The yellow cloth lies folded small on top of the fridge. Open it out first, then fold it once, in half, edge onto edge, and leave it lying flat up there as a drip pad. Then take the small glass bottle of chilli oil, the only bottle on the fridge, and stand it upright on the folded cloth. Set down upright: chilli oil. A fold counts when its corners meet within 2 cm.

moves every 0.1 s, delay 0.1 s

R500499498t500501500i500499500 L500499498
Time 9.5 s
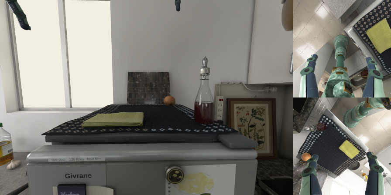C505 R511446313500600500431500427083t500451596i500549597e562429285 L440473285500600500569500573083t500550596i500451597e424443225

R504501497501500501500t500509500i500488500
R511505496503499503500t500512500
R522510494505498506500t500511500i500489500
R531514493507498509500t500505501i500493501
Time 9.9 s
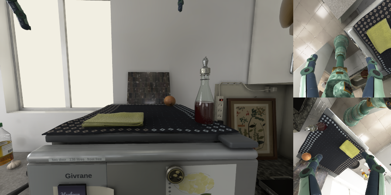C505 R515447312497600503432500427068t500460597i500538597e565431285 L440473285500600500569500573083t500550596i500451597e425443225

R538517492508497511500t500521499i500468496e543538490
R542520491510496512500t500499499i500499499e543543479
R544522491511496513500t500497499e541547469
R543523491511496514500t500492499i500514500e535548461
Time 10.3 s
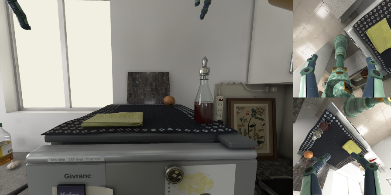C505 R533457310476596517436498423049t500467597i500527597e587453276 L440473285500600500569500573083t500550596i500451597e424442225

R541525493511496514500t500497500i500508500e528553463
R538526496511496514500e520561473
R536530500510496513500e511562480
R534535503509497512500e504560478 L500500499e501500501
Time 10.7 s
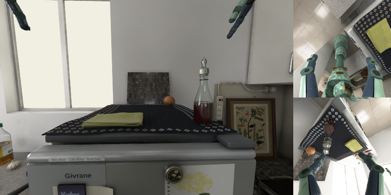C505 R548467309458586529441498419060t500464597i500534597e596472266 L439473285500600500569500573083t500550596i500451597e424443225

R530539507509497511500
R525543510509497511500
R519542512508497510500e489547487
R515537511507498508500e484549503
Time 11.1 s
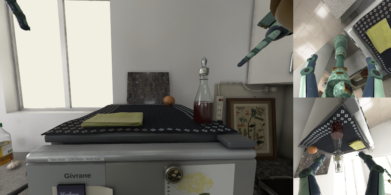C505 R560485313442573537445499416060t500464597i500535597e595497256 L439473285500600500569500573083t500550596i500451597e424443225

R511529510505498506500e481547516
R507521507503498505500e482537519
R504512503502499503500e487523513
Re494509506
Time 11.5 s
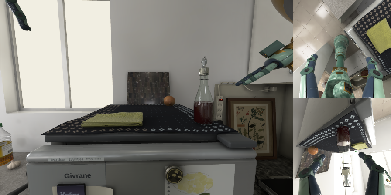C505 R564497318435565539448500414060t500464597i500535597e588516260 L439473285500600500569500573083t500550596i500451597e424442225

hold
hold
hold
R500499499
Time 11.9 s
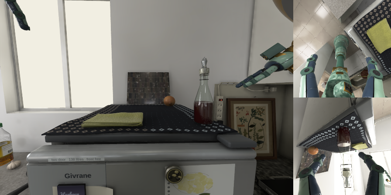C505 R564497318434564540448500415060t500464597i500535597e586518261 L439473285500600500569500573083t500550596i500451597e424443225

hold
R501498497
hold
hold
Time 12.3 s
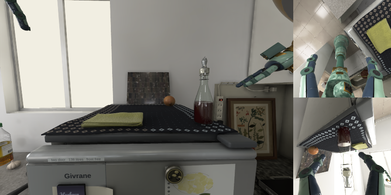C505 R565497318435564540448500415060t500464597i500535597e586518261 L439473285500600500569500573083t500550596i500451597e424443225

hold
hold
R493499501
R486498503
R480497506
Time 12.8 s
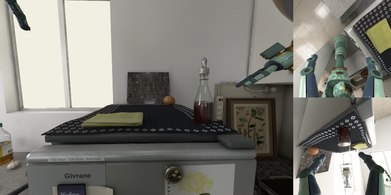C505 R564497318435564540448500415060t500464597i500535597e586518262 L439473285500600500569500573083t500550596i500451597e424443225

R476496508e499499512
R476497509e499499513
R478498509e500498512
R480500508e500498511
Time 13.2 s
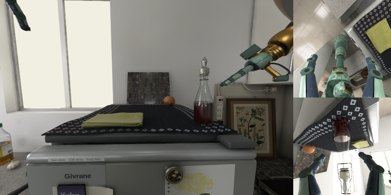C505 R553496323435564540448500415060t500464597i500535597e586517267 L439473285500600500569500573083t500550596i500451597e424443225

R481501508e499498510
R484501507
R488501506
R493500502
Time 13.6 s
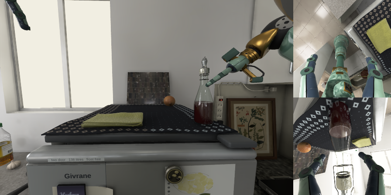C505 R545497327435564540448500415060t500464597i500535597e586516271 L439473285500600500569500573083t500550596i500451597e424443225

R498499499
hold
Rt500505500i500496500
hold
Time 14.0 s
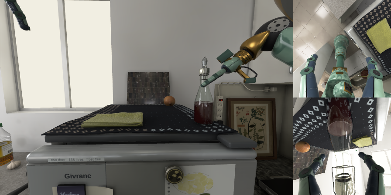C505 R544497328435564540448500415059t500465597i500534597e586516271 L439473285500600500569500573083t500550596i500451597e424443225

hold
Ri500496500
Rt500501500i500496500
Rt500502500
Rt500497500i500496500
Ri500495500
hold
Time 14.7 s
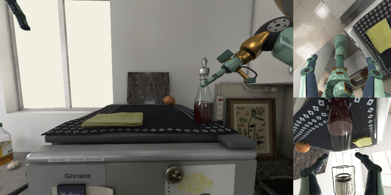C505 R544497328435564540448500415048t500469597i500528597e586516271 L439473285500600500569500573083t500550596i500451597e424443225

Ri500495499
Ri500495500
Ri500495500
Ri500495500
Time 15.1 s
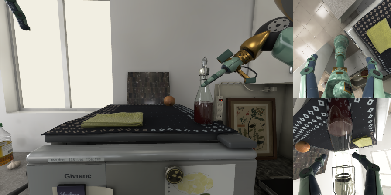C505 R544497328435564540448500415045t500466597i500522597e586516271 L439473285500600500569500573083t500550596i500451597e424443225

Ri500495500
Ri500494500
Ri500495500
Ri500494500
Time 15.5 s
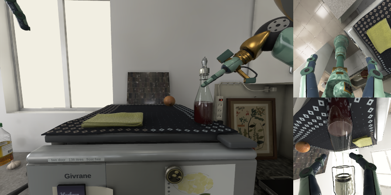C505 R544497328435564540448500415040t500466597i500517597e586516271 L439473285500600500569500573083t500550596i500451597e424443225

Ri500494500
Rt500507500i500493498
Rt500517498i500482491
Rt500526494i500473481
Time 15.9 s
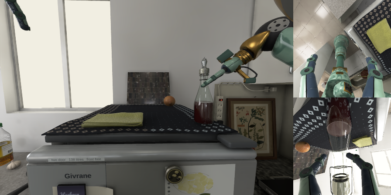C505 R544497328435564540448500415030t500469597i500510597e586516271 L439473285500600500569500573083t500550596i500451597e424443225

Rt500527490i500471476
Rt500515496i500483489
Rt500518494i500478487
Rt500518494
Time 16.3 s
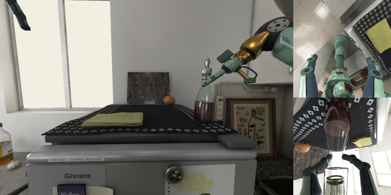C505 R544497328435564540448500415016t500478596i500505594e586516271 L439473285500600500569500573083t500550596i500451597e424443225

Rt500519494i500476485
Ri500475482
R500498498t500520493i500474481
R500491499t500521493i500474480
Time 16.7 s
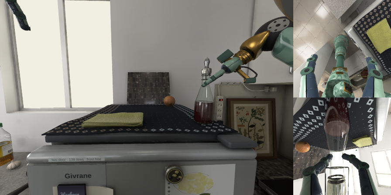C505 R544497328435564540448500415015t500478596i500504595e586516271 L439473285500600500569500573083t500550596i500451597e424443225

R499485501i500474479
R495484510501503500500t500524491i500472476
R491486520501506500500t500525489i500471473e500487521
R487491529500508500500t500526489i500470473e499486524
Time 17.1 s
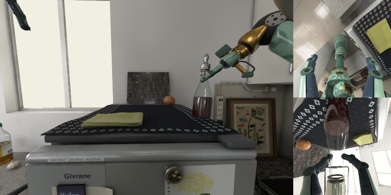C505 R543492330435564541447500416014t500478596i500504595e587512275 L439473285500600500569500573083t500550596i500451597e424443225

R484496535500510500500e498484524
R483498537500510500500e497483524
R483498537501510500500e496481524
R483498537501510500500e494479525
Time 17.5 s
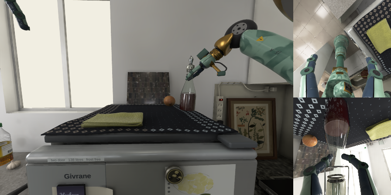C505 R537491346441565549436500423014t500479596i500503595e586505285 L439473285500600500569500573083t500550596i500451597e424442225

R483498537500510500500e492479525
R484498538500510500500i500470472
R484498538501510500500
R484498537501510500500
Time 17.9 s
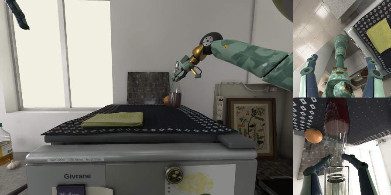C505 R529491363449565557425500434014t500479596i500503595e583496295 L439473285500600500569500573083t500550596i500451597e424442224

R484499535500510500500
R487501529500509500500
R490504521501506500500
R495507509501503500500
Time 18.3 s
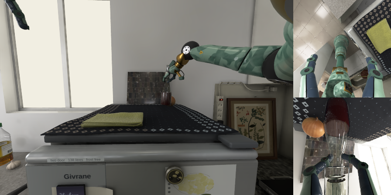C505 R523491380458565564416500445014t500479596i500503595e577486305 L439473285500600500569500573083t500550596i500451597e424442224

R499509501500501500500
R501508497
R501506497
hold
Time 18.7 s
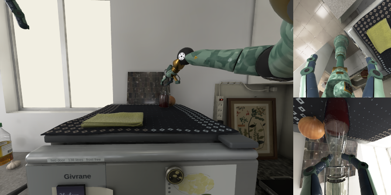C505 R521495383460564565415500447014t500479596i500503595e576485306 L440473285500600500569500573083t500550596i500451597e424442224

Ri500469471
hold
hold
R500498497
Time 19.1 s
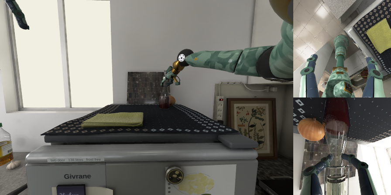C505 R521496383460564565415500447014t500479596i500503595e576485306 L439473285500600500569500573083t500550596i500451597e424442224

hold
R500499498t500514496i500481488
Rt500501500i500499500
Rt500498500i500502500
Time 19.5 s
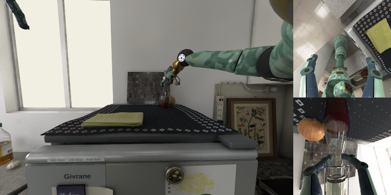C505 R521497383460564565415500447015t500478596i500504595e576485306 L440473285500600500569500573083t500550596i500451597e424442224

Rt500496500i500503500
Rt500490500i500516500
Rt500484500i500527500
Rt500490500i500522500
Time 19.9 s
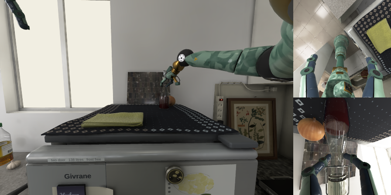C505 R521496383460564565415500447024t500473596i500509596e576485306 L440473285500600500569500573083t500550596i500451597e424442224

Rt500499500i500513500
Rt500506500
hold
R502498494
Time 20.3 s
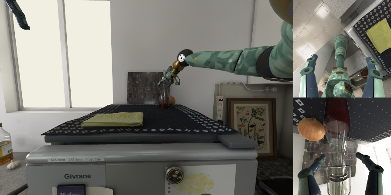C505 R521497383460564565415500447051t500467596i500530597e576485306 L440473285500600500569500573083t500550596i500451597e424442224

R506497488
R511495480
R514494474e510516487
R512495471t500504500i500495500e510519485
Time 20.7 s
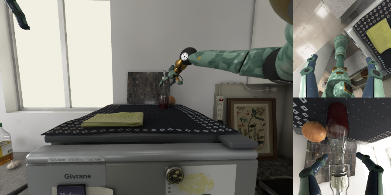C505 R525495377460564565415500447050t500469596i500530597e580490301 L440473285500600500569500573083t500550596i500451597e424442224

R507497470500499498500
R499500471499496495500i500495500
R489503472498492491500t500505500i500496500
R481505473498490488500i500494500
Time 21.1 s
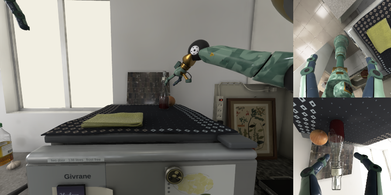C505 R526495365461567563417504444042t500473596i500525597e582494297 L439473285500600500569500573083t500550596i500451597e424443225

R476507473498489487500t500513497i500481495
R473509473498489486500t500505499i500492499
R472509473498488486500t500499501i500504501
R472509472498488486500
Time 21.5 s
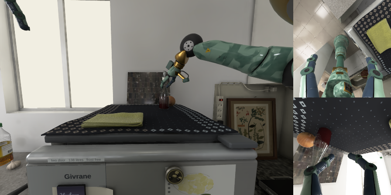C505 R517499356465575556428516433020t500482595i500513594e581490300 L439473285500600500569500573083t500550596i500451597e424443225

R472509472498489487500t500496501
R471509473498489487500
R471509473498488486500i500501500
R472509472497488486500
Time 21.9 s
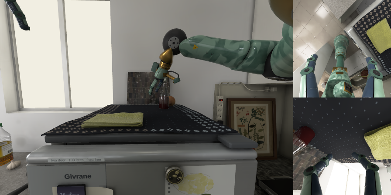C505 R505503344472583548445527421035t500477596i500523597e575484307 L440473285500600500569500573083t500550596i500451597e424442225

R472508472497489486500
R472508473498489486500e466478520
R472509473498489487500e462478518
R472509473498489487500e458479516
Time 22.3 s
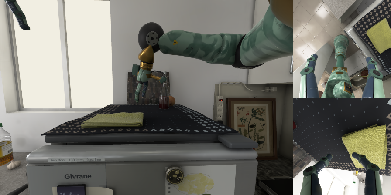C505 R491508332484590540470534411035t500477596i500523597e558472317 L440473285500600500569500573083t500550596i500451597e424442224

R472509473498488487500e455480513
R475508475498489488500e456483509
R479506478498492490500
R484505483499494492500
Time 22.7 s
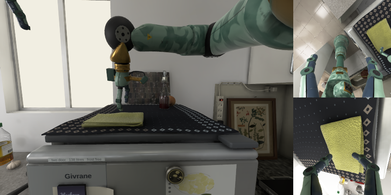C505 R481512322495593536489535407035t500477596i500523597e544466321 L440473285500600500569500573083t500550596i500451597e425442224

R490503488499495495500
R495501493500497497500
R498500496
R500499498500500500500
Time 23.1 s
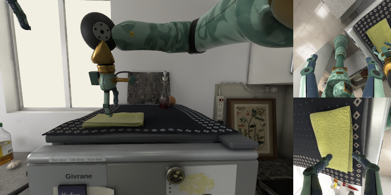C505 R476514317501594535499535406035t500477596i500523597e534464322 L440473285500600500569500573083t500550596i500451597e425442224

hold
hold
R498507499
R496514500500499500500
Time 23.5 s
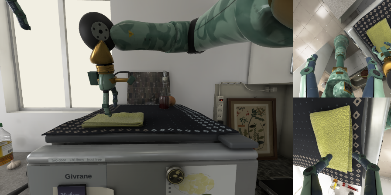C505 R475514317500594534499534406035t500477596i500523597e534465322 L440473285500600500569500573083t500550596i500451597e425442224

R496515500
R497514499500499500500
R499513498
R500511498
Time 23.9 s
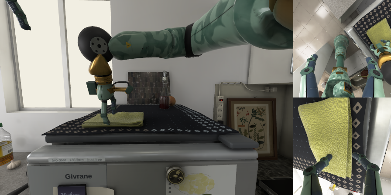C505 R474520318500594534500534406035t500477596i500523597e532467323 L440473285500600500569500573083t500550596i500451597e425442224

hold
R500501498
Rt500505500i500495500
hold
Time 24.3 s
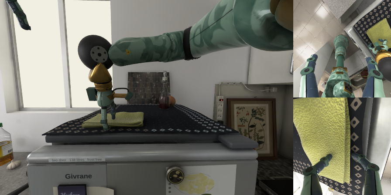C505 R474523318500594534500534406034t500477596i500521597e532468323 L440473285500600500569500573083t500550596i500451597e425442225

Rt500505500
Rt500505500i500495500
Rt500505500
R501499498t500505500i500495500
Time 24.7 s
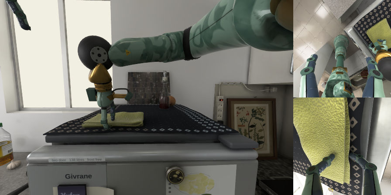C505 R474523318500594534500534406022t500483597i500516597e532468323 L440473285500600500569500573083t500550596i500451597e425442224

Rt500505500i500495500
Rt500506500
Rt500506500i500495500
Rt500506499i500495500
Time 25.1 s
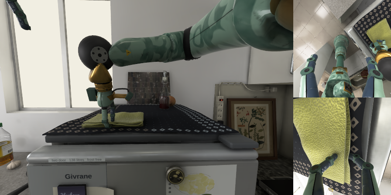C505 R474523318500594534500534406013t500488597i500511597e532468323 L440473285500600500569500573083t500550596i500451597e425442224

Rt500507499i500495500
Rt500507499i500495500
Ri500494500
Rt500507499
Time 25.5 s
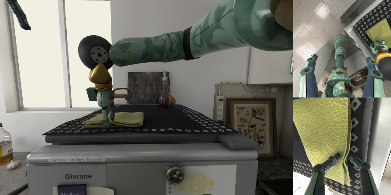C505 R474523318500594534500534406004t500492598i500507598e532468323 L440473285500600500569500573083t500550596i500451597e425442224

Rt500503499i500493499
Ri500492499
Ri500491498
Rt500505498i500494497
Rt500516492i500480488
Rt500525484i500470475
R500499499t500529478i500465465
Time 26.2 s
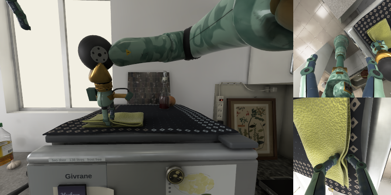C505 R474523318500594534500534406000t500493597i500504598e532468323 L440473285500600500569500573083t500550596i500451597e425442225

R500492500t500528479i500466466
R500486501
R500484501
R501485501
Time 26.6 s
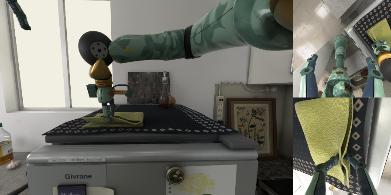C505 R474519319500594534500534406000t500495597i500503597e533467323 L440473285500600500569500573083t500550596i500451597e425442224

R501490500
R500496499i500467467
hold
hold
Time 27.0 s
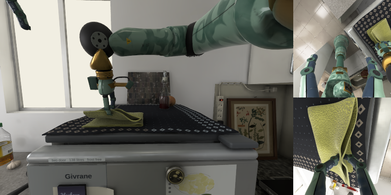C505 R474516319500594534500534406000t500495597i500503597e534466323 L440473285500600500569500573083t500550596i500451597e425442224

hold
hold
R500499497
Re497496499
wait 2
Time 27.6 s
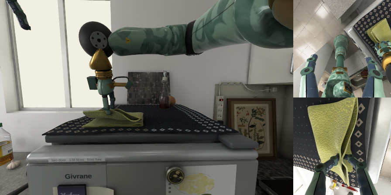C505 R474516319500594534501534406000t500495597i500503597e533465322 L440473285500600500569500573083t500550596i500451597e425442224

hold
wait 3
R501493502
R501487507499500500500
R500481514498500500500
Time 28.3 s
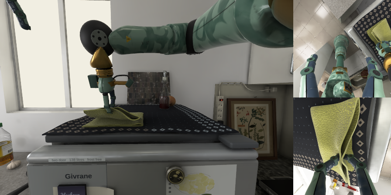C505 R474514320500594534500534406000t500495597i500503597e534464322 L440473285500600500569500573083t500550596i500451597e425442224

R500477521498500500500
R500479528497500500500
R500484533497500500500
R500492536497500500500
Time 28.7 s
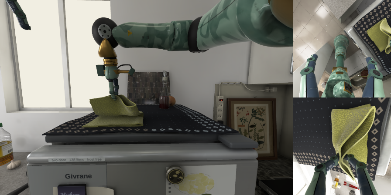C505 R474506331500596530500530404000t500495597i500503597e537463322 L440473285500600500569500573083t500550596i500451597e425442225

R500500537497500500500
R500508536498500500500
R500514534498500500500
R500518528498500500500
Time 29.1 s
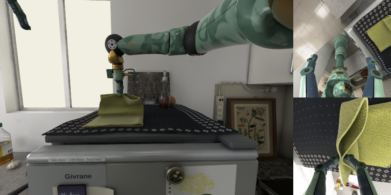C505 R474508348500597525500525403000t500495597i500503597e536465322 L440473285500600500569500573083t500550596i500451597e425442224

R500520522498500500500
R500519516
R500517511499500500500
R500514508
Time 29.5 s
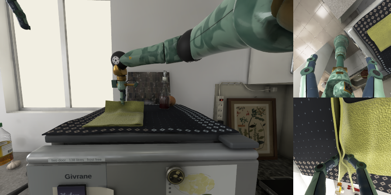C505 R474517358500598522500522402000t500495597i500503597e532470323 L440473285500600500569500573083t500550596i500451597e425442224

R500511505499500500500t500526480i500467468
R501506502t500517489i500476482
Rt500495499i500500497
Rt500479500i500522500
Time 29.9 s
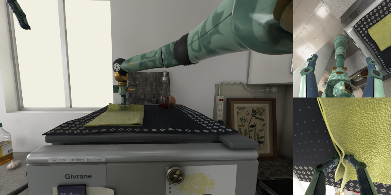C505 R474521361501598521500521402000t500494597i500503597e531472324 L440473285500600500569500573083t500550596i500451597e425442224

Rt500477500i500526500
Rt500480499i500526500
Rt500492499i500513499
Rt500499500i500504500
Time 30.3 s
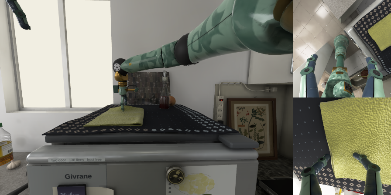C505 R474521361501598521500521402045t500471596i500527597e531472324 L440473285500600500569500573083t500550596i500451597e425442224

R500498498
R500491498
R500483497500499500500t500505500i500495500
R498482495500496499500
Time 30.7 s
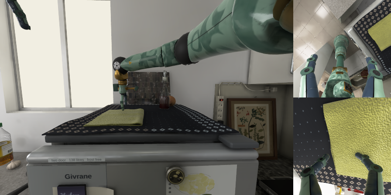C505 R474518361500598521501521402046t500472596i500528597e531471324 L440473285500600500569500573083t500550596i500451597e425442224

R496485493501492498500t500505500i500495500e494490498
R494489493501487497500t500507499i500490498
R494493493501484495500t500501500i500498500
R494496492501483495500
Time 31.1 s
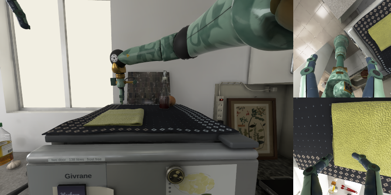C505 R471513359501598522519521404030t500479596i500520596e529467323 L440473285500600500569500573083t500550596i500451597e425442224

R494497491501483495500
R494498491501482495500
R493498491502482495500
R493497491502483495500
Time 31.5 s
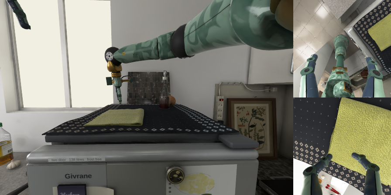C505 R469512356502597524543521412034t500477596i500522597e528467323 L440473285500600500569500573083t500550596i500451597e425442224

R493497491501483495500
R493497491501483495500
R494498491501482494500
R494498491501482494500
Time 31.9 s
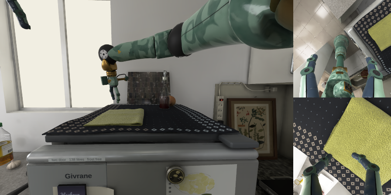C505 R466511353503596526565518427035t500477596i500522597e525466323 L440473285500600500569500573083t500550596i500451597e425442224

R493497491502483495500
R493497491502483495500
R493498491501483495500
R493498491501483495500
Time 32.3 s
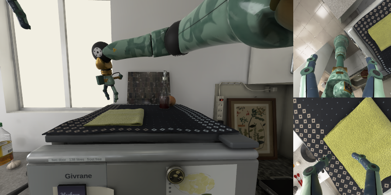C505 R463511350504595530584513447035t500477596i500522597e523465322 L440473285500600500569500573083t500550596i500451597e425442224

R494498491501482495500
R494497491501482495500
R494497491501483495500
R493497491501483495500
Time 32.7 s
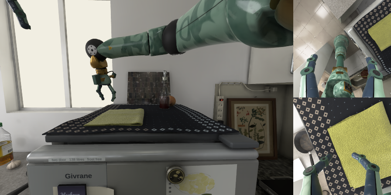C505 R460510347503595532596506471035t500477596i500522597e521465322 L440473285500600500569500573083t500550596i500451597e425442224

R494497492501484495500
R495498493501486496500
R496498493501488497500e494496498
R497499494501492498500
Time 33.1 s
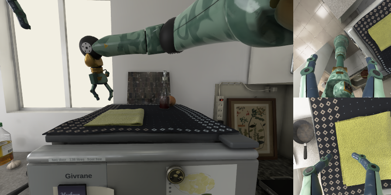C505 R457509345502594534600500494035t500477596i500522597e519464321 L440473285500600500569500573083t500550596i500451597e425442224

R499499496501495499500
hold
hold
R504506497500499500500
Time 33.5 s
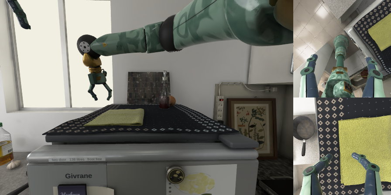C505 R456509344501594535600498501035t500477596i500522597e519463321 L440473285500600500569500573083t500550596i500451597e425442224

R508514495500498500500
R512520494500497500500
R513522494500497500500
R510520495500498500500
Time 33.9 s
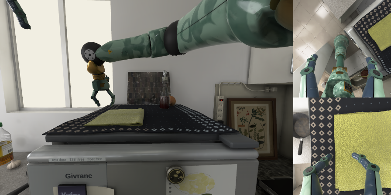C505 R460517342500594535600498505035t500477596i500522597e523466322 L440473285500600500569500573083t500550596i500451597e425442224

R506515496
R503513497500499500500
R501511497
R500506498
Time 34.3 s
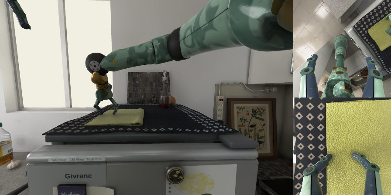C505 R462524342499594534600498506035t500477596i500522597e524469323 L440473285500600500569500573083t500550596i500451597e425442224

hold
hold
Rt500505500i500495500
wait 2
Rt500505500i500495500
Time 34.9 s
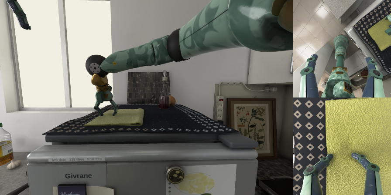C505 R462524342499594535600499506031t500480596i500522597e524469323 L440473285500600500569500573083t500550596i500451597e425442225

hold
Ri500495500
Rt500506499i500490498
Rt500516494i500475491
Rt500525487i500464479
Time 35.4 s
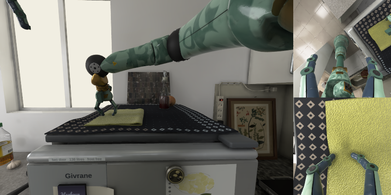C505 R462524342499594535600499506018t500486596i500515596e524469323 L440473285500600500569500573083t500550596i500451597e425442225

Rt500524486i500467478
Rt500513494i500482491
R501497498t500508498i500489496
R501496498t500509497i500488495
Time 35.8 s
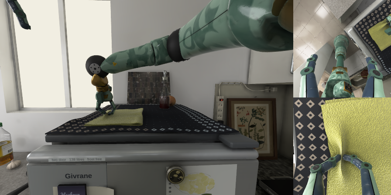C505 R462524342499594534600498506001t500494594i500506593e524469323 L440473285500600500569500573083t500550596i500451597e425442224

Rt500518490i500477484
R500498498t500520486i500473479
R501493498t500521486
R502487498
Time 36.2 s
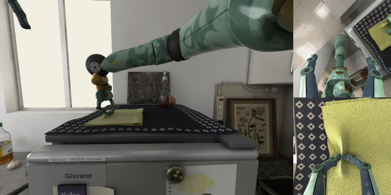C505 R462522342499594534600498506001t500494594i500506594e525469323 L440473285500600500569500573083t500550596i500451597e425442224

R503485498
R503486498
R502491498
hold
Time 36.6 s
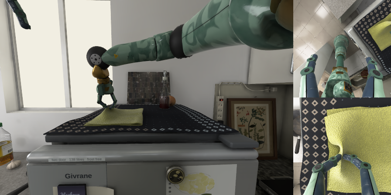C505 R463517342499594534600498506000t500495594i500506594e526467323 L440473285500600500569500573083t500550596i500451597e425442224

hold
R500499498
hold
R501498498
R504493498
R509486498
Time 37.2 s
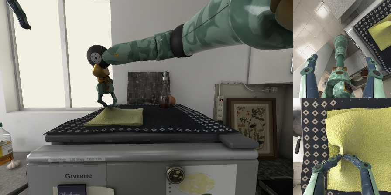C505 R464516342499594534600498506000t500495594i500506594e527466323 L440473285500600500569500573083t500550596i500451597e425442224

R516479498499500501500
R522474499498500501500
R528473499498500501500
R532474500499500501500
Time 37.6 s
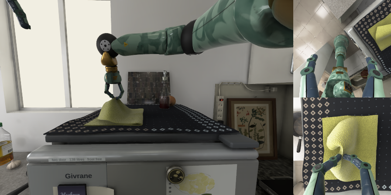C505 R473506342498595532600500506000t500495594i500506594e537464322 L440473285500600500569500573083t500550596i500451597e425442224

R535479500499500502500
R537483500
R540489500499500501500
R541494500498500501500
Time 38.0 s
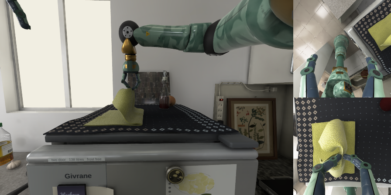C505 R487499343496595531600502506000t500495594i500506594e548466320 L440473285500600500569500573083t500550596i500451597e425442224

R541500500498500501500
R540505501499500501500
R539511501499500501500
R537516500499500501500
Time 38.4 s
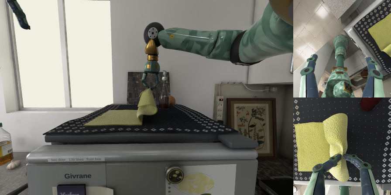C505 R504501344494596529600505506000t500495594i500506594e564474315 L440473285500600500569500573083t500550596i500451597e425442224

R534520500499500502500
R530521500499500502500
R524520500499500501500
R518519499e510516488
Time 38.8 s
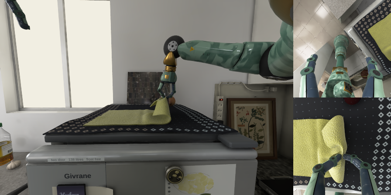C505 R518510345491596527600507506000t500495594i500506594e575484306 L440473285500600500569500573083t500550596i500451597e424442224

R514517499499500501500
R512516499
R511514499
R508511499
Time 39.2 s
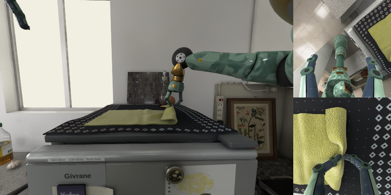C505 R525518346491596526599508506000t500495594i500506594e580490301 L439473285500600500569500573083t500550596i500451597e424442224

R504506499t500511493i500482489
Rt500492501i500504501
R500499498t500477502i500522503
Rt500474502i500527503
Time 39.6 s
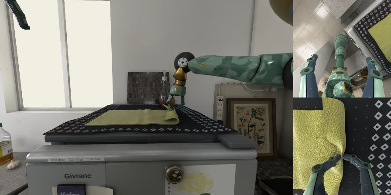C505 R526520346491596526599508506011t500487595i500509595e581492299 L439473285500600500569500573083t500550596i500451597e424442224

Rt500480501i500523502
Rt500492500i500511500
Rt500499500
R500498498
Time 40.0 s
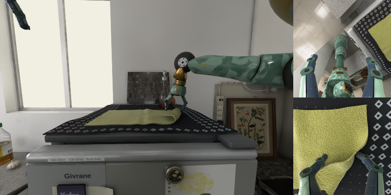C505 R526520346491596526599508506051t500469597i500530597e581492299 L440473285500600500569500573083t500550596i500451597e424442224

R502493498
R503486498
R503482498
R501480498
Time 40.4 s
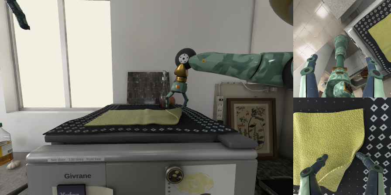C505 R527516346490596526599508506051t500469597i500531597e581491299 L440473285500600500569500573083t500550596i500451597e424442224

R496478498
R491477497
R490480497
R492485498
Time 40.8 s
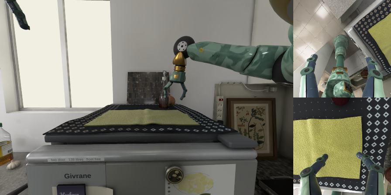C505 R524506346491596526599508506051t500469597i500531597e578487303 L439473285500600500569500573083t500550596i500451597e424442224

R497492498
hold
hold
R500499498
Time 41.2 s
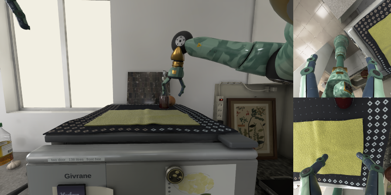C505 R523504346490596526599508506051t500469597i500531597e578487304 L440473285500600500569500573083t500550596i500451597e424442224

R498499498t500505500i500495500
R493500498499500500500
R486500498
R476500498500500499500
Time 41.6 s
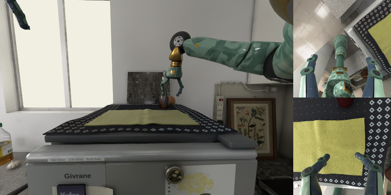C505 R520505346490596525599508506042t500473597i500527597e576485306 L439473285500600500569500573083t500550596i500451597e424442224

R467501497t500508498i500488498
R458502497499500499500t500503500i500497500
R453502497499500498500t500511497i500484496
R451502497499500498500t500498501i500503501e459472521
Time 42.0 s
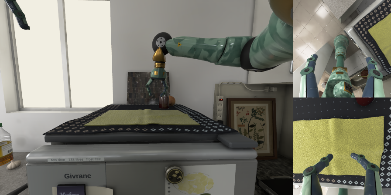C505 R505506346492597524600506506031t500478596i500520596e569478312 L439473285500600500569500573083t500550596i500451597e424442224

R450502497499500498500
R451501498499500498500
R451502497499500498500
R451502497
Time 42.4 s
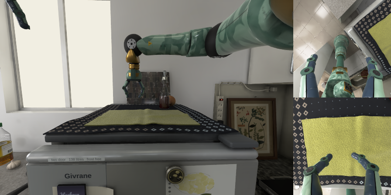C505 R481507345496597522600502506035t500477597i500523597e545466321 L440473285500600500569500573083t500550596i500451597e425442224

R452502498500500499500
R458501498499500498500
R466501497
R477500497
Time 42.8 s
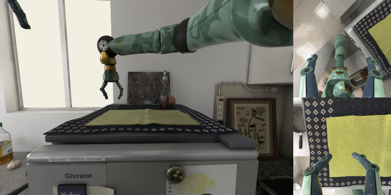C505 R464508345499598521600500506036t500477597i500523597e529464322 L440473285500600500569500573083t500550596i500451597e425442224

R486500498500500500500
R493500498
hold
hold
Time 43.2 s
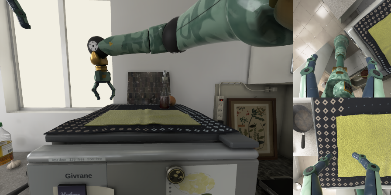C505 R458509345499598521600500506036t500477597i500523597e521464322 L440473285500600500569500573083t500550596i500451597e425442224

hold
hold
hold
R501498498
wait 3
R502507498
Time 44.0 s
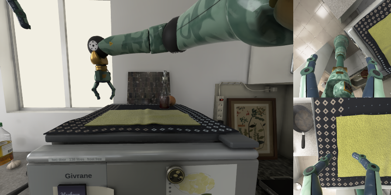C505 R459508345499598521600500506036t500477597i500523597e521463321 L440473285500600500569500573083t500550596i500451597e425442224

R504516498500502500500
R505523497500503500500
R506526497500503500500
R504522497
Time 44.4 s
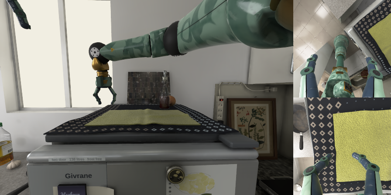C505 R460516345499598521600500503036t500477597i500523597e523467323 L440473285500600500569500573083t500550596i500451597e425442224

R503517497500501500500
R502513498e496502500
R500510498e495502500
R500505497
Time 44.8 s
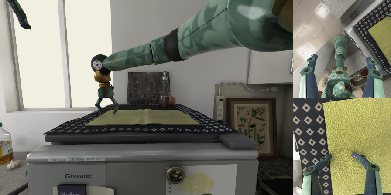C505 R461523344500598520600500502036t500477597i500523597e523469323 L440473285500600500569500573083t500550596i500451597e425442224

R500502497
Rt500499500
Rt500505500i500495500
hold
Rt500505500
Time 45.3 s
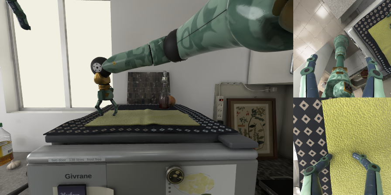C505 R461525345500598521600500502034t500478597i500523597e522470323 L440473285500600500569500573083t500550596i500451597e425442225

Rt500506500i500495500
Rt500506500
Rt500506500
Rt500506500i500499500
Rt500506499
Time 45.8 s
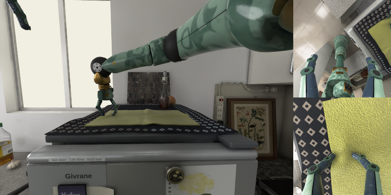C505 R461524345499598521600500502027t500485597i500523597e522470323 L440473285500600500569500573083t500550596i500451597e425442225

Rt500507499i500499500
Rt500507499i500499500
Ri500499500
Rt500505500i500499500
Rt500505500i500499500
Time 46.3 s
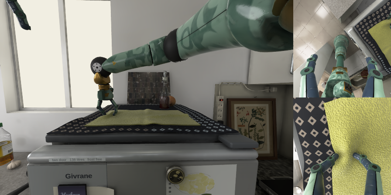C505 R461524344499598521600500502024t500490597i500524597e522470323 L440473285500600500569500573083t500550596i500451597e425442225

Rt500505500i500500501
Rt500503499i500499500
Rt500511494i500483496
Rt500519488i500468488
Rt500524483i500461479
R501500498t500520485
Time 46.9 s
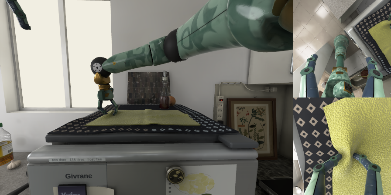C505 R461525344500598521600500502014t500497594i500522596e522470323 L440473285500600500569500573083t500550596i500451597e425442224

R501495498i500466481
R502490498t500518487i500472485
R503486498
R503486498t500519486i500472484
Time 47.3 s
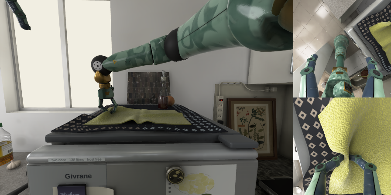C505 R462522344500598521600500501002t500499593i500512593e524468323 L440473285500600500569500573083t500550596i500451597e425442224

R502491497t500520485i500472483
hold
Rt500521484i500471482
hold
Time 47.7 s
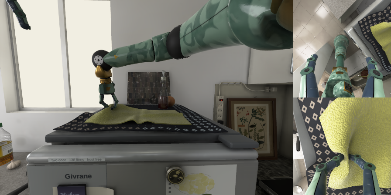C505 R462519344500598521600500501002t500500594i500512594e524467323 L440473285500600500569500573083t500550596i500451597e425442224

hold
Ri500470481
hold
Rt500521483
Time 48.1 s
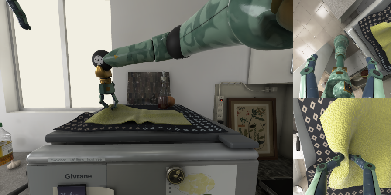C505 R462519344500598521600500502002t500500594i500512594e524467323 L440473285500600500569500573083t500550596i500451597e425442224

hold
hold
hold
R499504498
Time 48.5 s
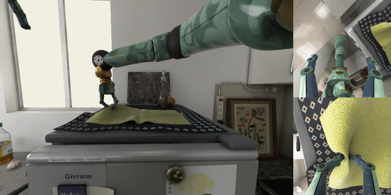C505 R462519344500598521600500501002t500500594i500512594e524467323 L440473285500600500569500573083t500550596i500451597e425442224

R497510498
R496512498
R496511497t500521484
R497507497t500511492i500479490
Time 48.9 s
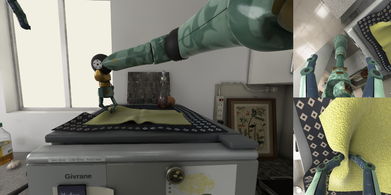C505 R461523344500598520600500501002t500500594i500513594e523469323 L440473285500600500569500573083t500550596i500451597e425442224

R497503498t500488501i500499500
R497503498t500471502i500515502
R497503498t500469502i500519503
R498501498t500472500i500521502
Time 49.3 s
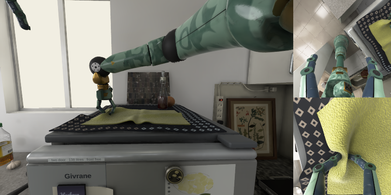C505 R460525344500598521600500502024t500484596i500518595e521470323 L440473285500600500569500573083t500550596i500451597e425442225

R499500498t500487499i500518501
Rt500498500i500515500
R500501498t500504500i500511499
Ri500508499
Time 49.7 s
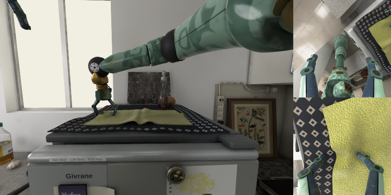C505 R459525344500598521600500502057t500466596i500533597e520470323 L440473285500600500569500573083t500550596i500451597e425442225

R499500498
R499500498i500502500
R499500498i500500501
Ri500498501
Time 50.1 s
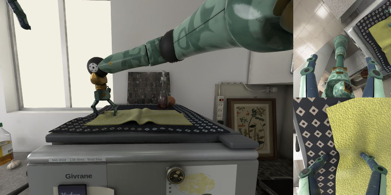C505 R458525344500598521600500502058t500469596i500538596e520470323 L440473285500600500569500573083t500550596i500451597e425442224

R499499498i500496501
R500494498i500495501
R501488498i500494501
R502481498i500495500
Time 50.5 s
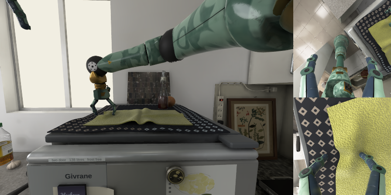C505 R458523344500598521600500502055t500469596i500535597e519470323 L440473285500600500569500573083t500550596i500451597e425442224

R503476498i500496500
R503474498
R502475498
R502480498
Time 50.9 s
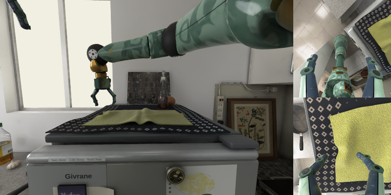C505 R459513344499598521600500502051t500469596i500531597e521466322 L440473285500600500569500573083t500550596i500451597e425442224

R502486498
R501493498
R500497498
hold
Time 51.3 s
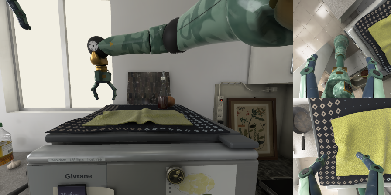C505 R459509344500598520600500501051t500469596i500530597e521464322 L440473285500600500569500573083t500550596i500451597e425442224

hold
hold
hold
R497504498t500510500i500488500
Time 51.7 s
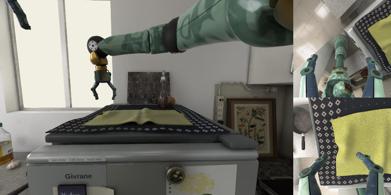C505 R459509344500598521600500501051t500469596i500530597e521464322 L440473285500600500569500573083t500550596i500451597e425442224

R493508499
R491510499t500509500i500488500
R490511499t500511500i500489499
R490511499t500507499i500490497
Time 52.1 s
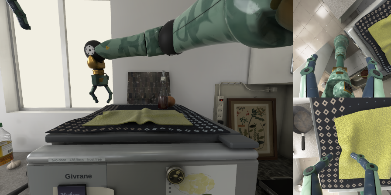C505 R456512345500598521600500502029t500479596i500519597e519465322 L440473285500600500569500573083t500550596i500451597e425442224

R491511499t500503500i500495500
R491510499t500504499i500495499
R491510499t500513495i500483492
R492511499t500503500i500495499e487504497
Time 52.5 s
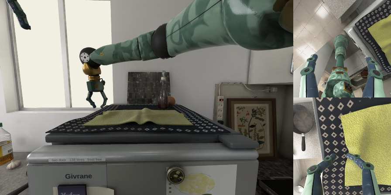C505 R451518345500598521600500502009t500488595i500508595e513468321 L440473285500600500569500573083t500550596i500451597e425442224

R494511499t500511496i500484493
R497510498t500495503i500510505
R499510498
R500510498
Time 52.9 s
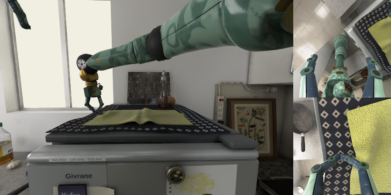C505 R449523345500598521600500502001t500492595i500504594e510469321 L440473285500600500569500573083t500550596i500451597e425442224

R500509498
R497505498i500502500
R494503497t500498501
R492503498
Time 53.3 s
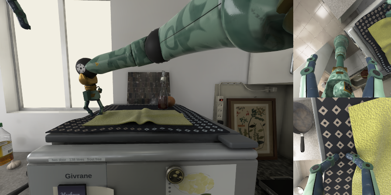C505 R448525345499598521600500502011t500490595i500512596e509471321 L440473285500600500569500573083t500550596i500451597e425442225

R491503498t500496502i500501501
R492502498
R494499498t500494502
R497493498
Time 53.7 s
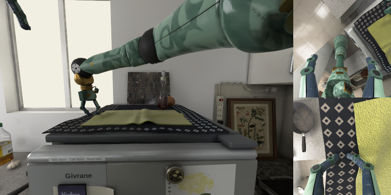C505 R444525345500598521600500501012t500490596i500513596e505472320 L440473285500600500569500573083t500550596i500451597e425442225

R502485497t500488501i500507501
R510479495t500487500i500511500
R517478494t500492500
R521478493t500497499
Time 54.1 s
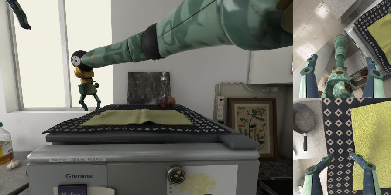C505 R448517344500598521600500502034t500476597i500521597e510468320 L440473285500600500569500573083t500550596i500451597e425442224

R522479493
R518483494
R513487496
R507493497
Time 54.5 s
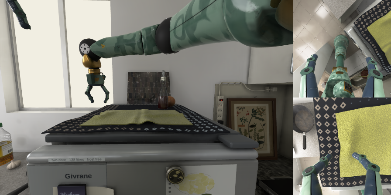C505 R455510342499598521600500501036t500476596i500524597e517464321 L440473285500600500569500573083t500550596i500451597e425442224

hold
hold
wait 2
R502506499
R504514500
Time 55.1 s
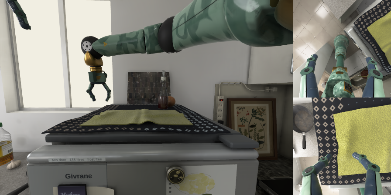C505 R455510342500598521600500502036t500476596i500524597e518464321 L440473285500600500569500573083t500550596i500451597e425442224

R505520501
R505522501
R504520500
R502515500
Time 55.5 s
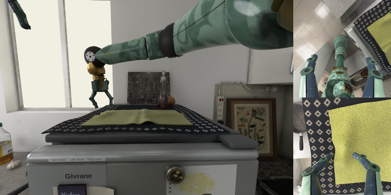C505 R457519343500598521600500502036t500476596i500524597e519468322 L440473285500600500569500573083t500550596i500451597e425442224

R501512499
R501510498
hold
R500501498
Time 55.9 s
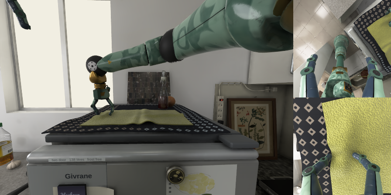C505 R458524344500598521600500502036t500477596i500523597e519470323 L440473285500600500569500573083t500550596i500451597e425442224

Rt500505500i500495500
hold
hold
Rt500504500i500495500
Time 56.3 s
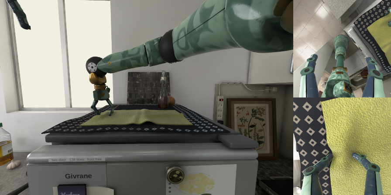C505 R457524344500598521600500502031t500480596i500522597e519470323 L440473285500600500569500573083t500550596i500451597e425442225

Rt500504500
Ri500495500
hold
hold
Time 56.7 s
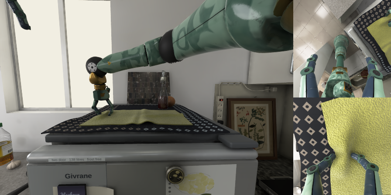C505 R457524344500598521600500501025t500484596i500520597e519470323 L440473285500600500569500573083t500550596i500451597e425442225

Ri500495500
Rt500506498i500491498
Rt500516493i500476490
Rt500524487i500465480
Rt500522487i500468479
R501497497t500512495i500483492
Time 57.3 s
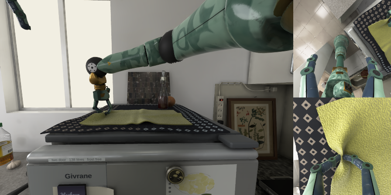C505 R457525344500598521600500502001t500495592i500506592e519470323 L440473285500600500569500573083t500550596i500451597e425442224

R501496497t500507498i500489497
Rt500504500i500493499
Rt500503499i500496499
Rt500506498i500493497
Rt500514492i500482489
Rt500521486i500473479
Rt500521485i500472478
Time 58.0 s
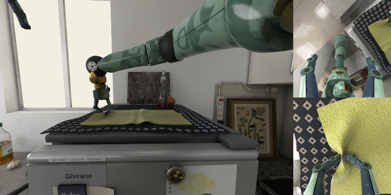C505 R458524344500598521600500502000t500495594i500506594e519470323 L440473285500600500569500573083t500550596i500451597e425442224

R500498498
R502494498t500521485
R503489498e501492498
R503487498
R503488498
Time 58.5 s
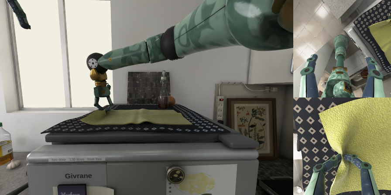C505 R458520344500598521600500501000t500496594i500507594e520467322 L440473285500600500569500573083t500550596i500451597e425442224

R502492498
hold
hold
hold
hold
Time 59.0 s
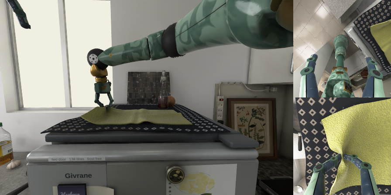C505 R459518344500598521600500502000t500496594i500507594e521466322 L440473285500600500569500573083t500550596i500451597e425442224

hold
hold
R500500498
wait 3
R505492498501500500500
R511485498
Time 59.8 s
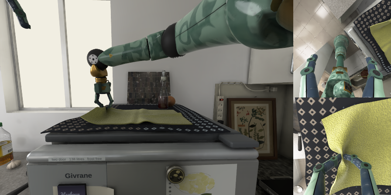C505 R459518344500598521600500502000t500496594i500507594e522466322 L440473285500600500569500573083t500550596i500451597e425442224

R518478498502500500500
R524473499
R530472499502499500500
R534475499502499500500
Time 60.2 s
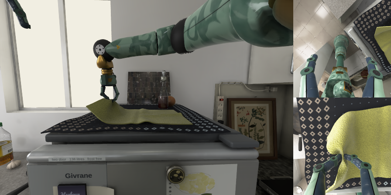C505 R466510344500597523600500501000t500496594i500507594e529463322 L440473285500600500569500573083t500550596i500451597e425442224

R538480500502500500500
R541485500502500500500
R542491499502500499500
R542497499502500499500
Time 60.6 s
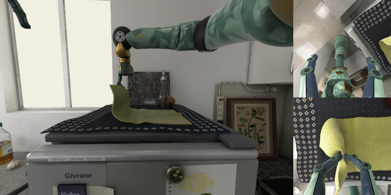C505 R482501345499597526600501502000t500496594i500507594e545464320 L440473285500600500569500573083t500550596i500451597e425442224

R542504499502500500500
R541510499502500500500
R539516499502500500500
R536519499502500500500
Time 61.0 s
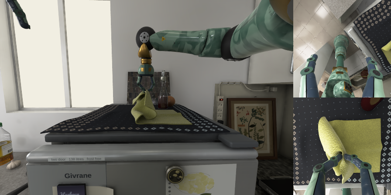C505 R502504346499596529600500502000t500496594i500507594e564475314 L440473285500600500569500573083t500550596i500451597e425442224

R530520498502500500500
R523520498
R517519498501500499500
R514517499502500500500
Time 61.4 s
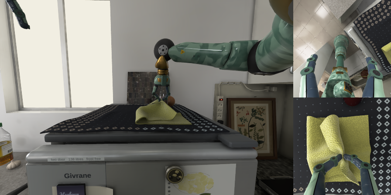C505 R515513346499595531600500502000t500496594i500507594e573483308 L440473285500600500569500573083t500550596i500451597e424442224

R511514499
R509512498
R505507498
hold
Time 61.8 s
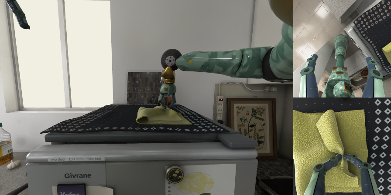C505 R519519346499595532600500502000t500496594i500507594e576486305 L440473285500600500569500573083t500550596i500451597e424442224

R500499498
hold
hold
R503497497
R506496496
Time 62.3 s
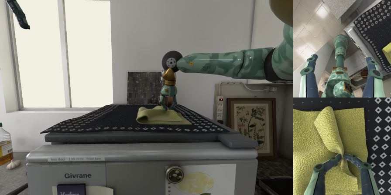C505 R519520346499595532600500502000t500496594i500507594e577486305 L440473285500600500569500573083t500550596i500451597e424442224

R507498496
R506501497i500472479
Rt500511493i500481489
R501500498t500491501i500504501
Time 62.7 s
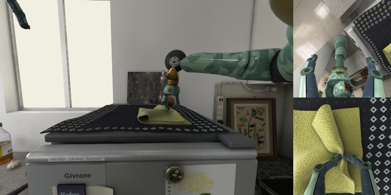C505 R522519346499595532600500502000t500496594i500507594e578488303 L440473285500600500569500573083t500550596i500451597e424442224

Rt500476502i500521503
Rt500473501i500526502
hold
Rt500492500i500511500
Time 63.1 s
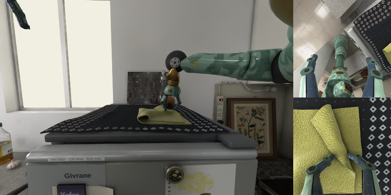C505 R522520345499595532600500502041t500473596i500524597e578488303 L440473285500600500569500573083t500550596i500451597e424442224

Ri500503500
hold
Rt500501500
hold
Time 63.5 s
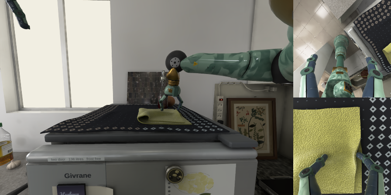C505 R522520345499595532600500502051t500469596i500531597e578488303 L440473285500600500569500573083t500550596i500451597e424442224

hold
R504495498
R507490498
R507488497e501505498
R505487495
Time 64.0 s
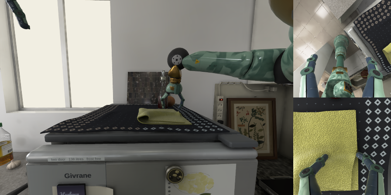C505 R524516345499595532600500502050t500470596i500530597e579489302 L440473285500600500569500573083t500550596i500451597e424442224

R498485493
R492484490
R490486490
R492489491
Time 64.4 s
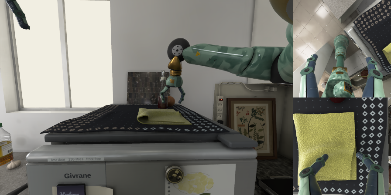C505 R522510342499595532600500502050t500470596i500530597e578487304 L439473285500600500569500573083t500550596i500451597e424442224

R496494494
hold
hold
R500499498
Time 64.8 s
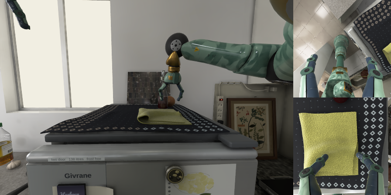C505 R521509341499595532600500502050t500470596i500530597e577487305 L440473285500600500569500573083t500550596i500451597e424442225

hold
hold
R499498498
hold
hold
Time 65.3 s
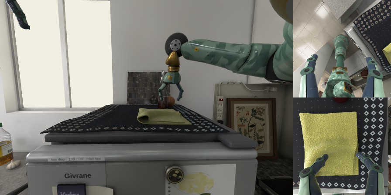C505 R521509341499595532600500502050t500470596i500530597e577487305 L440473285500600500569500573083t500550596i500451597e424442224

hold
R499503493t500510500i500488500
R498507487
R498508483t500510500i500488500
R499509482t500503500i500495499
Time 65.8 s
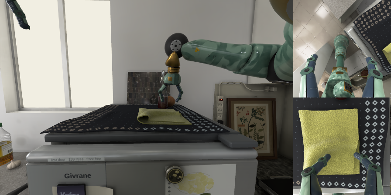C505 R520511339499595532600500502036t500476596i500523597e578487304 L440473285500600500569500573083t500550596i500451597e424442224

R498510482t500513497i500482494
R498510483t500503500i500495499
R498510483t500513496i500482493
R498510484t500498501i500505502
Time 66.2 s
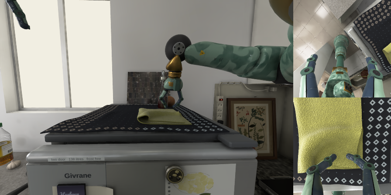C505 R519515332499595532600500502013t500486595i500510594e579489303 L440473285500600500569500573083t500550596i500451597e424442225

R499509487
R499508491i500510504
R499508495
R500509497
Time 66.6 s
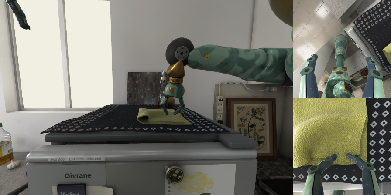C505 R519520328499595533600500502017t500485596i500513596e580489301 L440473285500600500569500573083t500550596i500451597e424442225

R501509498
R501507498e500504499
R504504498
R507501497
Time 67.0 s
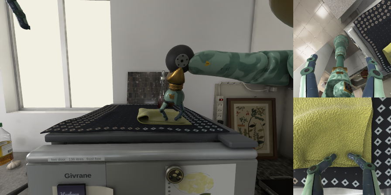C505 R519524327499595533600500502019t500484596i500514596e581491300 L440473285500600500569500573083t500550596i500451597e425442225

R510500497
R510500498
R508497498i500503501
R506492499t500494500i500510501
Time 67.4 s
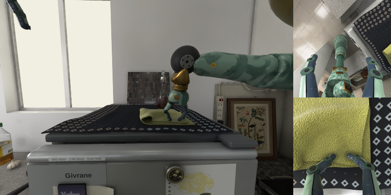C505 R522524327499595533600500502019t500484596i500513596e583493297 L440473285500600500569500573083t500550596i500451597e425442225

R503485500t500483500i500522500
R499479503t500485500i500517500
R495478511t500491500i500510500
R492478518i500502500
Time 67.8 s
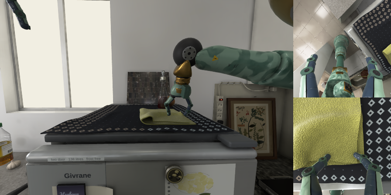C505 R523517329499595532600500502050t500470596i500530597e581491299 L440473285500600500569500573083t500550596i500451597e424442225

R491478522i500499500
R491479522
R493483517
R495487512
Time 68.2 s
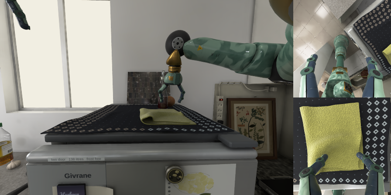C505 R520509338499595532600500502051t500469596i500531597e577486304 L440473285500600500569500573083t500550596i500451597e424442225

R498492505
R499497500
R500499498
hold
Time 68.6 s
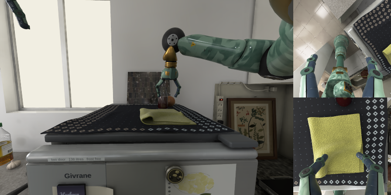C505 R518506342499595532600500502051t500469596i500530597e575484307 L440473285500600500569500573083t500550596i500451597e424442224

hold
hold
R502505492500499500500t500504500i500495500
R505511486
R508517480499499500500
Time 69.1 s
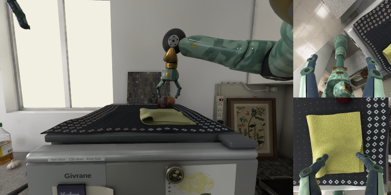C505 R519508340499595532600500503047t500471596i500529597e576484306 L440473285500600500569500573083t500550596i500451597e425442224

R509521475498498500500t500503500i500495500e511517486
R509523474498498500500t500501500i500499500
R507521477499498500500t500508499i500488498
R505517484t500503500i500498500
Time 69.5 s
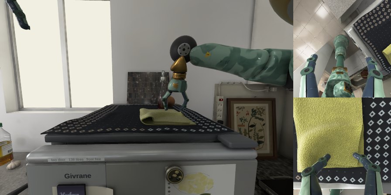C505 R523518329498595530600500506038t500475596i500523597e582493298 L440473285500600500569500573083t500550596i500451597e424442225

R503513491t500511498i500484496
R501511495t500499500i500504500
R500510497
R500506498
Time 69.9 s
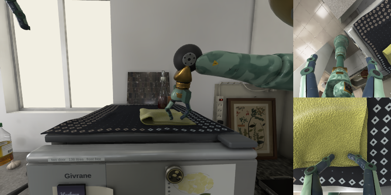C505 R523524327498595530600500506027t500480596i500518596e584494296 L439473285500600500569500573083t500550596i500451597e424442225

Rt500497501
Rt500496501i500506502
Rt500503501i500498502
hold
Rt500504501i500498501
Rt500506499i500492498
Rt500517494i500476490
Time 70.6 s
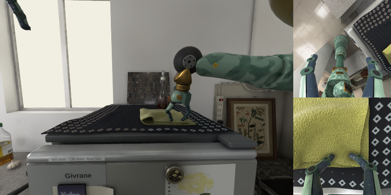C505 R523524327498595530600500506025t500482596i500517597e584494296 L440473285500600500569500573083t500550596i500451597e425442225

Rt500525487i500466479
Ri500471482
R501499498t500512495i500486493
R501497498t500512495i500485493
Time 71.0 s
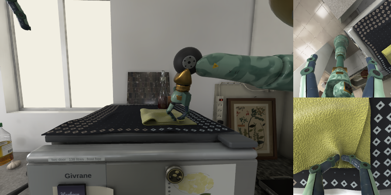C505 R523524327498595530600500506000t500492593i500503592e584494296 L440473285500600500569500573083t500550596i500451597e425442225

Rt500519489i500478484
R500497498t500521487i500476481
R502493498i500475480
R504490498t500521486
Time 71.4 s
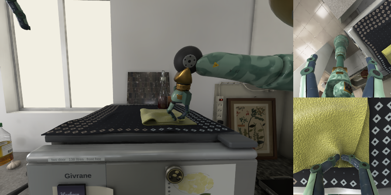C505 R524524327498595530600500506000t500492594i500503593e584494296 L440473285500600500569500573083t500550596i500451597e424442225

R504493498
hold
hold
hold
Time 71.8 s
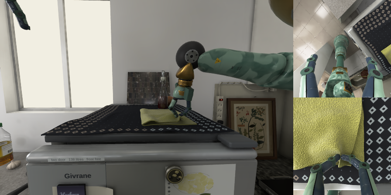C505 R525521327498595530600500506000t500492594i500503593e584494295 L439473285500600500569500573083t500550596i500451597e424442225

Rt500518489i500478484
Rt500503498i500495498
Rt500485502i500518504
Rt500478502i500527504
Rt500477502i500530503
Rt500487500i500518500
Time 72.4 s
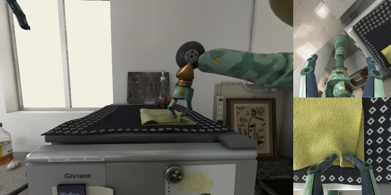C505 R525521327498595530600500506022t500481596i500514596e584494295 L440473285500600500569500573083t500550596i500451597e424442225

Rt500496500i500507500
Ri500501500
R500495498t500501500
R501488498e498501503
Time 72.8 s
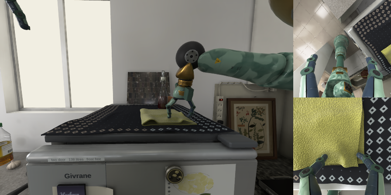C505 R525521327498595530600500506051t500469597i500531597e584494295 L440473285500600500569500573083t500550596i500451597e424442225

R501483500e497500505
R501481502e495497507
R498482507
R493483515
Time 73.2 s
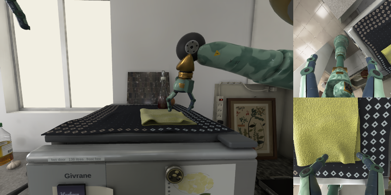C505 R525515328498595530600500506050t500469597i500531597e583494297 L440473285500600500569500573083t500550596i500451597e424442225

R491485520
R490486522
R490488519500500500500
R493491514
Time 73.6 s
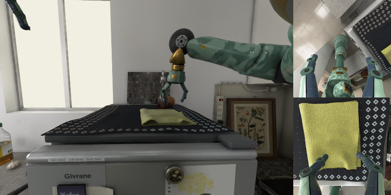C505 R521508338498596529600500506050t500469597i500531597e577486305 L440473285500600500569500573083t500550596i500451597e424442224

R496494508
hold
hold
R500499498
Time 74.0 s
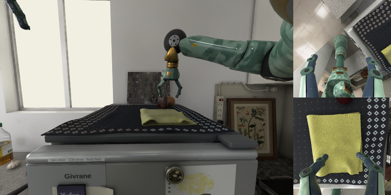C505 R519506342498596529600500506050t500469597i500531597e576485306 L440473285500600500569500573083t500550596i500451597e424442224

hold
R500500496t500510500i500488500
R499504491
R498507487t500510500i500489500
R498507486t500512500i500488500
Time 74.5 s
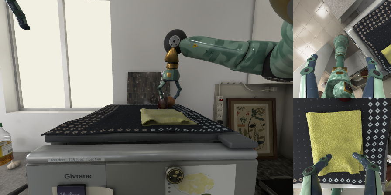C505 R519508339498596529600500506031t500479597i500521597e577485305 L440473285500600500569500573083t500550596i500451597e424442224

R499507486t500508498i500489497
R499508486t500504500i500495500
R498508486t500507498i500490497
R498507486t500515494i500479490
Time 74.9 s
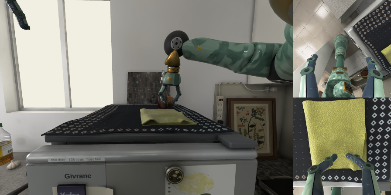C505 R518511334498595530600500506015t500486596i500512596e578487304 L440473285500600500569500573083t500550596i500451597e424442224

R498507486t500504499i500493498
R499508486t500497502i500506503
R499508486t500494503
R498507487
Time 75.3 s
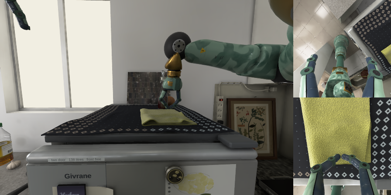C505 R517516328498596530600500506007t500490596i500508596e579488303 L440473285500600500569500573083t500550596i500451597e424442225

R499508489
R502509491i500501500e501506497
R504508494
R506507496
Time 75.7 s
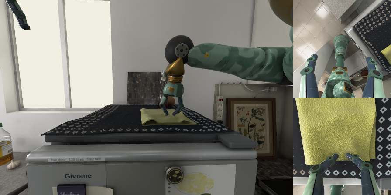C505 R518519325498595530600500506012t500488596i500511597e580490301 L440473285500600500569500573083t500550596i500451597e424442225

R509506497
R511504498
R512503498
R512502498
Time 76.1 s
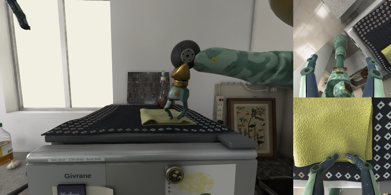C505 R522522325498596530600500506012t500488596i500511597e582492298 L440473285500600500569500573083t500550596i500451597e424442225

R512502498
R512502498
R510502498
R507502498
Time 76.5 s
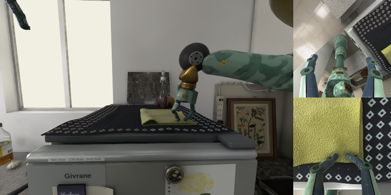C505 R527523325498596529600500506012t500488596i500511597e586495292 L440473285500600500569500573083t500550596i500451597e424442225

R505498498
R502489499
R499483502t500488500i500514500
R496480507t500481500i500520500
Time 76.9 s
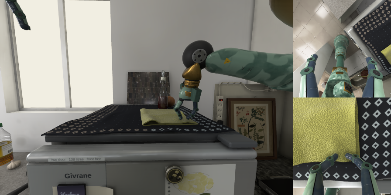C505 R528521326498596529600500506012t500488597i500511597e586496291 L440473285500600500569500573083t500550596i500451597e424442225

R492480513
R488480518
R486481521
R486482522
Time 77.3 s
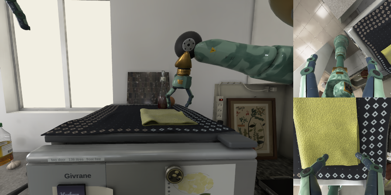C505 R524511334498596529600500506050t500469597i500530597e581489300 L439473285500600500569500573083t500550596i500451597e424442225

R488483520
R491486515
R495491508
R498496502
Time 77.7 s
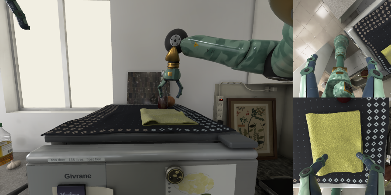C505 R520506341498596529600500506050t500469597i500530597e576484306 L440473285500600500569500573083t500550596i500451597e424442224

hold
hold
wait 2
R501499500502499500500t500495500i500505500
R503498502504498501500
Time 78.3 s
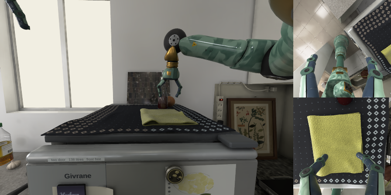C505 R519506342498595530600500507052t500468597i500531597e576484306 L440473285500600500569500573083t500550596i500451597e424442224

R504496504507496502500
R505495506510495503500
R507494509513493504500
R508494510514492505500
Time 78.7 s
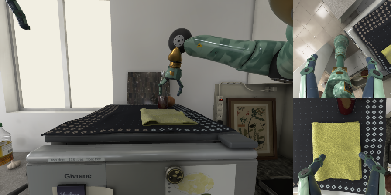C505 R522504346491590543599503515060t500464597i500535597e579487302 L440473285500600500569500573083t500550596i500451597e424442224

R508494511515492505500
R507493512515492505500
R507493512515492505500
R508494512515492505500e508514485
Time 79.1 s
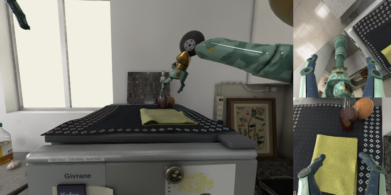C505 R524502351480579558596506526060t500464597i500535597e583491297 L440473285500600500569500573083t500550596i500451597e424442225

R508494511515492505500e507515485
R508494511515492505500e505514486
R507494512515492505500e504513487
R507494512515492505500
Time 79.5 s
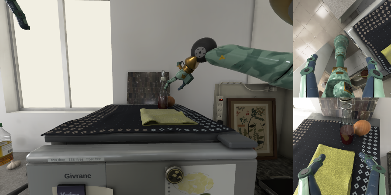C505 R528499359465560572591505541060t500464597i500535597e586499289 L440473285500600500569500573083t500550596i500451597e424442225

R508494512514492505500
R508494511514492505500
R507495509513493504500
R505496507510495504500
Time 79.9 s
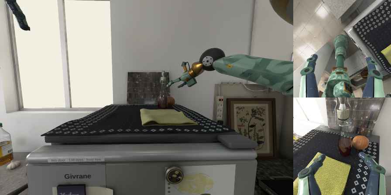C505 R531497364454544577586502551060t500464597i500535597e587502285 L439473285500600500569500573083t500550596i500451597e424443225

R504496505507496503500
R503497503505497502500
hold
hold
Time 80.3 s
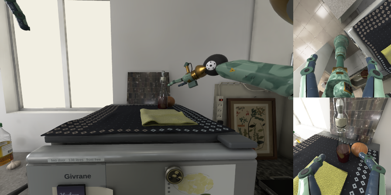C505 R532496367448534578583500555060t500464597i500535597e588503284 L439473285500600500569500573083t500550596i500451597e424443225

hold
R496499503
R493499509e495497513
R490499515e493494518
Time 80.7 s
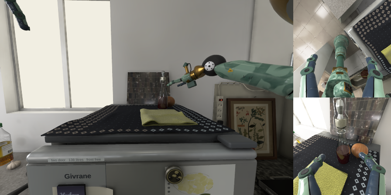C505 R531496368448534578583500555060t500464597i500535597e587503285 L439473285500600500569500573083t500550596i500451597e424443225

R488498519e492490521
R487499519
R488500516
R489500515
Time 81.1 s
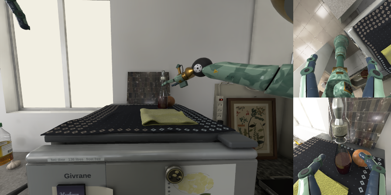C505 R526496377448534578583500555060t500464597i500535597e584499292 L439473285500600500569500573083t500550596i500451597e424442225

R490500514
R491501512
R493501509
R496499504
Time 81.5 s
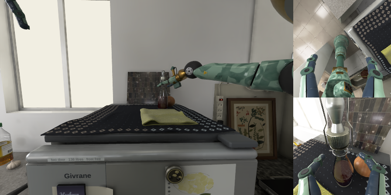C505 R521497384448534578583500555060t500464597i500535597e581493300 L439473285500600500569500573083t500550596i500451597e424442224

hold
hold
R500499497t500506500i500495500
hold
Ri500495500
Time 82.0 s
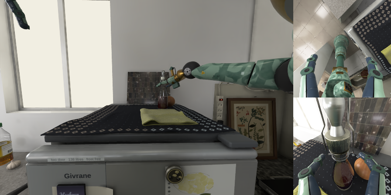C505 R521497384448534578583500555056t500467597i500533597e580493300 L439473285500600500569500573083t500550596i500451597e424442224

Ri500495500
Ri500495500
Ri500495500
Rt500502500i500495500
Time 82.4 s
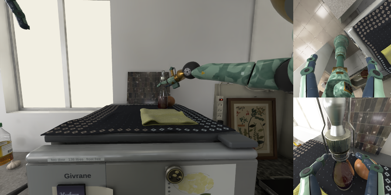C505 R521497384448534578583500555047t500470597i500528597e580493300 L439473285500600500569500573083t500550596i500451597e424442224

Rt500503500i500495500
Rt500504500i500495500
Rt500505500i500495500
Rt500505500i500495500
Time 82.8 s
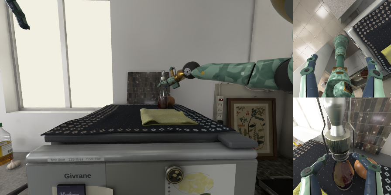C505 R521497384448534578583500555038t500473597i500522597e580493300 L439473285500600500569500573083t500550596i500451597e424442224

Rt500505500i500495500
Rt500505500i500495500
Rt500505500i500495500
Rt500505500i500495500
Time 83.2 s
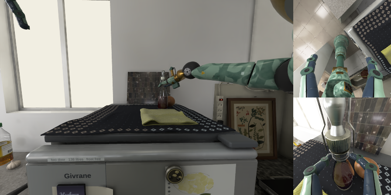C505 R521497384448534578583500555028t500479597i500517597e580493300 L439473285500600500569500573083t500550596i500451597e424442224

Rt500506500i500495500
Rt500505500i500495500
Rt500505500i500495500
Rt500502499i500498499
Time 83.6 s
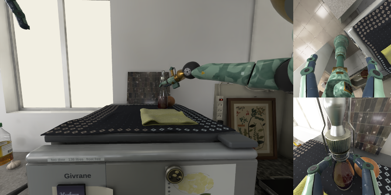C505 R521497384448534578583500555017t500485597i500513597e580493300 L439473285500600500569500573083t500550596i500451597e424442224

Rt500509496i500487494
Rt500515493i500479489
Rt500516493i500478488
Rt500512494i500483490
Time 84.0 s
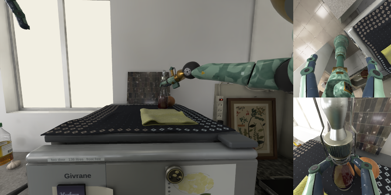C505 R521497384448534578583500555000t500494593i500501592e580493300 L440473285500600500569500573083t500550596i500451597e424442224

Rt500507498i500491496
Ri500492497
hold
Rt500508497i500490495
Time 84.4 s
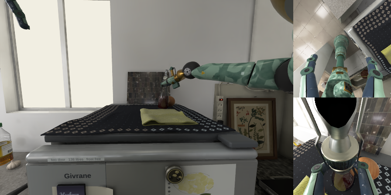C505 R521497384448534578583500555000t500494594i500501593e580493300 L440473285500600500569500573083t500550596i500451597e424442224

hold
Rt500502498i500497498
Rt500491501i500511502
Rt500483501i500521503
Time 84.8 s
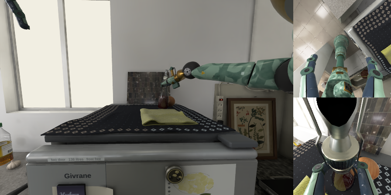C505 R521497384448534578583500555000t500494595i500501593e580493300 L439473285500600500569500573083t500550596i500451597e424442224

Rt500484502i500521503
Rt500489501i500516502
Ri500508500
Ri500503500
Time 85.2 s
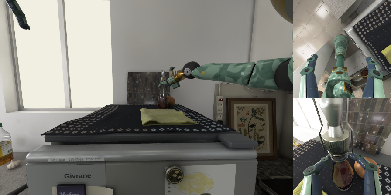C505 R521497384448534578583500555034t500477596i500522597e580493300 L440473285500600500569500573083t500550596i500451597e424442224

hold
hold
hold
R501499496
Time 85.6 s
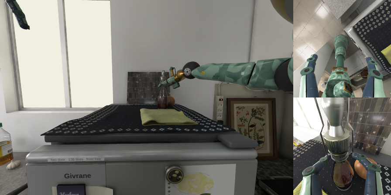C505 R521497384448534578583500555036t500476596i500523597e580493300 L439473285500600500569500573083t500550596i500451597e424442224

R502499494t500505500i500495500
R502498494
Rt500505500i500495500
Rt500505500i500495500
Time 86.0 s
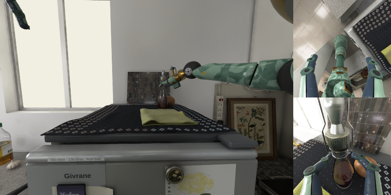C505 R521497383448534578583500555030t500479596i500521597e581494299 L440473285500600500569500573083t500550596i500451597e424442224

Rt500505500i500495500
Rt500505500i500495500
Rt500501500i500495500
Rt500499500i500495500
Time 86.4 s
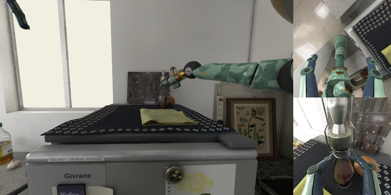C505 R521497383448534578583500555020t500485597i500515597e581494299 L439473285500600500569500573083t500550596i500451597e424442224

Rt500506498i500493498
Rt500514495i500485494
R500499498t500516493i500484492
Rt500515494i500483492
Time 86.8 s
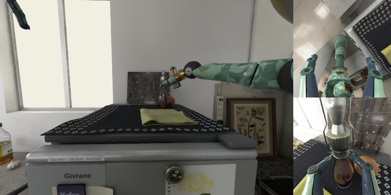C505 R521497383448534578583500555016t500486596i500513597e581494299 L440473285500600500569500573083t500550596i500451597e424442224

Ri500482491
Ri500481491
Rt500514494i500480490
R500498498t500515494i500479490
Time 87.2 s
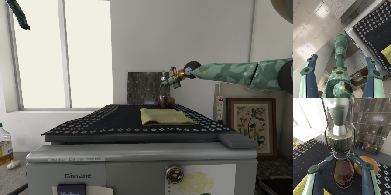C505 R521497383448534578583500555015t500487596i500513596e581494299 L440473285500600500569500573083t500550596i500451597e424442225

R500492498t500516493i500478489
R500485497i500478488
R499480490501499500500t500517492i500476486
R497480482501498500500t500520490i500473483e501506497
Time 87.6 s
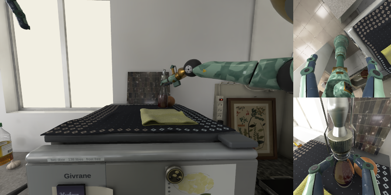C505 R521493383448534578583500556014t500487596i500513596e581493299 L440473285500600500569500573083t500550596i500451597e424442224

R495486472500496500500t500522488i500470480
R493493464500494500500t500524486i500468477
R492497460500494500500t500524485i500467475
R492498459500494500500t500524485
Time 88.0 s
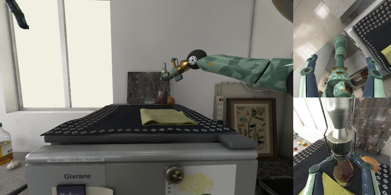C505 R519489373444534575580500560013t500488596i500512596e583497296 L439473285500600500569500573083t500550596i500451597e424442224

R492499460500493500500e505514485
R492500463500494500500
R494503471501496500500
R497508480500497500500
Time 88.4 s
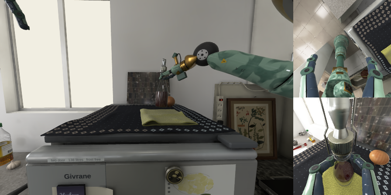C505 R516489356437534570574500567013t500489596i500512596e585503289 L439473285500600500569500573083t500550596i500451597e424442224

R498510489
R499509496
R500508498
R501505498
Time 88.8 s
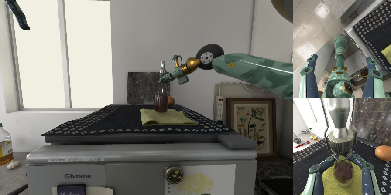C505 R515494351435534568572500569013t500489595i500512596e587505284 L439473285500600500569500573083t500550596i500451597e424442225

R500502497
R500500498
hold
R500499498
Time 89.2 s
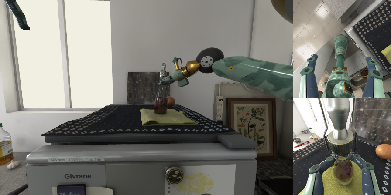C505 R515495352435534568573500569013t500489595i500512596e587505284 L439473285500600500569500573083t500550596i500451597e424442225

hold
R500500498t500518490i500472483
Rt500507497i500489496
Rt500499500i500501500
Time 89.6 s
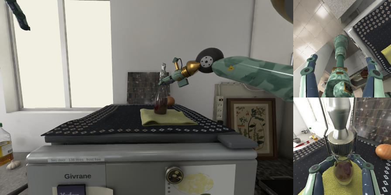C505 R515495352435534568572500569013t500488596i500513596e587505284 L439473285500600500569500573083t500550596i500451597e424443225

Rt500497500i500503500
Rt500496500i500504500
Rt500483500i500516500
Rt500480500i500520500
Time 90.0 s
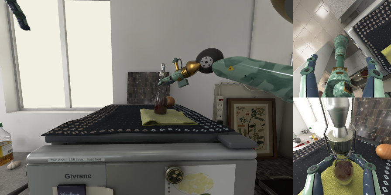C505 R515496352435534568572500569022t500484596i500516596e587505284 L439473285500600500569500573083t500550596i500451597e424443225

Rt500485500i500515500
Rt500494500i500507500
hold
R501498497
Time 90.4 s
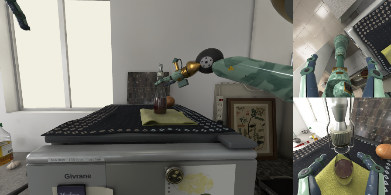C505 R515496352435534568572500569055t500467596i500533597e587505284 L439473285500600500569500573083t500550596i500451597e424442225

R506497492
R512495486e503508487
R517492480e504510481
R520488476e505508478
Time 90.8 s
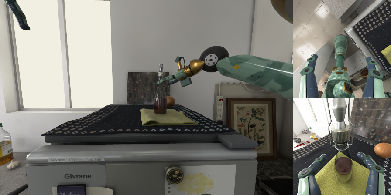C505 R518494348435534568572500569055t500467596i500533597e588508279 L440473285500600500569500573083t500550596i500451597e424442225

R521484475e505505478
R521482476e503504482
R517484481
R511488487
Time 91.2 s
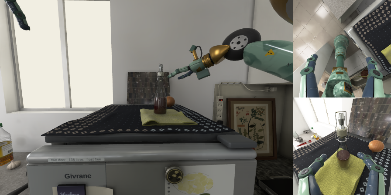C505 R527488338435534568573500569055t500467596i500533597e590510271 L439473285500600500569500573083t500550596i500451597e424443225

R505493493
hold
hold
hold
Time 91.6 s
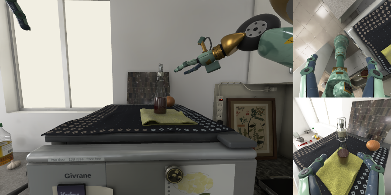C505 R529485336435534568572500569055t500467596i500533597e590510270 L439473285500600500569500573083t500550596i500451597e424442225

hold
hold
hold
hold
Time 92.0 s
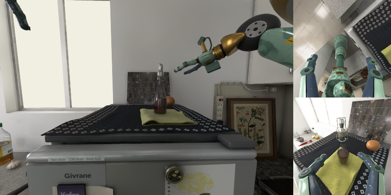C505 R529485336435534568572500569055t500467596i500533597e590510270 L439473285500600500569500573083t500550596i500451597e424442225

hold
hold
hold
hold
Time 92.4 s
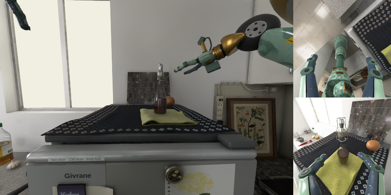C505 R529485336435534568572500569055t500467596i500533597e590510270 L439473285500600500569500573083t500550596i500451597e424442225

done
